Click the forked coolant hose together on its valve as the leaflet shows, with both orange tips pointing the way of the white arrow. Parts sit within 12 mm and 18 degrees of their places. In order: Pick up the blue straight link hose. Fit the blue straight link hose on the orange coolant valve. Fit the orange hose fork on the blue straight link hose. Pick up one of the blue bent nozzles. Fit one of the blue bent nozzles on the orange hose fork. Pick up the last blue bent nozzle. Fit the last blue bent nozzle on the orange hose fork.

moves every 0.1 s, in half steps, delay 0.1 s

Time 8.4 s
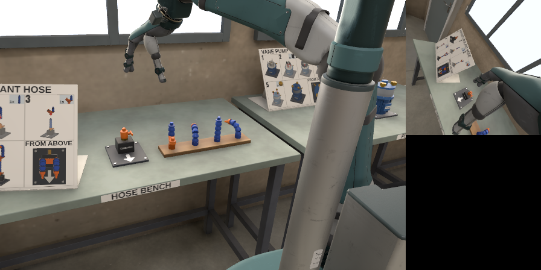C526 R470558454500600499420500560096t515488623i521606624m504606625e564531390

hold
B500500496
B500500485
B500500470
R502500502 B500500456
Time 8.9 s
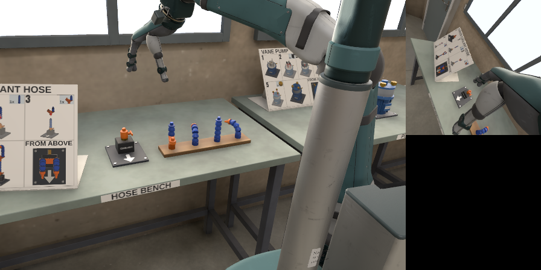C526 R474558459500600499422500563096t515488623i521606624m504606625e565531391

B500500444
R502500502 B500500434
B500500428
B500500425
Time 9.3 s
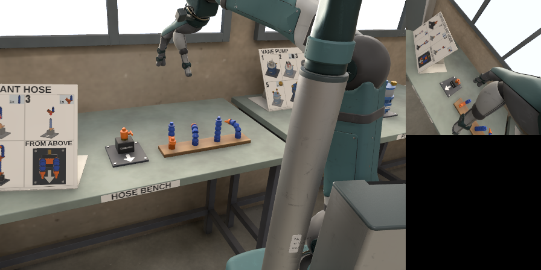C526 R492558477500600500435500576096t515488623i521606624m504606625e570531393

B500500425
B500500428
B500500436
B500500446
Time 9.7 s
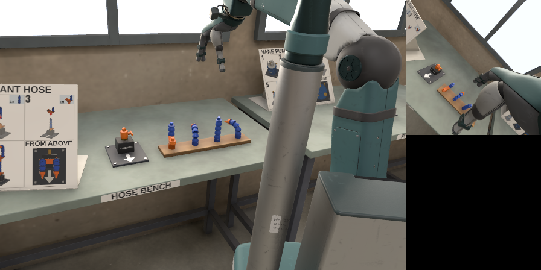C526 R516558493499600500452500588096t515488623i521606624m504606625e575531395

B500500457
B500500471
R499500498 B500500487
R497500499 B505500497
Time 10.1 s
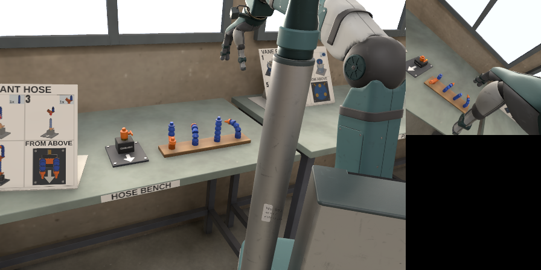C526 R528558498499600500461500592096t515488623i521606624m504606625e577531395

B517500501
B531500501
B544500501
R501500502 B553500501
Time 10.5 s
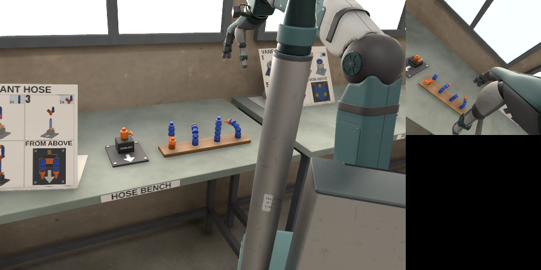C526 R530558509499600500461500592096t515488623i521606624m504606625e579531406

B560500501
B563500500
B562500500
B558500500
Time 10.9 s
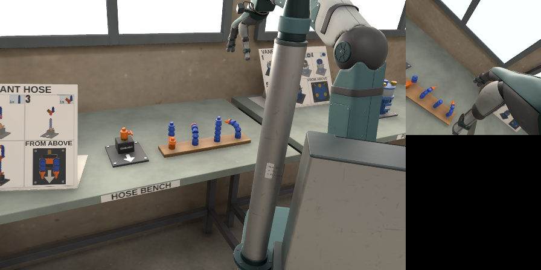C526 R535558534499600500461500592096t515488623i521606624m504606625e584531431

B550500501
B539500500
B526500500
B512500500
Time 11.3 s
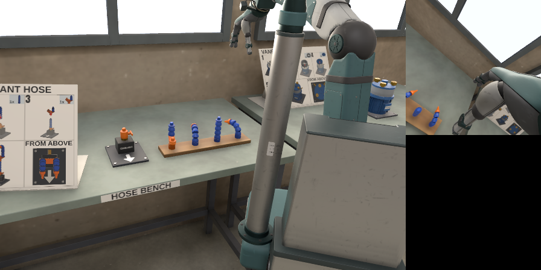C526 R538558551499600499460500592096t515488623i521606624m504606625e588531448

hold
hold
hold
hold
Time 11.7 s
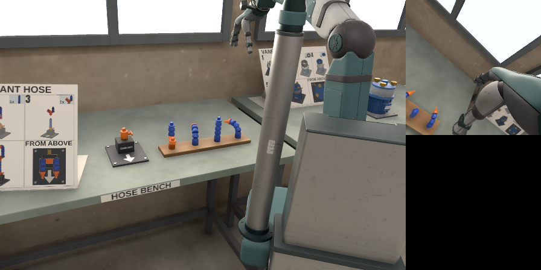C526 R538558551499600500460500592096t515488623i521606624m504606625e588531449

hold
hold
E506501
E527503
E558507
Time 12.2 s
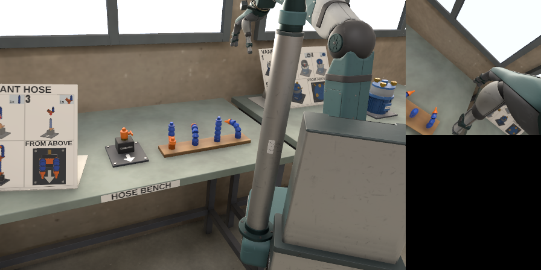C526 R538558551499600500460500592096t515488623i521606624m504606625e588531449

E593511
E620514
E636516
E636516
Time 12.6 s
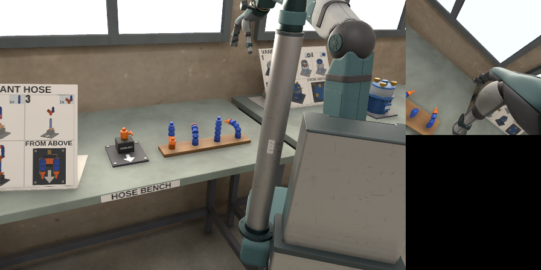C526 R538558551499600500460500592096t515488623i521606624m504606625e588531449

E622515
E594511
E558507
hold
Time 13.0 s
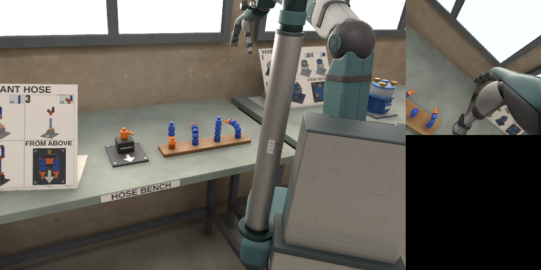C526 R538558551499600500460500592096t515488623i521606624m504606625e588531449

hold
hold
hold
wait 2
R493526492500498500500t500505501i500495501m500494500
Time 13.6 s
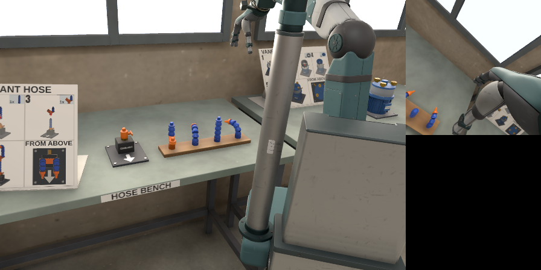C526 R538558551499600500460500592096t515488623i521606624m504606625e588531449

R483554482500494500500t500512501i500488501m500488500
R477576475500492500500t500512501i500486501m500488500
R472588471500490500500t500512500i500489500m500488500
R471596468500490500500t500512500i500489500m500488500
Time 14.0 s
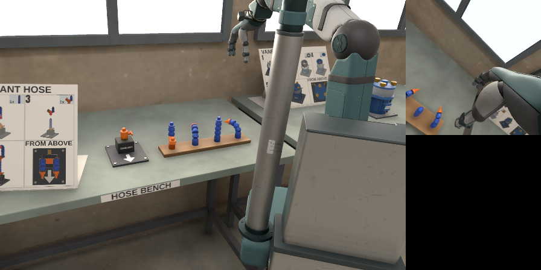C526 R535570548500600500457500590078t515500624i521592626m504594625e590531444

R470598467500490500500t500504500i500498500m500498500
R470598467500490500500t501519499i500488499m500494499
R467598467500490500500t500505500i500498500m500498500
R469596469500490500500t501521497i500486499m500490499
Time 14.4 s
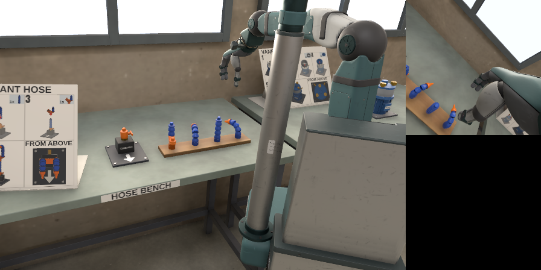C526 R529590541500600500450500587053t516515624i521581625m504585625e591531441

R470590470500490500500t499495500i500502500m500498500
R475572473500492500500
R482552481500494500500
R490528490t500495500
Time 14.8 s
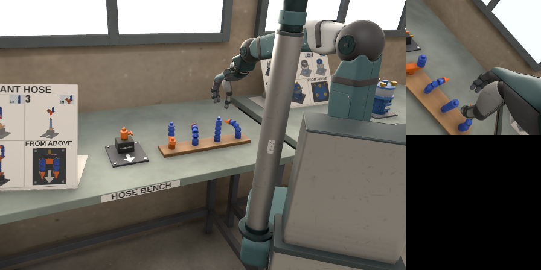C526 R524607535500600500444500583052t515514624i521581625m504582625e589531443

R495510496
hold
hold
hold
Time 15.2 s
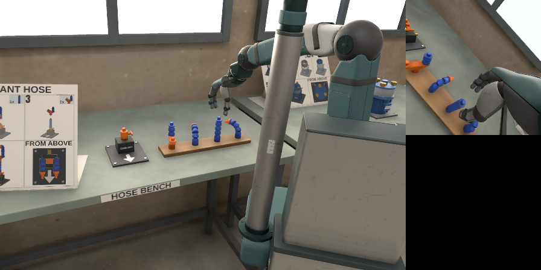C526 R523610535500600500444500583056t515511624i521582625m504582625e589531443

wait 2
R501516498t500506500i500495500m500495500
R501534498
R501552498i500495500
R500560500t500504500i500495500m500496500
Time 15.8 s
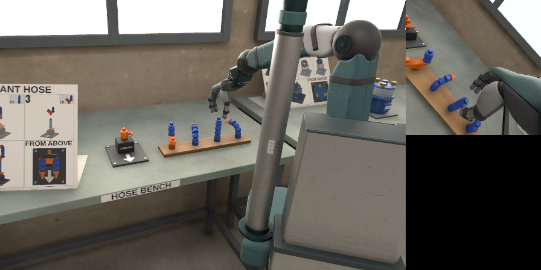C526 R523616534500600500444500583046t515516624i521577625m504578625e588531445

R502564501t500504500i500495500m500496500
R502564501i500495500m500496500
R501562498t500504500i500495500m500496500
R500556500t500504500i500495500m500496500
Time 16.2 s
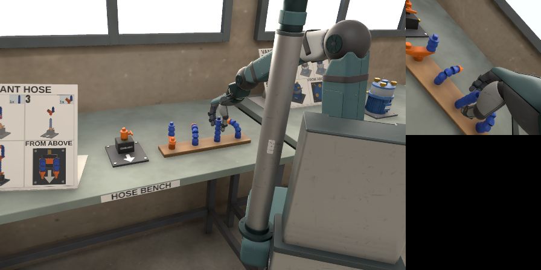C526 R523630534500600500444500583037t515520624i521571625m504573625e585532450

R500544500t500504500i500495500m500496500
R500532500t500504500i500495500m500496500
R501516498t500504500i500495500m500496500
Rt500504500i500495500m500496500
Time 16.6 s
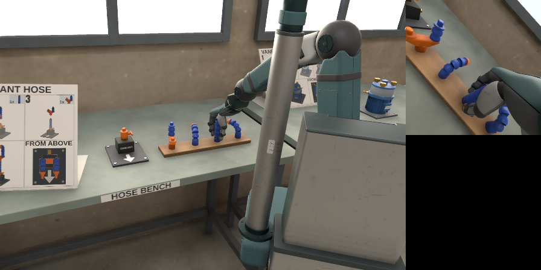C526 R523637534500600500444500583026t515525624i521564625m504568625e582533453

Rt500504500i500495500m500496500
Rt500504500i500500499m500496500
Rt500505500i500501499m500496500
Rt500504500m500496501
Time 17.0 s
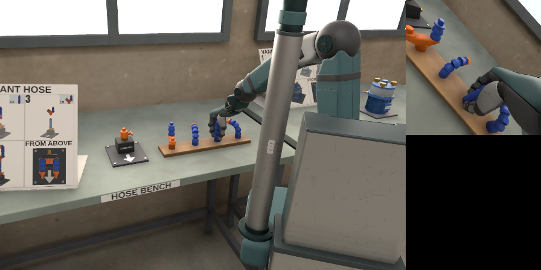C526 R523637534500600500444500583019t515530625i521564625m504563625e582533453

Rt500503499i500497500m500499500
Rt501510497i500492498m500497498
R500498500t501517494i499488497m500494497
R500486500
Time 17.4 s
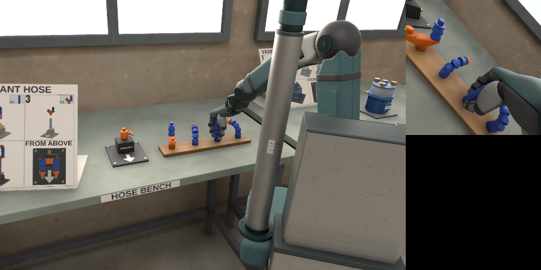C526 R523637534500600500444500583016t516532624i521562625m504563625e582533453

R500468500t501512496i499492497m500496498
R498446499
R492430497
R475416493499496502500
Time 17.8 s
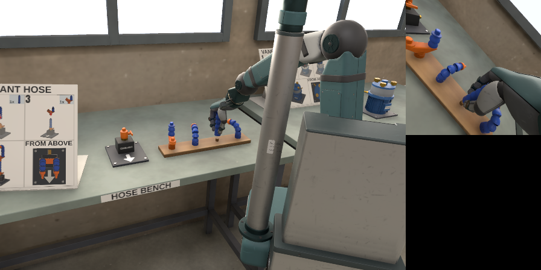C526 R522626534500600500444500583016t516532624i521562625m504563625e585531448

R454412488499492502500
R430428480499486502500
R411450472499482502500
R397470470499480502500t501514496i500491498m501495498
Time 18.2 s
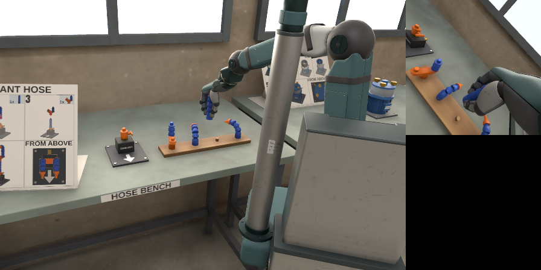C526 R509611530499600499436500577016t516532624i521562625m504563625e585531447

R391478468499480502500t501516495i500490497m501494498
R390482467499482502500t501518494i499488496
R389484464499482502500m500493497
R389484464499482502500t502518494i499488496m500492497
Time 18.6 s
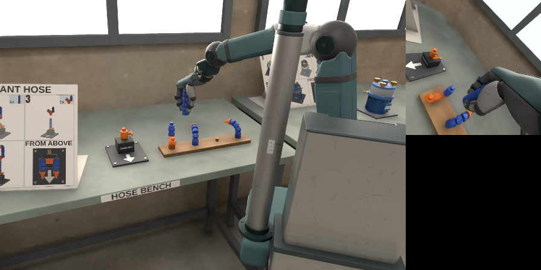C526 R487607524499600498426500568015t515532624i521561625m504563625e576533452

R389484464500480500500
R389486464502480501500
R389486464502482501500
R391488465502482501500
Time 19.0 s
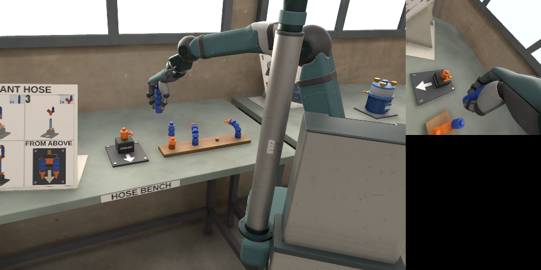C526 R465604517500600498418501557015t515532624i521561625m504562625e564538457

R393498466502482501500
R406524469502484501500
R422550474502488501500
R450558483502492501500
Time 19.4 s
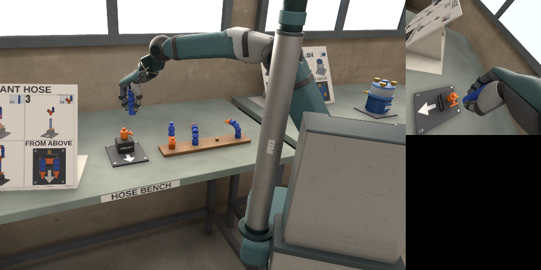C526 R445608511501600500412501547015t515532624i521561625m504562625e550545460

R477552490
R495532496
Rt502513496i499492497m500495498
hold
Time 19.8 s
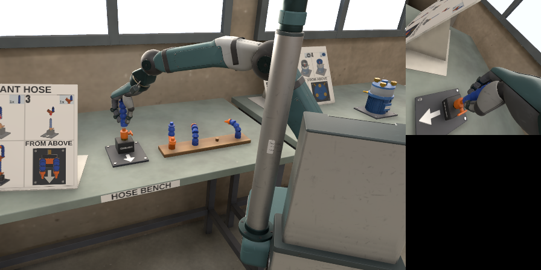C526 R442615510500600500411500545015t515532624i521561625m504562625e547547461

hold
hold
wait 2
R501502498
R500506497
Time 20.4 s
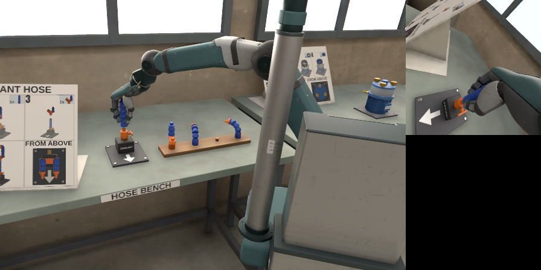C526 R442615510500600500411500546015t515532624i521562625m504562625e548547461

R500508497
R500510500
R500510500
R500510500t501512497
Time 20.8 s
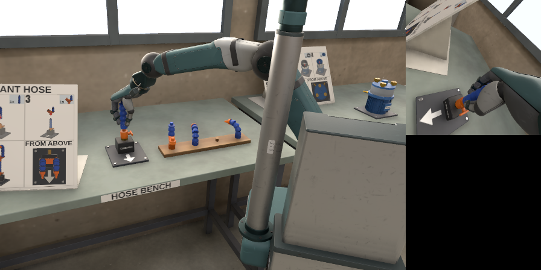C526 R442617510500600500411500545015t515532624i521562625m504562625e547548461

R501508498
hold
R500500500
hold
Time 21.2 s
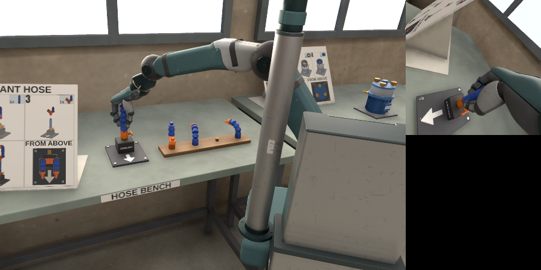C526 R442618510500600500411500545016t515531624i521561625m504562625e547548461

Rt501514496
R502510501t501515496i500491498m501494498
R503520500
R501528498t501515495i500491497
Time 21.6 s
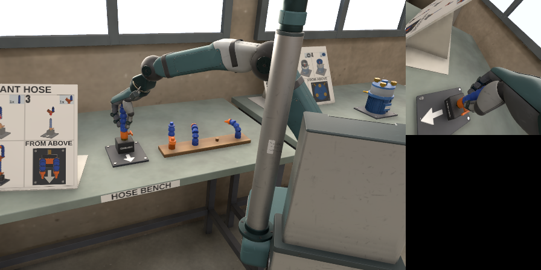C526 R442620510499600500411499545015t515532624i521561625m504562625e547548461

R500534500t501517494i499489496
R500534500t501519493i499488495m500493497
R502526501t502522492i499487496
R502512501
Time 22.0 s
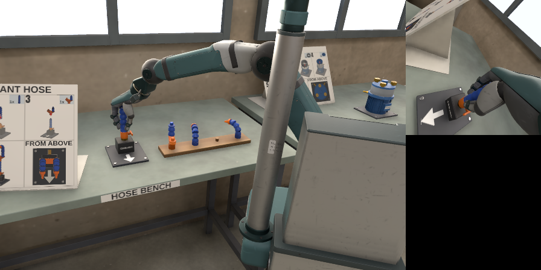C526 R442621509499600500411499545014t515532624i521560624m504562624e546548461

R502500501
R502494501i499487495
R502490501
hold
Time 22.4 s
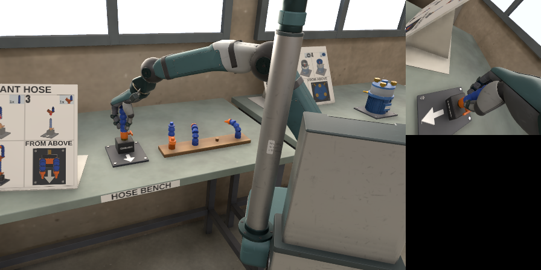C526 R442620509500600500411500545014t515532624i521560625m504562625e547548461

hold
R502496501t501516494i499490496m501495498
R500498500t500506498i500497499m500498499
R500486500t500499500i500501500m500501500
R500468500t500497500i500503500m500503500
R501440498t500496500i500505500m500505500
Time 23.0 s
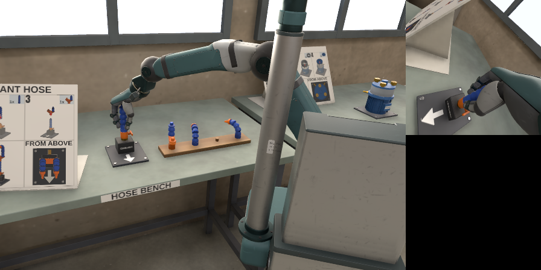C526 R442618509500600500411500545019t516529624i521562625m504564625e547548461

R503420500t500483500i500518500m500516500
R503404500501498498500t500480500i500520500m500518500
R509400502503496500500t500485500m500514500
R533416503510490497500
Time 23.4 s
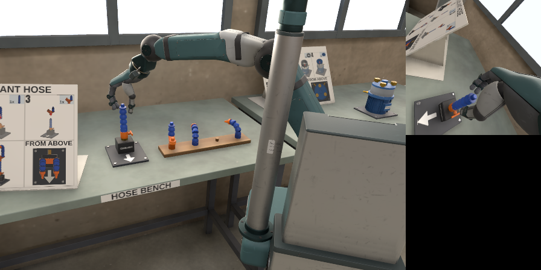C526 R443599510500600501410499544056t515511624i522582625m504582625e550546459

R560444503518482496500
R579492505524478495500
R586532505525476494500
R590556508526476492500
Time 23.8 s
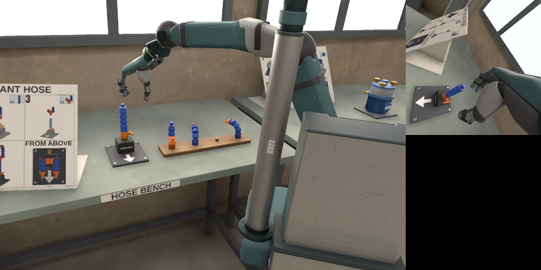C526 R458595511501599517405496530060t515509624i522584625m504584625e563538454

R590562508529474492500
R590562508529476492500
R585560507527478491500
R568550506522482491500
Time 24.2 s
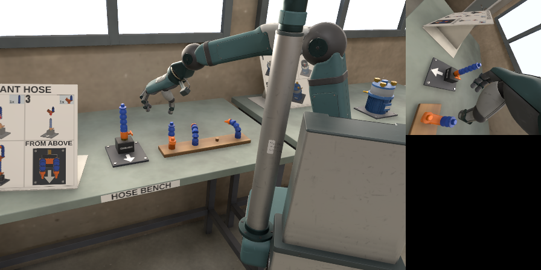C526 R476608513502593537401497512060t515509624i522584625m504584625e576533449

R551536506516488492500
R529518505509494494500
hold
R502500501
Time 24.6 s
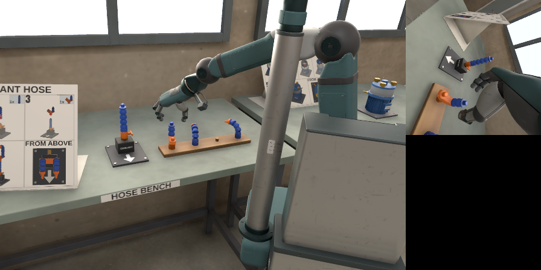C526 R483613514502590545400500506060t515509624i522584625m504584625e579532447

hold
R500504500t500507500i500493500m500494500
R500516500500500500500t500513500i500487500m500488500
R500534500t500513500i500488500m500488500
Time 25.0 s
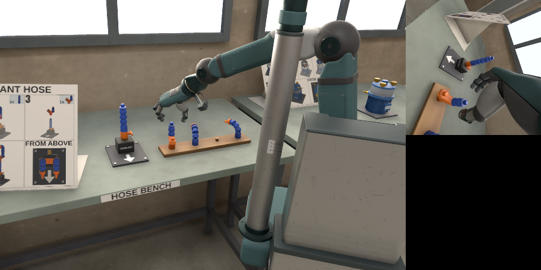C526 R483614514502590544400500506047t515515624i522577625m504578625e579532447

R499548502t500511500i500489500m500488500
R502558501t500507500i500496500m500495500
R502562501t500502500i500496500m500496500
R501560498t500498500i500501500m501500500
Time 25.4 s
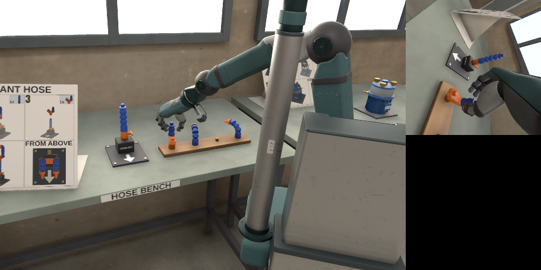C526 R483626515503590544400500506027t516526624i521568625m504568625e574533450

R500552500t500505499i499496500m501497500
R500540500497502500500t500502500i500499500m500499500
R499520502489512502500t500509498i500495499m500497499
R499506502480522503500t500508498i500495499m500497499
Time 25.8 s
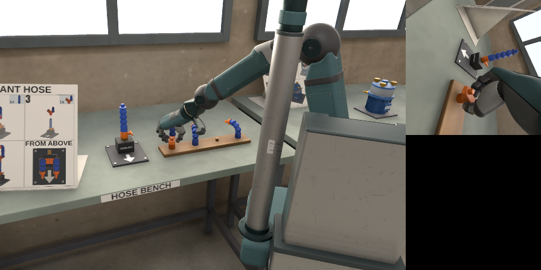C526 R483634515504591541400500509022t516529624i521565625m504566625e570535453

R499498504475528503500t500498501i500501501m500500501
R499498504475530506500i500503501m500501501
R499498504477530507500t500496501
R501498506477530507500
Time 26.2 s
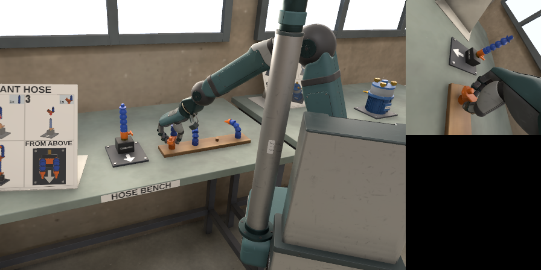C526 R483634515507597523405499530024t515527625i521566626m504566626e569536454

R501498506478532509500t499500500
R502498504480532510500
R502498504480532510500t500501500
R502498504482532511500
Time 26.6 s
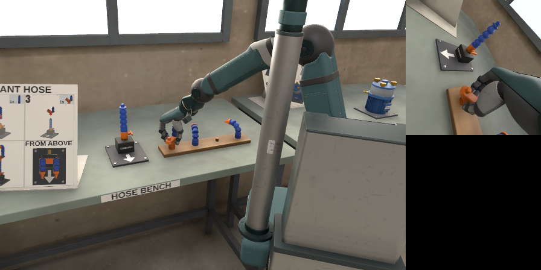C526 R483634515504600506414500551025t515527625i521567626m504567626e569536455

R502500504483532512500
R505500504484532515500
R505500504484532515500
R505500504484530515500
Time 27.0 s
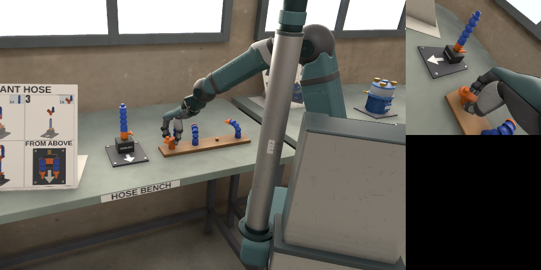C526 R483634515493600493429500570024t515528624i521567626m504567626e569536455

R505500504485530516500
R505500504485530519500
R505500504487530520500
R506502502487530520500
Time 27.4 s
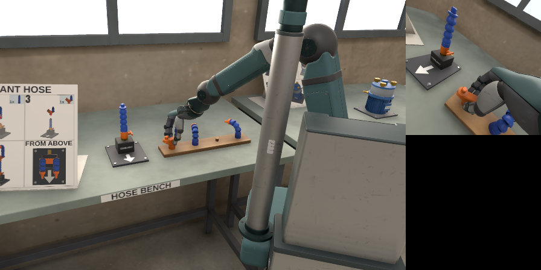C526 R483634515478597486446500584024t515528624i521567626m504567626e571535455

R506502499487530523500
R506502499489528524500
R507502500491528526500
R507502500489526527500m500499499
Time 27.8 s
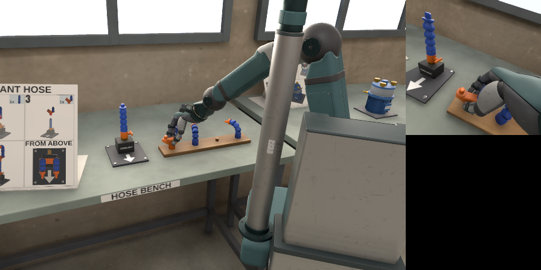C526 R483634515458590485465500594024t515528624i521567626m504567626e573535454

R506502499491524528500
R506502499493524530500
R506504499494522531500
R506504499495518529500
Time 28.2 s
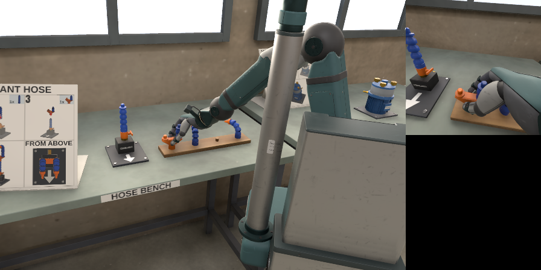C526 R483634515438578488481500598024t515528624i521567626m504567625e573534454

R504502498497512518500
R503500500498504506500
hold
Rm500499501
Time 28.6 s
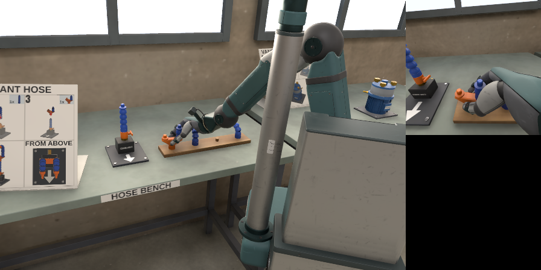C526 R484634515431572490486500599024t515528624i521567626m504567625e573534454

Rt500505500i500494500m500495501
R500500500m500495500
Rt500505500i500494500m500500499
R500502500t500504499i500496499m500497499
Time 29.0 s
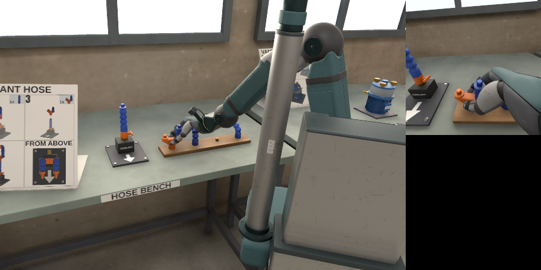C526 R484634516431572490486500599019t515530625i521563626m504565626e573534454

Rt501514495i499490496m500493497
Rt502523491i499484493m500489496
Rt503525490i499483493
hold
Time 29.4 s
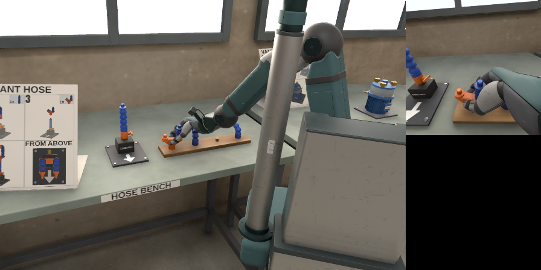C526 R484634516431572490486500599016t515532624i521562625m504563625e573534454

hold
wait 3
R500486500
R498468499
R494444498
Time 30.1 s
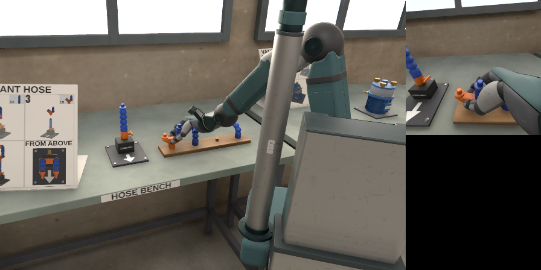C526 R484631516432572490486500599016t515532624i521562625m504563625e575534453

R487426498500498500500
R470414497500496500500
R451408495499494502500
R432414494499490502500
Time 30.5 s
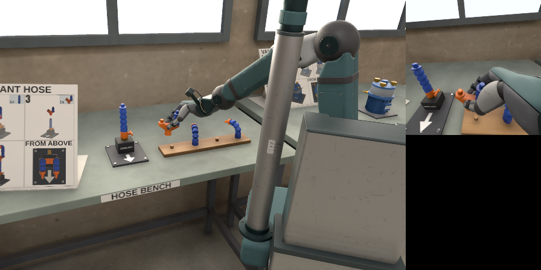C526 R478614515431572488483501599015t515532624i521562625m504563625e580532447

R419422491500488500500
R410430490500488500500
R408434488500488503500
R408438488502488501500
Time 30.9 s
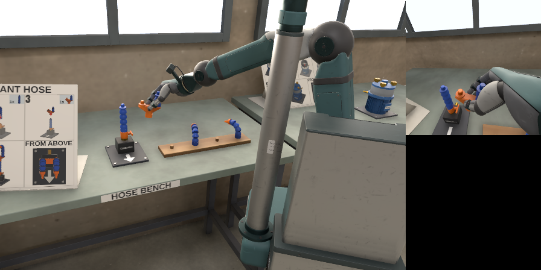C526 R460599513433572483475501597015t515532624i521562625m504563625e574533450

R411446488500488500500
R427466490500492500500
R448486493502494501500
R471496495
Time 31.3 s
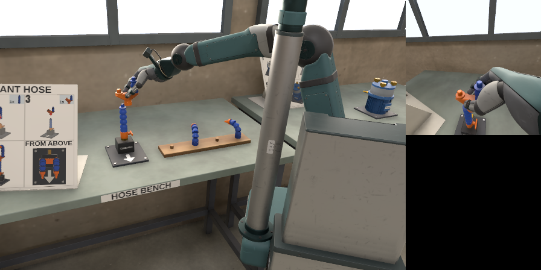C526 R445591511435573479469500595012t516534623i521559624m503563625e566536453

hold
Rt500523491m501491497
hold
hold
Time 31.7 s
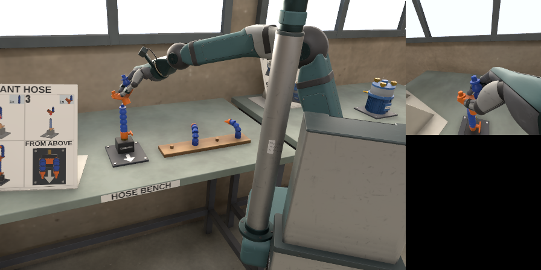C526 R443591511435572478468500595012t516534624i521559624m504562625e565537453

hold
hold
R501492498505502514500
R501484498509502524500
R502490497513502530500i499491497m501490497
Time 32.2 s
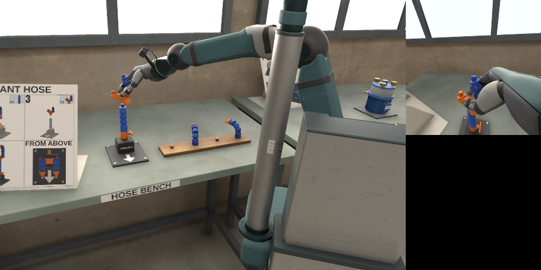C526 R443590510430569480469496595010t516534624i521555623m504563625e566536452

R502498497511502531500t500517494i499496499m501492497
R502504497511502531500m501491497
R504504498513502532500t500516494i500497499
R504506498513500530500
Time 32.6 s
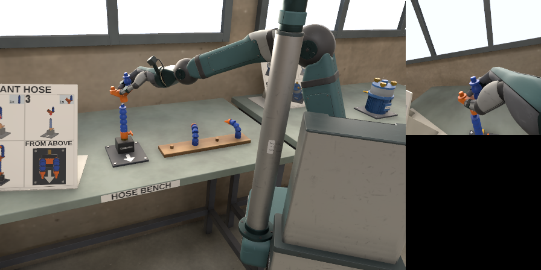C526 R443589510417553486473481594010t515534624i521555623m504563625e568535452

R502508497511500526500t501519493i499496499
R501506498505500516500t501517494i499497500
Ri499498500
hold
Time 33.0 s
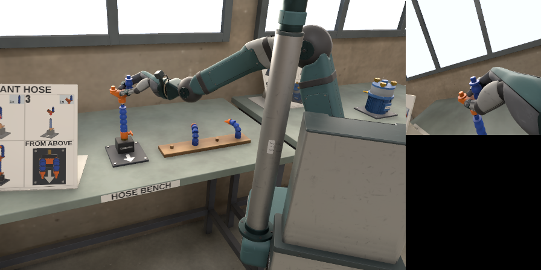C526 R443589510409541490477472593010t515534624i521555623m504563626e566536452

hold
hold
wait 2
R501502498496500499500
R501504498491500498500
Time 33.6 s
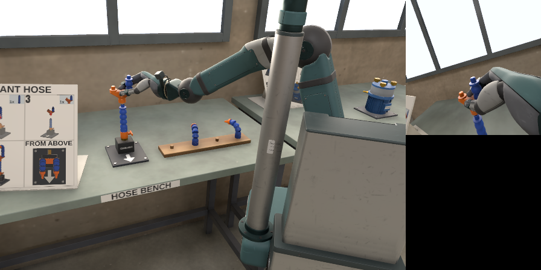C526 R443590510409541489477473594010t515534624i521555624m504563626e566536452

R503506500
R503508500
R502512501500500500500
R500512500
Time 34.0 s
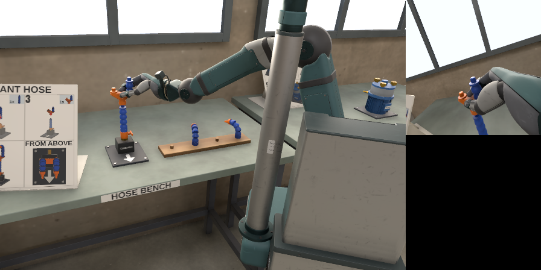C526 R444591510409541489477476594010t515534624i521555624m504563626e566536453

R500508500
R500506500
hold
hold
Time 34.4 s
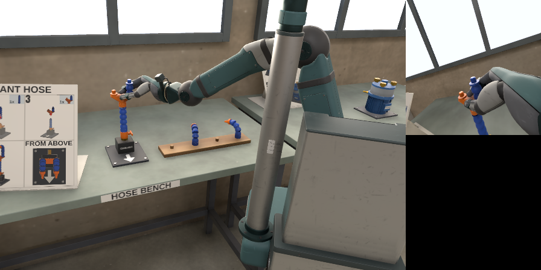C526 R443593510409541489477476594010t515534624i521555624m504563626e565537453

hold
R500500500t501513496i500499500m500493498
R500502500t500504499i500499500m500498499
Rt500499500i500501500m500501500
Rt500497500i500503500m500503500
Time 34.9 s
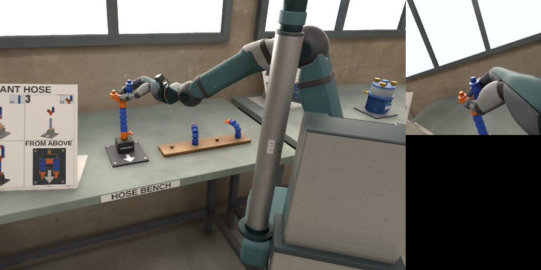C526 R443593510409541489477476594012t515532624i521555624m504564626e565537453

Rt500496500i500506500m500505500
Rt500492500i500512501m500507500
R500500500500498487500t500494500m500503499
R499498502501496476500t500497500i500507501m500501500
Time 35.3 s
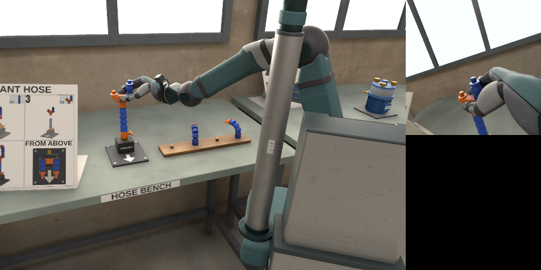C526 R443594510411544488476477594028t515525624i521566624m504570625e565536453

R497496500501496468500m500499500
R497498500500494467500
R497498500500494467500
R499498502501492468500
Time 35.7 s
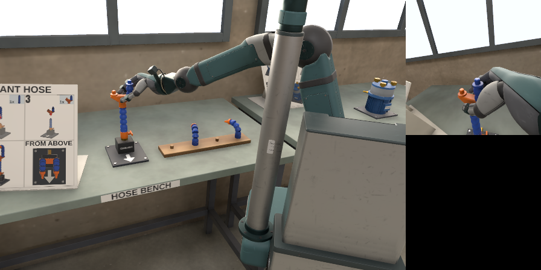C526 R443594510424563485468483593029t515525624i521568625m504569625e566536452

R498498503501492468500
R496500502499492469500
R496500502499490469500
R496500502499490469500
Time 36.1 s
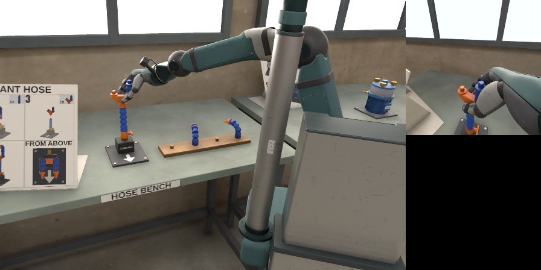C526 R443595510441578481459491591029t515525624i521568625m504569625e564537454

R497500500497490470500
R497500500498490473500
R497498500499494484500
hold
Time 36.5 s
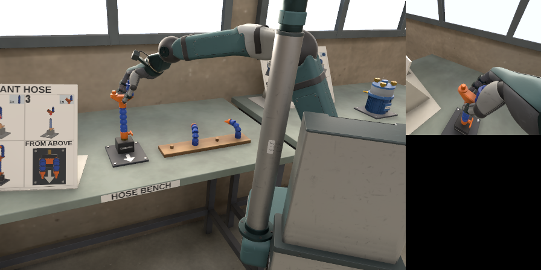C526 R443595510457587477452500588029t515525624i521569625m504569625e559540456

hold
R501500498500500500500
Rt500505500i500496500m500495500
R500500500
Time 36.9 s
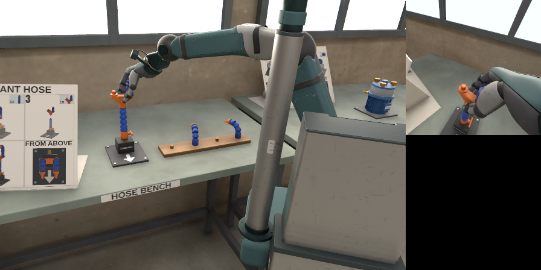C526 R443595510457587477452500588027t515526624i521568625m504568625e559540456

Ri500501500m500495500
Rt500504500m500495500
Rm500495500
Rt500503500m500500499
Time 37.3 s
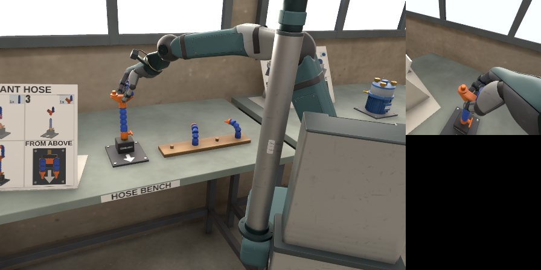C526 R443595510457587477452500588020t515531624i521569625m504563626e559540456

Rt500504499i500497500m500497499
Rt501513496i500491498m501494497
Rt502522492i500485496m501490496
Rt502523491i500485496m501489496
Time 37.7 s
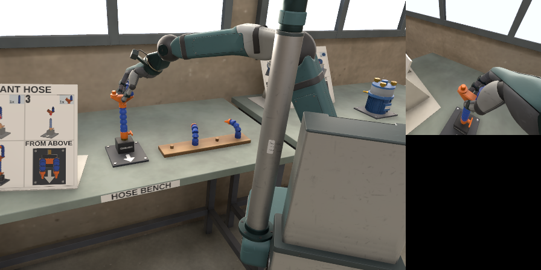C526 R443595510457587477452500588017t515533624i521566625m504563625e559540456

R500500500t502523491i499486496m500488496
Rt503523491
hold
hold
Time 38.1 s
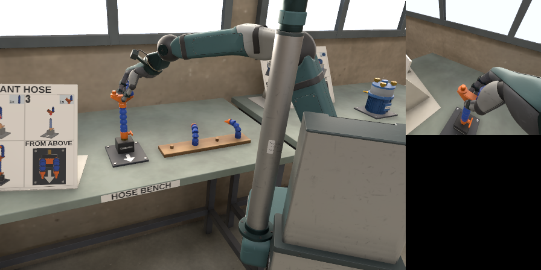C526 R443595510457587477452500588016t515533624i520565625m504562626e559540456

hold
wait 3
R500508500t503526489i500484494m501488494
R500516500t503527488i500483494m501487494
R500526500
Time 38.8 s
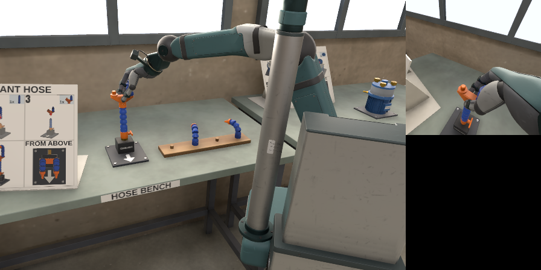C526 R443595510457587477452499588015t516533624i521565625m504562625e559540456

R500534500
R500534500
R498530499
R498518499
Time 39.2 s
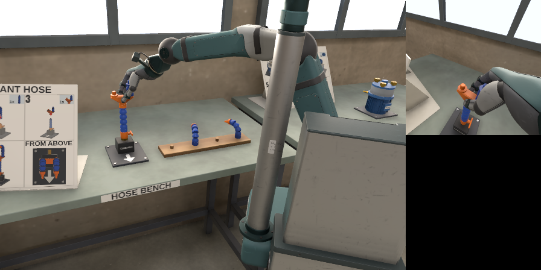C526 R443596510456587478452498588015t517534623i521565625m504562625e559540456

R498504499
R497498500
R498494499
Rt502527488m501488495
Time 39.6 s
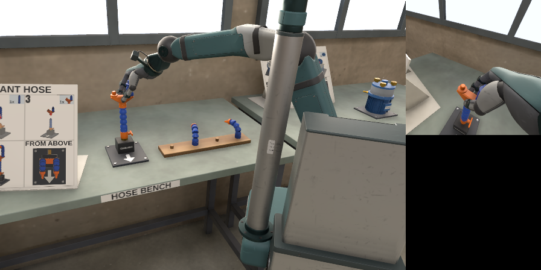C526 R443595510457587477452500588015t516534623i521565625m504562625e559540456

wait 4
R500492497
hold
hold
hold
R500496497t502515495i500491497m500494497
Rt501500500i500499500m500499500
R501484498t500498500i500502500m500502500
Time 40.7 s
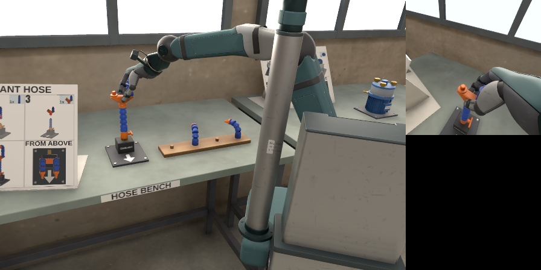C526 R443595510457587477452500588017t516532624i521566625m504563626e559540456

R501466498t500496500i500504500m500504500
R501444498t500489500i500511500m500512499
R503428500t500477500i500523500m500521499
R516416502502498497500t499476500i500521500m500522499
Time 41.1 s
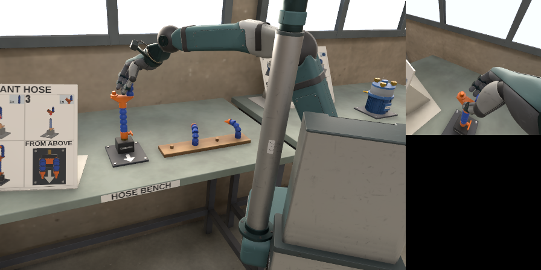C526 R443584510457587477452500588042t516520624i521579625m504576625e560539456

R537416508505498494500t499483500i500512500m500515500
R565458514507496490500i500503500
R582510517510494487500m500502500
R591542519511494486500
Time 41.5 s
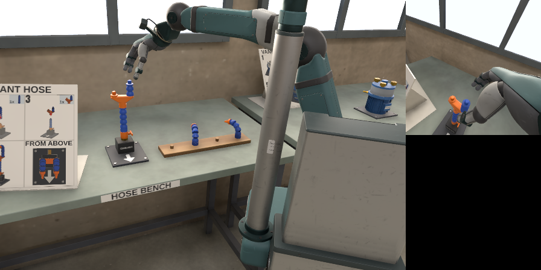C526 R455576513463591481450498587072t515503624i521590625m504591625e567536453

R591556519511494486500
R590562520511494486500
R590562520511496486500
R590562520509496484500
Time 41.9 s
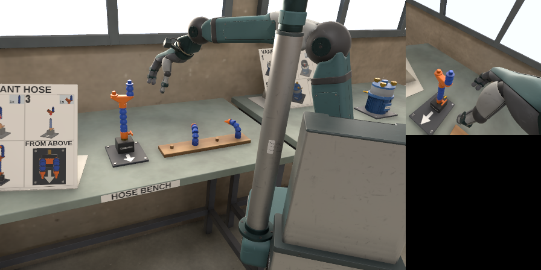C526 R474588517472595487446496584073t515503624i521590625m504591625e578533449

R589562522509494484500
R589560522509494484500
R590560523508494483500
R591562522508496483500
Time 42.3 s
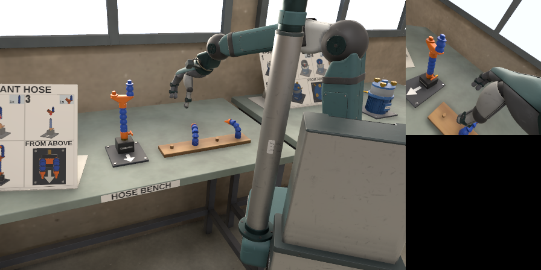C526 R493601521483598493443496582073t515503624i521590625m504591625e584531445

R589562522508494483500
R589560522508494483500
R584556521508494483500
R570546518505496486500
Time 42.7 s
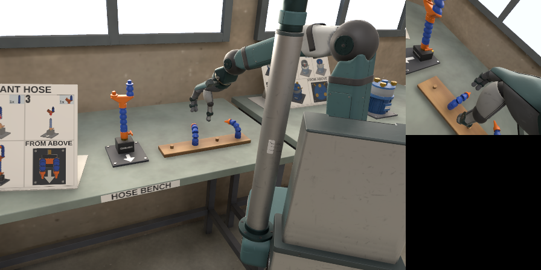C526 R511614525495600498439498580073t515503624i521590625m504591625e588531443

R552534514503498490500
R528518509502498494500
hold
hold
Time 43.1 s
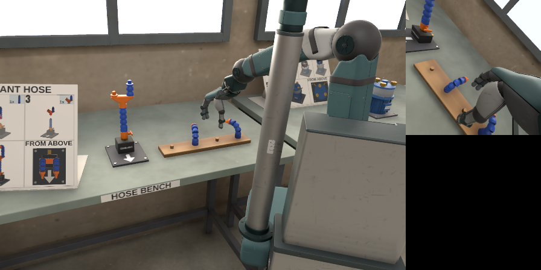C526 R518619527500600500438500579073t515503624i521590625m504591625e588531443

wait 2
R502500501
hold
R502502504
hold
R502502501
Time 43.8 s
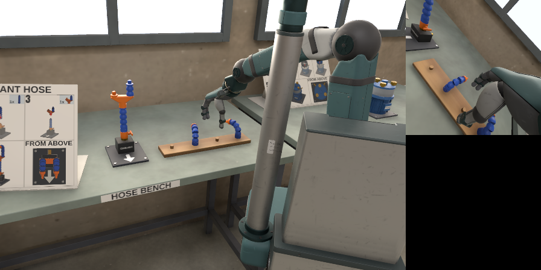C526 R518619528500600500438500579073t515503624i521590625m504591625e588531444

R501500498500500500500
R500500500
R500506500
R499520502
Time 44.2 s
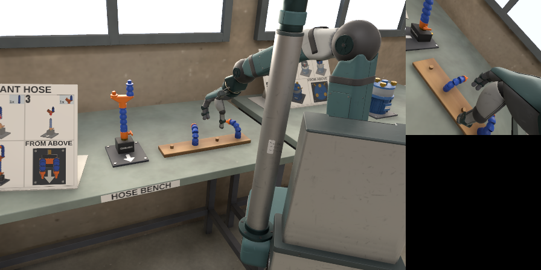C526 R518620528500600500438500579073t515503624i521590625m504591625e588531444

R495534504
R488544506
R478542509500498500500
R464526511500494500500
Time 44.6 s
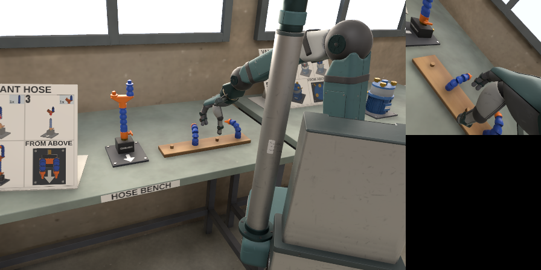C526 R515627529500600500438500578073t515503624i521590625m504591625e584532449

R450510510500492500500
R443502502502490501500
R444500491502490501500
R448498476500488500500
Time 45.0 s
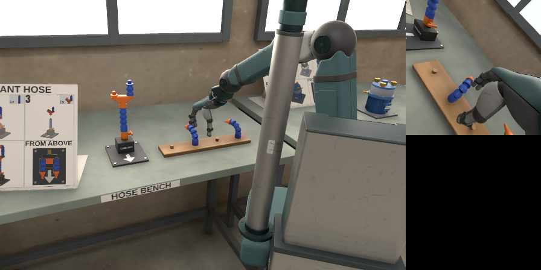C526 R505629530500600500433500574073t515503624i521590625m504591625e578533453

R455500463500488500500
R465500453500488500500
R475498446500488500500
R488498443500490500500
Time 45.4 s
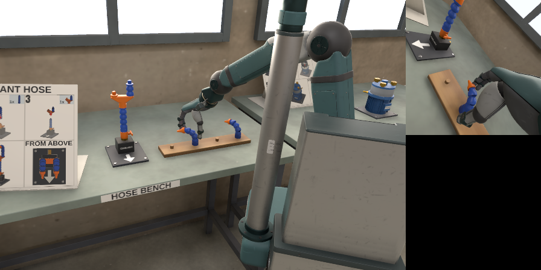C526 R497629521501600500426500567073t515503624i521590625m504591625e578533452

R502500441499492502500
R514500442499494502500
R523500447500494500500
R531500456
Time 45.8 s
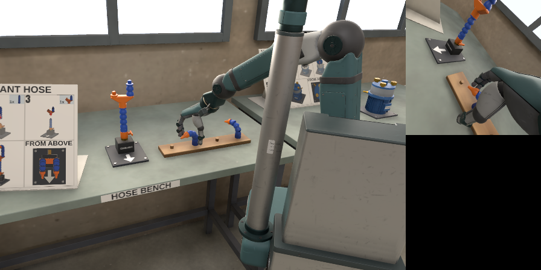C526 R500629510500600500423500564073t515503624i521590625m504591625e583531445

R537500465
R531500476
R522496487500502500500
R508484496
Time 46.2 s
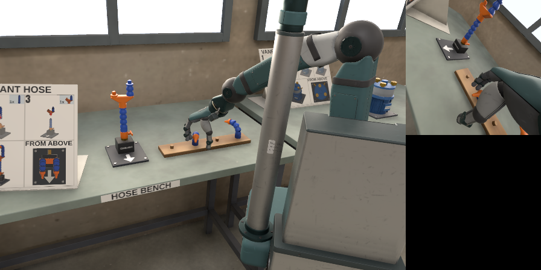C526 R506629504500600501423499563073t515503624i521590625m504591625e589531440

R497472500
R493460502
R496460502
R497476500
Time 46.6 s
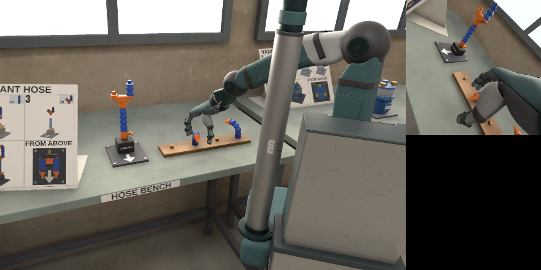C526 R506621504500600500423500564073t515503624i521590625m504591625e592530438

hold
hold
R500498500500500500500
R499498504504496498500t500507500i500495500m500495500
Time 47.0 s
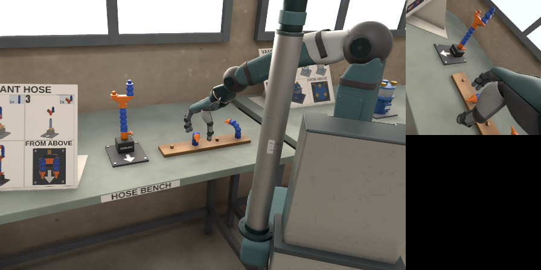C526 R506621504500600500423500564073t515503624i521590625m504591625e592530438

R497498518512486494500
R495498529519478492500t500506500i500495500m500495500
R495498534523472490500t500501500i500499500m500499500
R495500534526472489500t501510500i500493500m500497500
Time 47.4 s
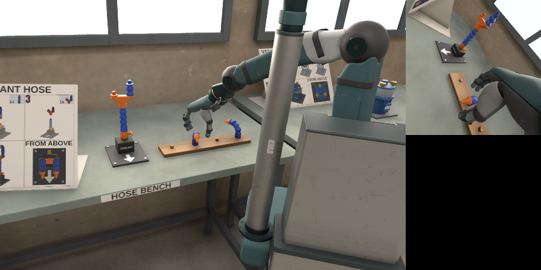C526 R505620510504599512414497552061t515510624i521585625m504585625e590531440

R495498536526472489500t500502500i500498500m500499500
R495498536527472488500t501513499i500491500m500495500
R496500535525472487500t500497500i500501500m500498500
R496500535525474487500
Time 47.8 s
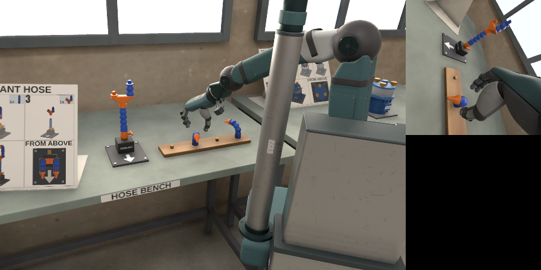C526 R504620518508594532405497532047t516518624i521578625m504582625e587531443

R497498533524476488500
R497498528522480491500
hold
R501500506504496498500
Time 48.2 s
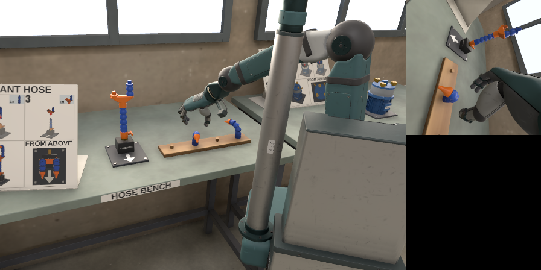C526 R503619524509589546402500519055t515512624i521582625m504582625e585531444

hold
hold
R501522498t500505500i500495500m500495500
R501544498
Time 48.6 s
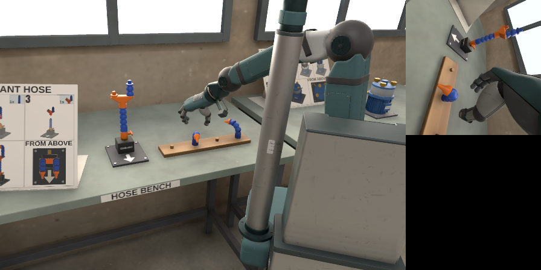C526 R503621524509588546402500518054t515513624i521581625m504581625e585531445

R501562498t500505500i500495500m500495500
R500564500t500504500i500495500m500495500
R501556498t500504500i500495500m500495500
R500542500t500504500i500495500m500495500
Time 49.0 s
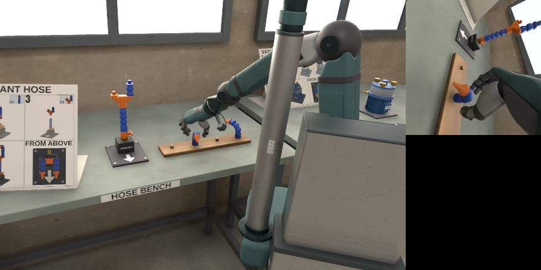C526 R503633524509588546402500518041t516518624i521574625m504574625e580532450

R500522500t500504500i500495500m500495500
R500508500t500504500i500495500m500495500
Rt499504500i500495500m500495500
Rt499504500i500495500m500495500
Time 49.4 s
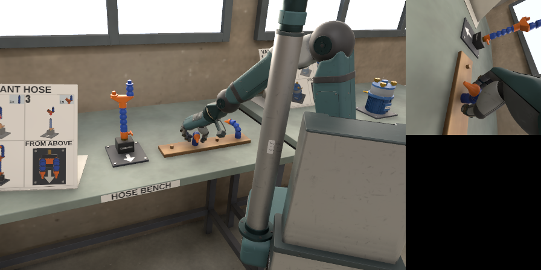C526 R503636524509588546402500518030t515523624i521568625m504568625e578533451

Rt500504500i500495500m500495500
Rt500504500i500495500m500495500
Rt500505500i500495500m500495500
Rt500505500i500499500m499500500
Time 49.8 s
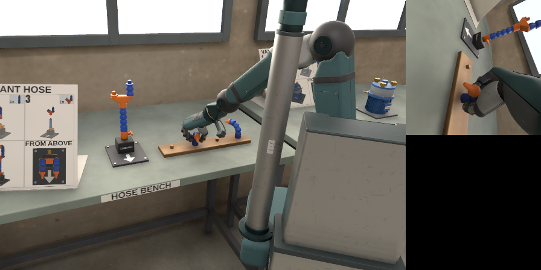C526 R503636524509588546402500518020t515528624i521563626m504562626e578533451

Rt500505500i500501500m500501500
Rt500501500i500497500m500499500
Rt501507498i500491498m500494499
Rt501515495i499486495m500491497
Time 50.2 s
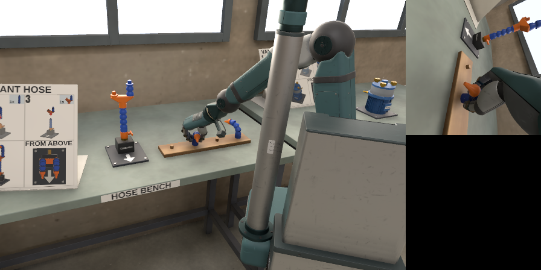C526 R503636524509588546402500518017t515531624i521562626m504562626e578533451

R500498500t502521493i499484494m500491496
R501484498t502520493
R501466498t502521492i499484494m501491496
R503444500
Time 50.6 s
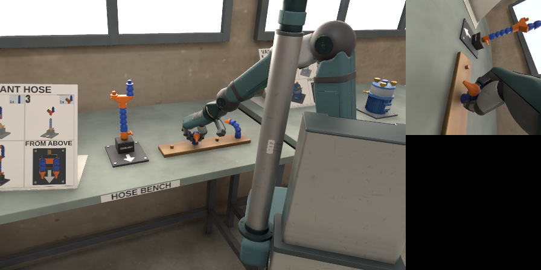C526 R503633524509588546402500518014t515532624i521561625m504560625e580532450

R502426501
R499406502
R496392499
R485390496500498500500
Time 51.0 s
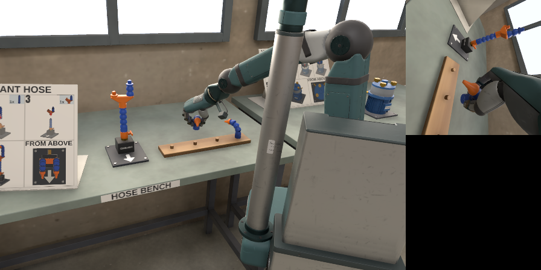C526 R503615524508588546402500518014t515532624i520561625m504560625e587531443

R470394493499496502500
R448404489499492502500
R434414485497490500500
R419428481497488500500
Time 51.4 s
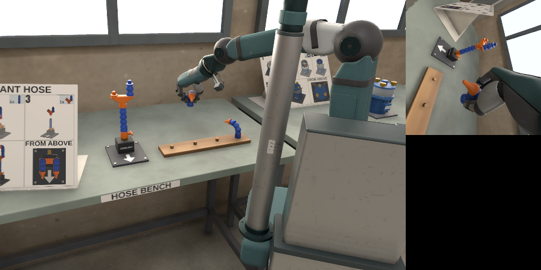C526 R493594521506589546401500513014t516532624i520561625m504560625e587531442

R410438477499486502500
R404442475500484503500
R404442475500486500500
R404442475500486500500
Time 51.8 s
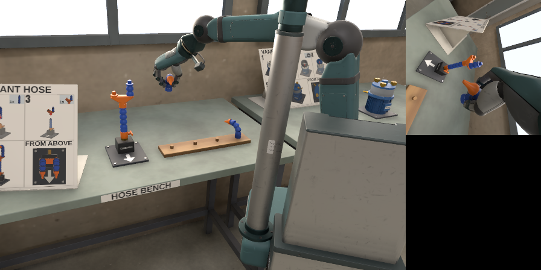C526 R474581517501589545400500503014t516532624i520561625m504560625e577533448

R402444473502486501500t501521493
R403444472502486501500
R405446473502486501500
R401458475502486501500
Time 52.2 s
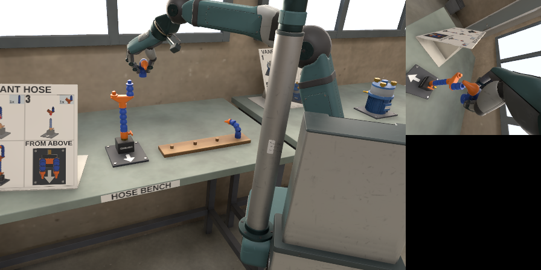C526 R454569512497589546400500493014t515531624i520560625m504560625e561538454

R402480473502486501500
R423526479502490501500
R452568487502494501500
R480574493502496501500
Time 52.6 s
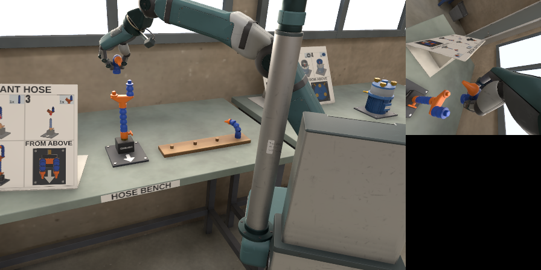C526 R438573508494589546401501485014t515531624i520560625m504560625e548546457

R492560497
R498532499
R501512498
hold
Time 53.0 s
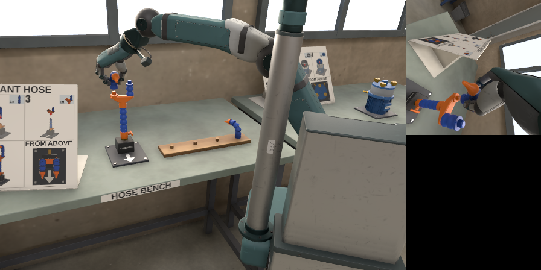C526 R437582507493588546401500485014t515531624i520560625m504560625e549545456

hold
hold
R500498500
Rt500521492m500492497
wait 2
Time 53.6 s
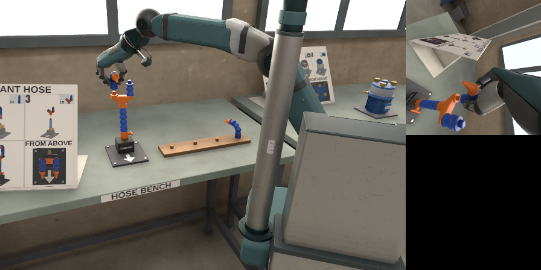C526 R437581507493588546401500485014t515532624i520560625m504560625e549545456

hold
hold
hold
R498498499
hold
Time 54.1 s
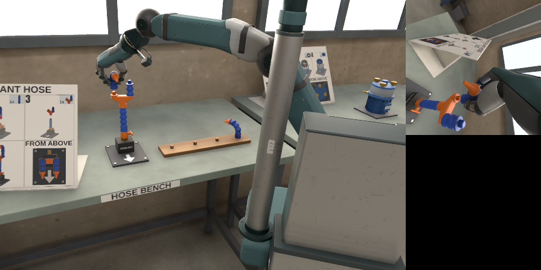C526 R437581507493588546401500485014t514532624i520560625m503560625e549545456

hold
hold
R500506500496504499500
R499512502492508497500
R500514503492506497500
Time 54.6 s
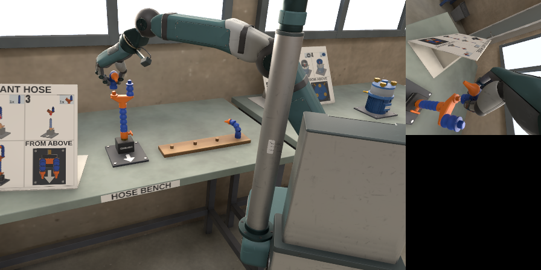C526 R436582507494589545401500486014t514532624i520560625m503560625e548546457

R502510501
R501510498500500500500
R500510500
hold
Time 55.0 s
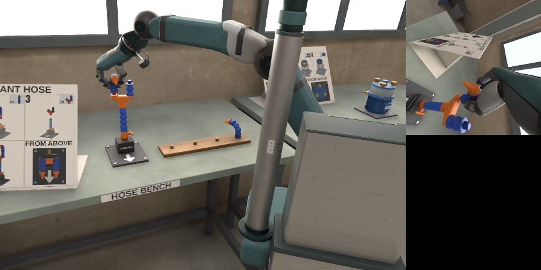C526 R436585507496590543401501488014t514532624i520560625m503560625e548546457

hold
hold
R500512500t502523492i500484494m501491496
R501520498i500483494
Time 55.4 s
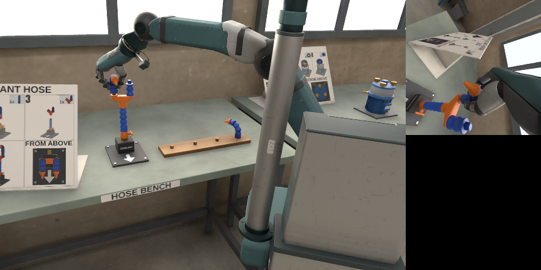C526 R436585507495590543401501488014t514532624i520560625m503560625e548546457

R503526500
R502528501
R500526503i499484494
hold
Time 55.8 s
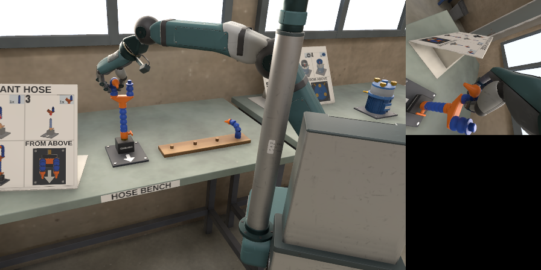C526 R437587507495590543401500488013t513532624i521560625m503561625e549545456

R499510502
R499502502
R500498503
R502496501t504524491
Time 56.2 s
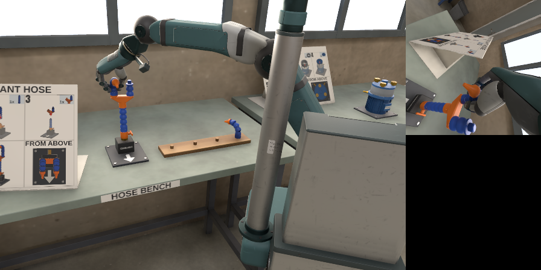C526 R436587507496590543401501488014t513531624i521559625m504560625e548546457

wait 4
R502496501
hold
hold
R503498500t502512496i499492497m501495498
Rt499500500i500499500m500499500
R503484500t500498500i500502500m500502500
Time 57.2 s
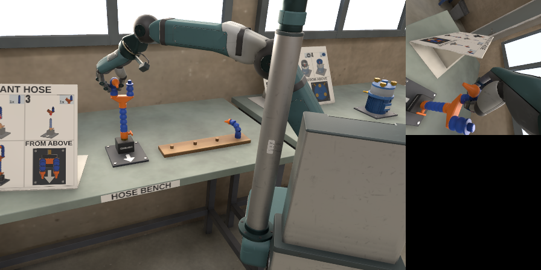C526 R436587507496590543401501488015t514531624i521560626m504561626e548546457

R503466500t500496500i500504500m500504500
R508438503500502500500t500491500i500512499m500511499
R515424506497506500500t501478500i500525499m500519500
R545434519492514501500t501477500i500527499m500525500
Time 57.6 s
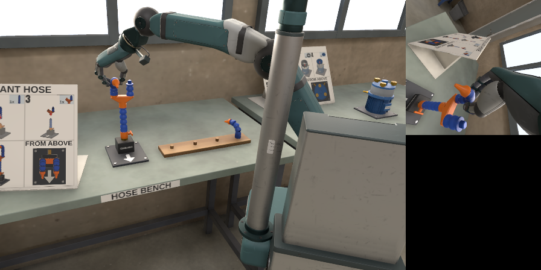C526 R437577507496590543401501489031t514523624i521569625m504569625e548546457

R577458531488524503500i500517500m500518500
R595494537486530505500i500506500
R600526541484532505500
R600544541485534504500i500499500
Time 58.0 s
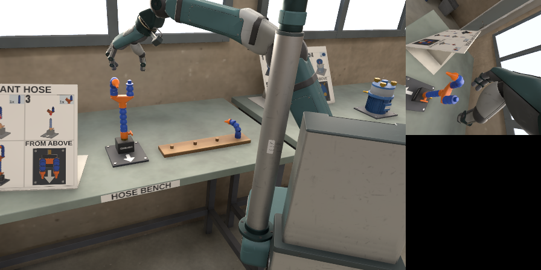C526 R453572513500594535400498507072t515503624i521591625m504590625e561539455

R601546542486534505500
R601546542486534505500
R601546542488534503500
R601546542488534503500
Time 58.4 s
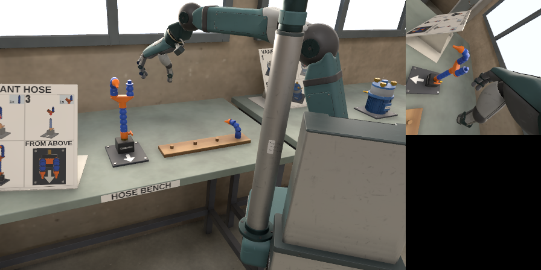C526 R474582521504597524405496531073t515503624i521590625m504591625e574534451

R603546543489534504500
R603546543489534504500
R603546543489534504500
R605546544492534504500
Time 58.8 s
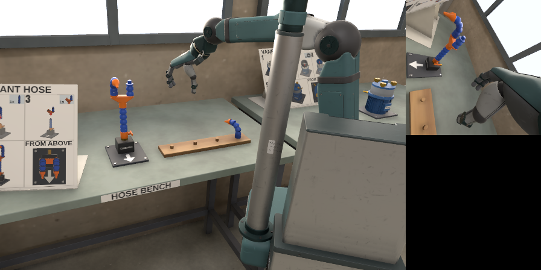C526 R495592529505599515416496554073t515503624i521590625m504591625e583532447

R605546544492534504500
R606546543492536504500
R606546543492536504500
R606546543494536505500
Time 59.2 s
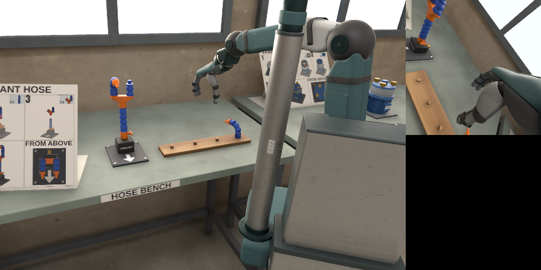C526 R515602537504600507433497574073t515503624i521590625m504591625e588531445

R606548543494536505500
R603550543495534504500
R597550541495532504500
R575548530496524502500
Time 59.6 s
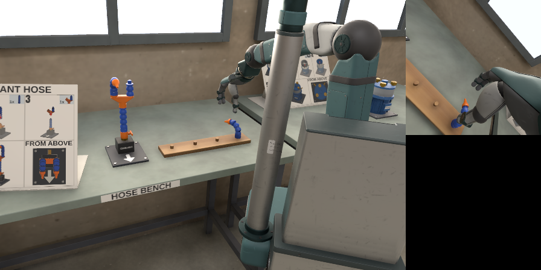C526 R535612545501600502454499589073t515503624i521590625m504591625e589531445

R553542520497516500500
R529524512
R512508507
hold
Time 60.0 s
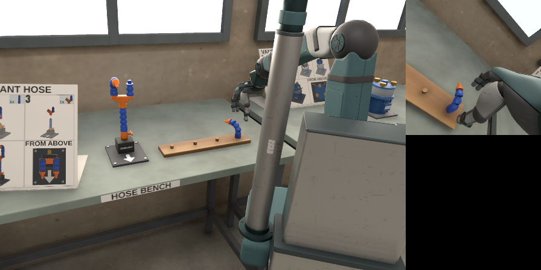C526 R544619548500600500463500593073t515503624i521590625m504591625e589531447

hold
hold
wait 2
R500502500
hold
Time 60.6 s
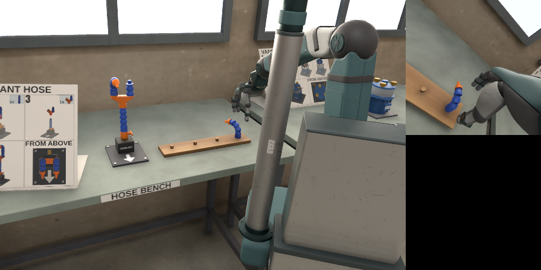C526 R545619548500600500463500593073t515503624i521590625m504591625e589531448

hold
hold
R497518500
R494536498
R485546496500496500500
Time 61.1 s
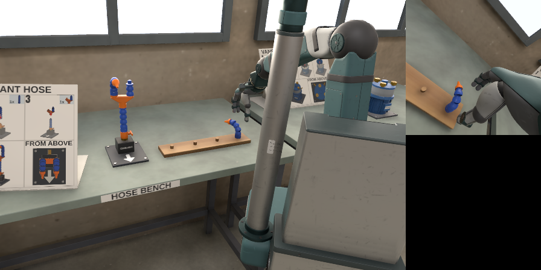C526 R544622548500600500462500593073t515503624i521590625m504591625e588531449

R477544490500494500500
R465530476500490500500
R459510464502488501500
R463498452502488501500
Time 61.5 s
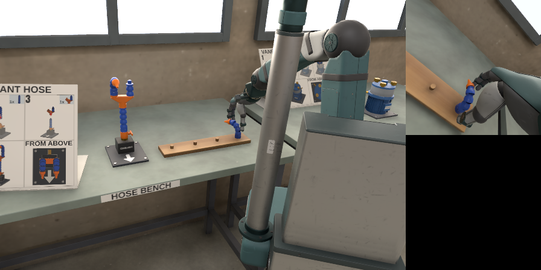C526 R539629545500600500457500590073t515503624i521590625m504591625e587532451

R474498445500490500500
R488500440500490500500
R499500439500492500500
R512500441
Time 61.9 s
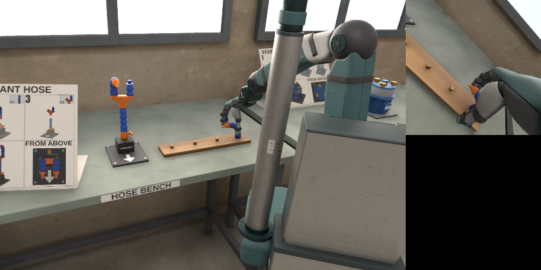C526 R535629533500600501451499587073t515503624i521590625m504591625e590531443

R520500450
R522500461497502500500
R519498475
R510486490
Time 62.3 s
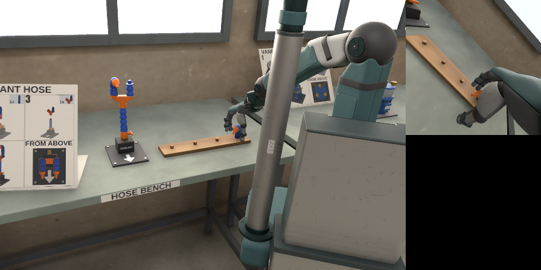C526 R539629524500600500451500587073t515503624i521590625m504591625e595531435

R500472500
R495462504
R495460504
R498472503
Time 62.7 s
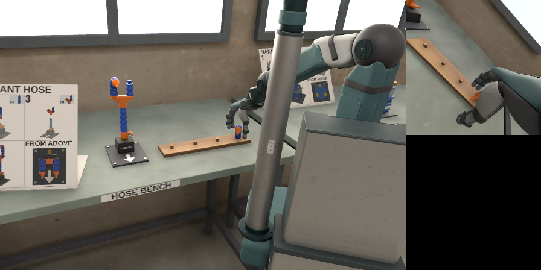C526 R539623524500600500451500587073t515503624i521590625m504591625e596531432

hold
hold
hold
R502498511508488493500t500506500i500494500m500495500
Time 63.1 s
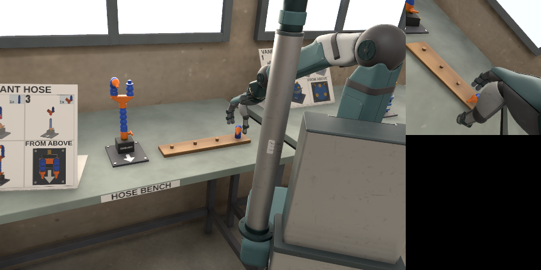C526 R539621524500600500451500587073t515503624i521590625m504591625e596531431

R503498522515478486500
R505498529518474483500t500506500i500494500m500495500
R505500529518474483500t500501500i500499500m501500500
R505500529518474483500t500507500i500495500m500497500
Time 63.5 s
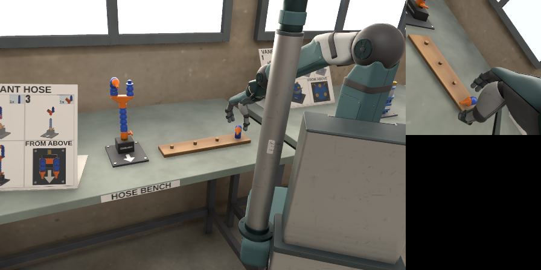C526 R540620530510599512436497577061t515509624i521584625m504586625e595531434

R505498529520476483500t500503500i500498500m500497500
R507498530520476483500t501509500i500494500m500496500
R505500529519476482500t500499500i500501500m500499500
R505500529519476482500
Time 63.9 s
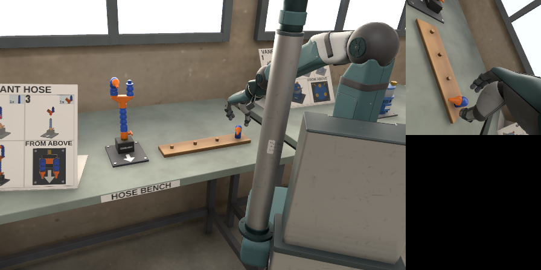C526 R541620537518594528423496563051t515515624i521580625m504582626e593530437

R507500528520476480500
R508500526517478480500
R505500524515482484500
R504500515510488490500
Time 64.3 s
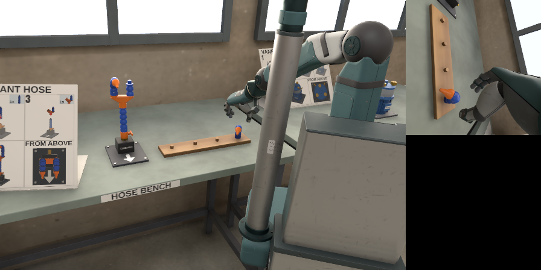C526 R543620543524587543413500550056t515512624i521582625m504583626e592530439

hold
hold
hold
R501522498t500505500i500495500m500495500
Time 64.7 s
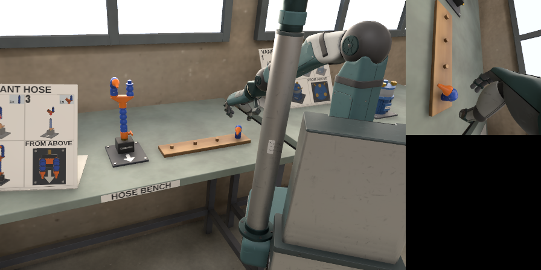C526 R543620543525586545412500548056t515512624i521582625m504583626e592530440

R502544497
R501560498t500505500i500495500m500495500
R500564500t500504500i500495500m500495500
R500556500t500504500i500495500m500495500
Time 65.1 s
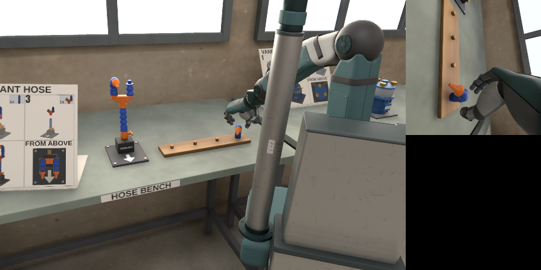C526 R543631543525586545412500548044t515517624i521576625m504576626e589531445

R500540500i500495500m500494500
R501522498t500504500i500495500m500494500
Rt500504500i500495500m500494500
Rt500504500i500495500m500494500
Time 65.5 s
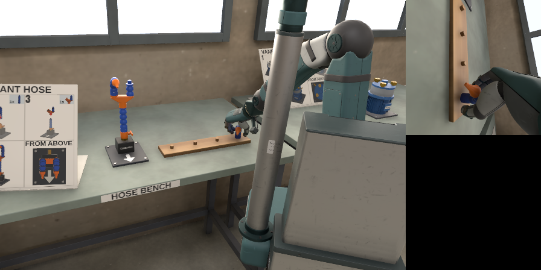C526 R543636543525586545412500548033t515521624i521569625m504569626e587531449

Rt500504500i500495500m500494500
Rt500504500i500495500m500494500
Rt500504500i500495500m500494500
Rt500504500i500495500m500499499
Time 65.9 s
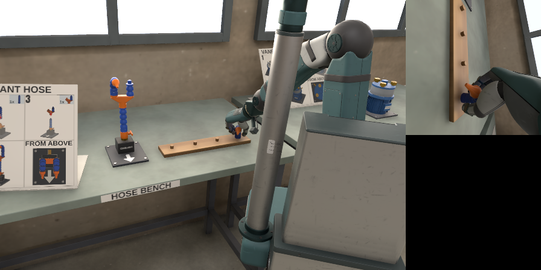C526 R543636543525586545412500548022t515526624i521564626m504563626e587531449

Rt500505500i500499500m500500499
Rt500505500i500501500
Rt500505500
Rt500502500
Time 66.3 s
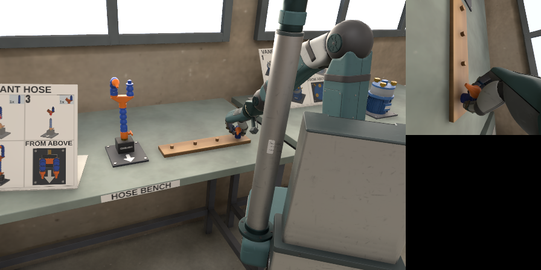C526 R543636543525586545412500548018t516531625i521564626m504563626e587531449

Rt500507498i500492498m500496499
R500498500t501515495i499487496m500494498
R500486500t502521492i499484494m500492496
R497470500t501517494i499487496m501493497
R482454494500496500500t501513496i499490497m501495498
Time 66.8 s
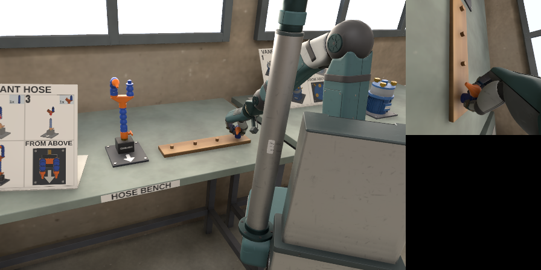C526 R543635543525586545412500548014t516533624i521562625m504562625e588531447

R461446485499492502500
R439440478499486502500
R421438472498484503500
R410440470498482503500t501516495i500489496m500494498
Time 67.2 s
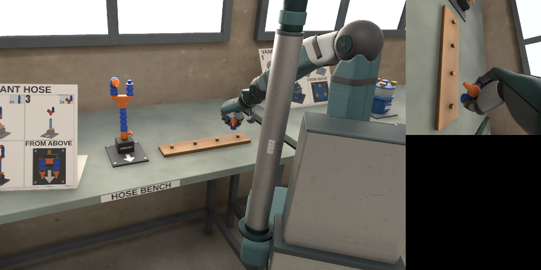C526 R534623540521586547409500541015t516532624i521562625m504562625e590531442

R409442468498480503500t501518493i500487495
R407442467499480502500t502520493i499486495m500493497
R405442466499480502500
R405442466498482503500
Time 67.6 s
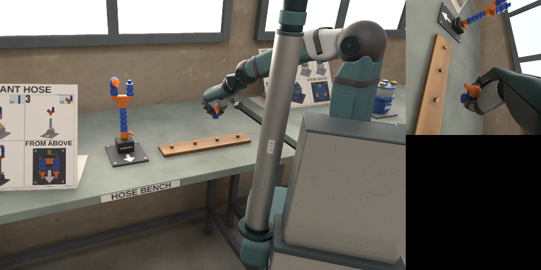C526 R515611534513587548404499528014t515533624i521561625m504562625e590531441

R405444466499482502500
R405444466499482502500
R407444464499482502500
R407444464502482501500
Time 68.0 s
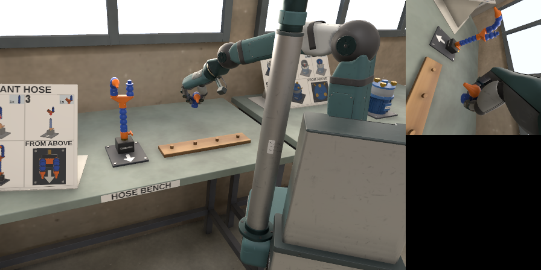C526 R496599527507587548401499516014t515533624i521561625m504562625e585531444

R407442464502482501500
R408444466500482500500
R407444467500482500500
R407444467503482500500
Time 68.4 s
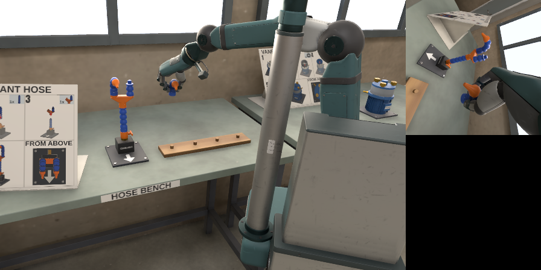C526 R477587520501587549400499503014t515533624i521561625m504562625e577533448

R408444466503482500500
R411446465503484500500
R414452468503484500500
R429472474503488500500
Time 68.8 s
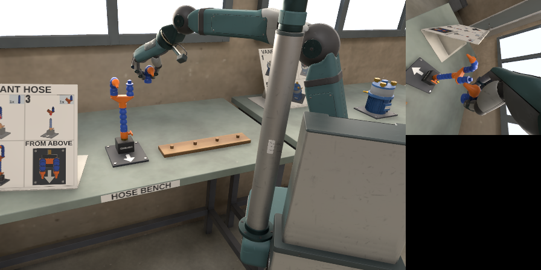C526 R458575514495586550400500490014t515533624i521561625m504562625e565537452

R447492480502492501500
R474500488502496501500
R490500493t501514496i500491497m501495498
Rt501513496
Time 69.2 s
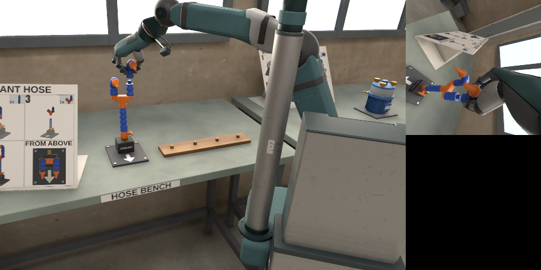C526 R449573511493586551401501485014t515533624i521561625m504562625e560539453

hold
Ri499491497
R502498501500500500500
hold
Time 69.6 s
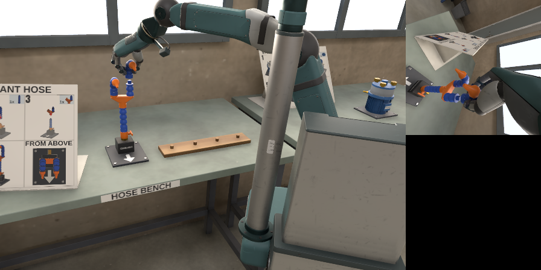C526 R449573510492586551401500485015t515532624i522561625m504562625e560539453

R500500500
hold
hold
R500504503494504498500
R499508504488510496500
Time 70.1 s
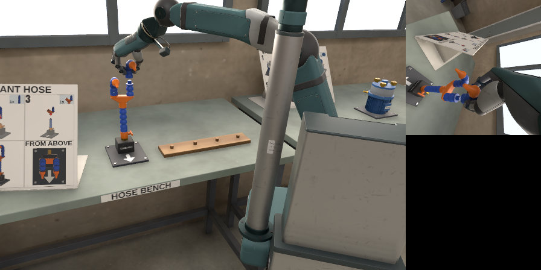C526 R449573510493586551401500485015t515532624i522561625m504562625e559539454

R498512503
R500512500497502498500
R501510498
R500510500
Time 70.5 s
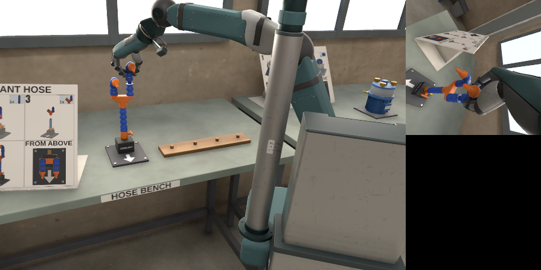C526 R449575511497589546401502489015t515532624i522561625m504562625e557540455

hold
Rt502515495
Rt502518494i499489496m500494498
Rt503520493i499488496
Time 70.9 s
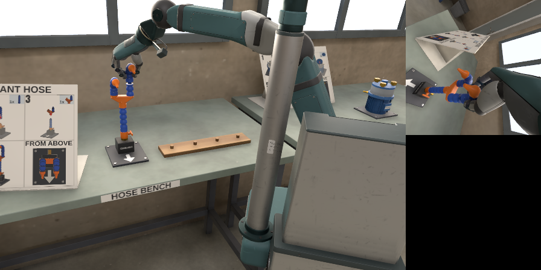C526 R449576511497589546401502489014t515532624i521561625m504562625e557540455

R500504500t503522492i499486495m500492497
R500512500
R500520500t503523491i499485494m500491496
R500524500
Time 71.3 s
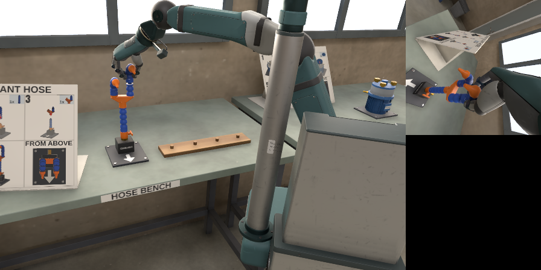C526 R449577511496588547401502489013t515533624i522560625m504562625e558540455

R499526502
R499524502
hold
R499508502
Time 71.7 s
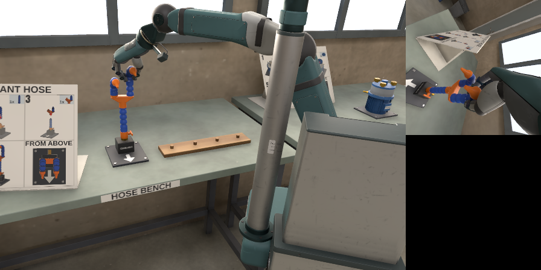C526 R449578510496588547401501489013t514533624i522559624m503562625e558540454

R499500502
R499496502
R499494502
Rt504517494i499491497m501493498
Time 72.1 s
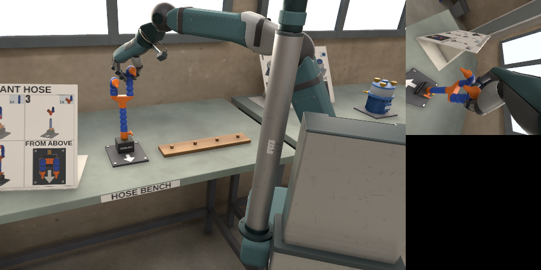C526 R448578511497589546401502489013t515533624i522560625m503562625e558540455

Rt503518494i498490497
R502496501t503521492i498488496m501492497
Rt503523491i499486495
Rt502518494i499489496m501493497
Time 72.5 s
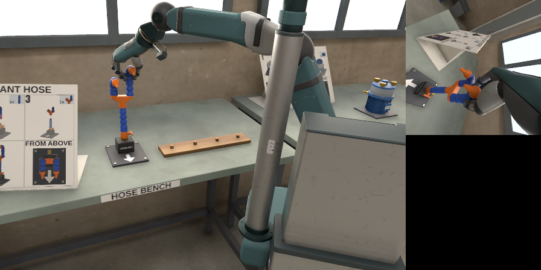C526 R448578511497589546401502489014t516532624i521560625m504562625e558540455

R500498500t501506498i500496499m500498499
Rt500499500i500501500m500501500
R500486500t500497500i500503500m500503500
R503468500t500496500i499505500m500505500
R511446496t499483500i499518500m500516500
R521432489t499473499i500523500m500520500
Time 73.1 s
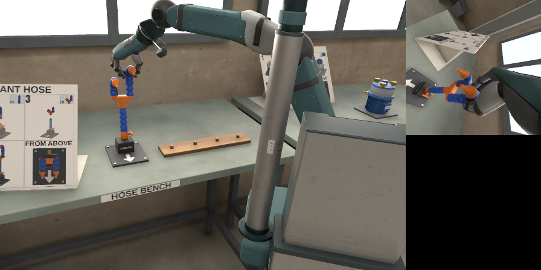C526 R449573510497589546401502489024t516527624i521565625m504566625e558540455

R545430477502498501500t500481500m500517500
R569438465503498502500t500492500
R589456455503496502500i500502500
R597474451504496501500
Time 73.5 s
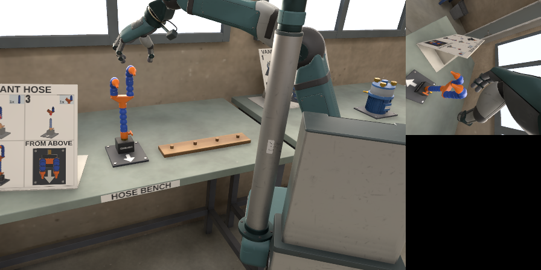C526 R460560505495588548401501488065t515506624i521586625m504586626e570534448

R597486451504496501500t500501500
R591490453504496501500
R573492463
R553496473501498498500
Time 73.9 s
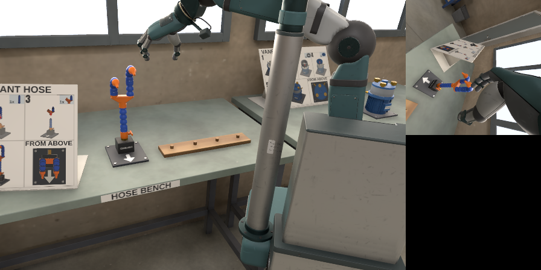C526 R479557495492586551401500485064t515507624i521586625m504586626e591530439

R528498486
hold
R500500500
hold
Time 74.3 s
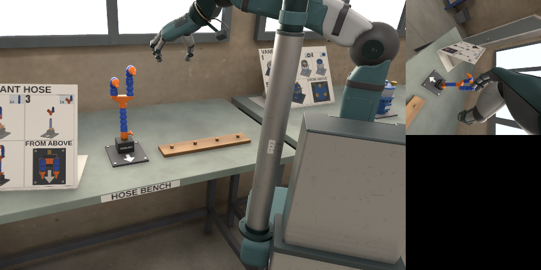C526 R484556493492586551401500484064t515507624i521586625m504586626e594530437

hold
hold
hold
hold
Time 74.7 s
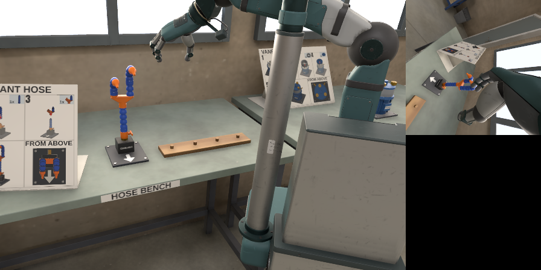C526 R484556493492586551401500484064t515507624i521586625m504586626e594530437

hold
hold
hold
hold
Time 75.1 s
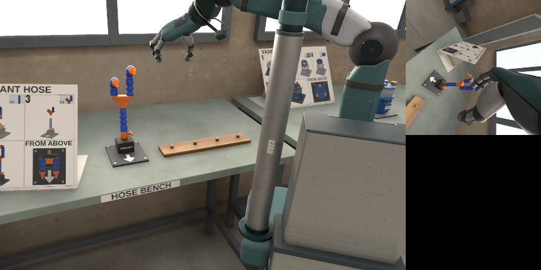C526 R484556493492586551401500484064t515507624i521586625m504586626e594530437

done
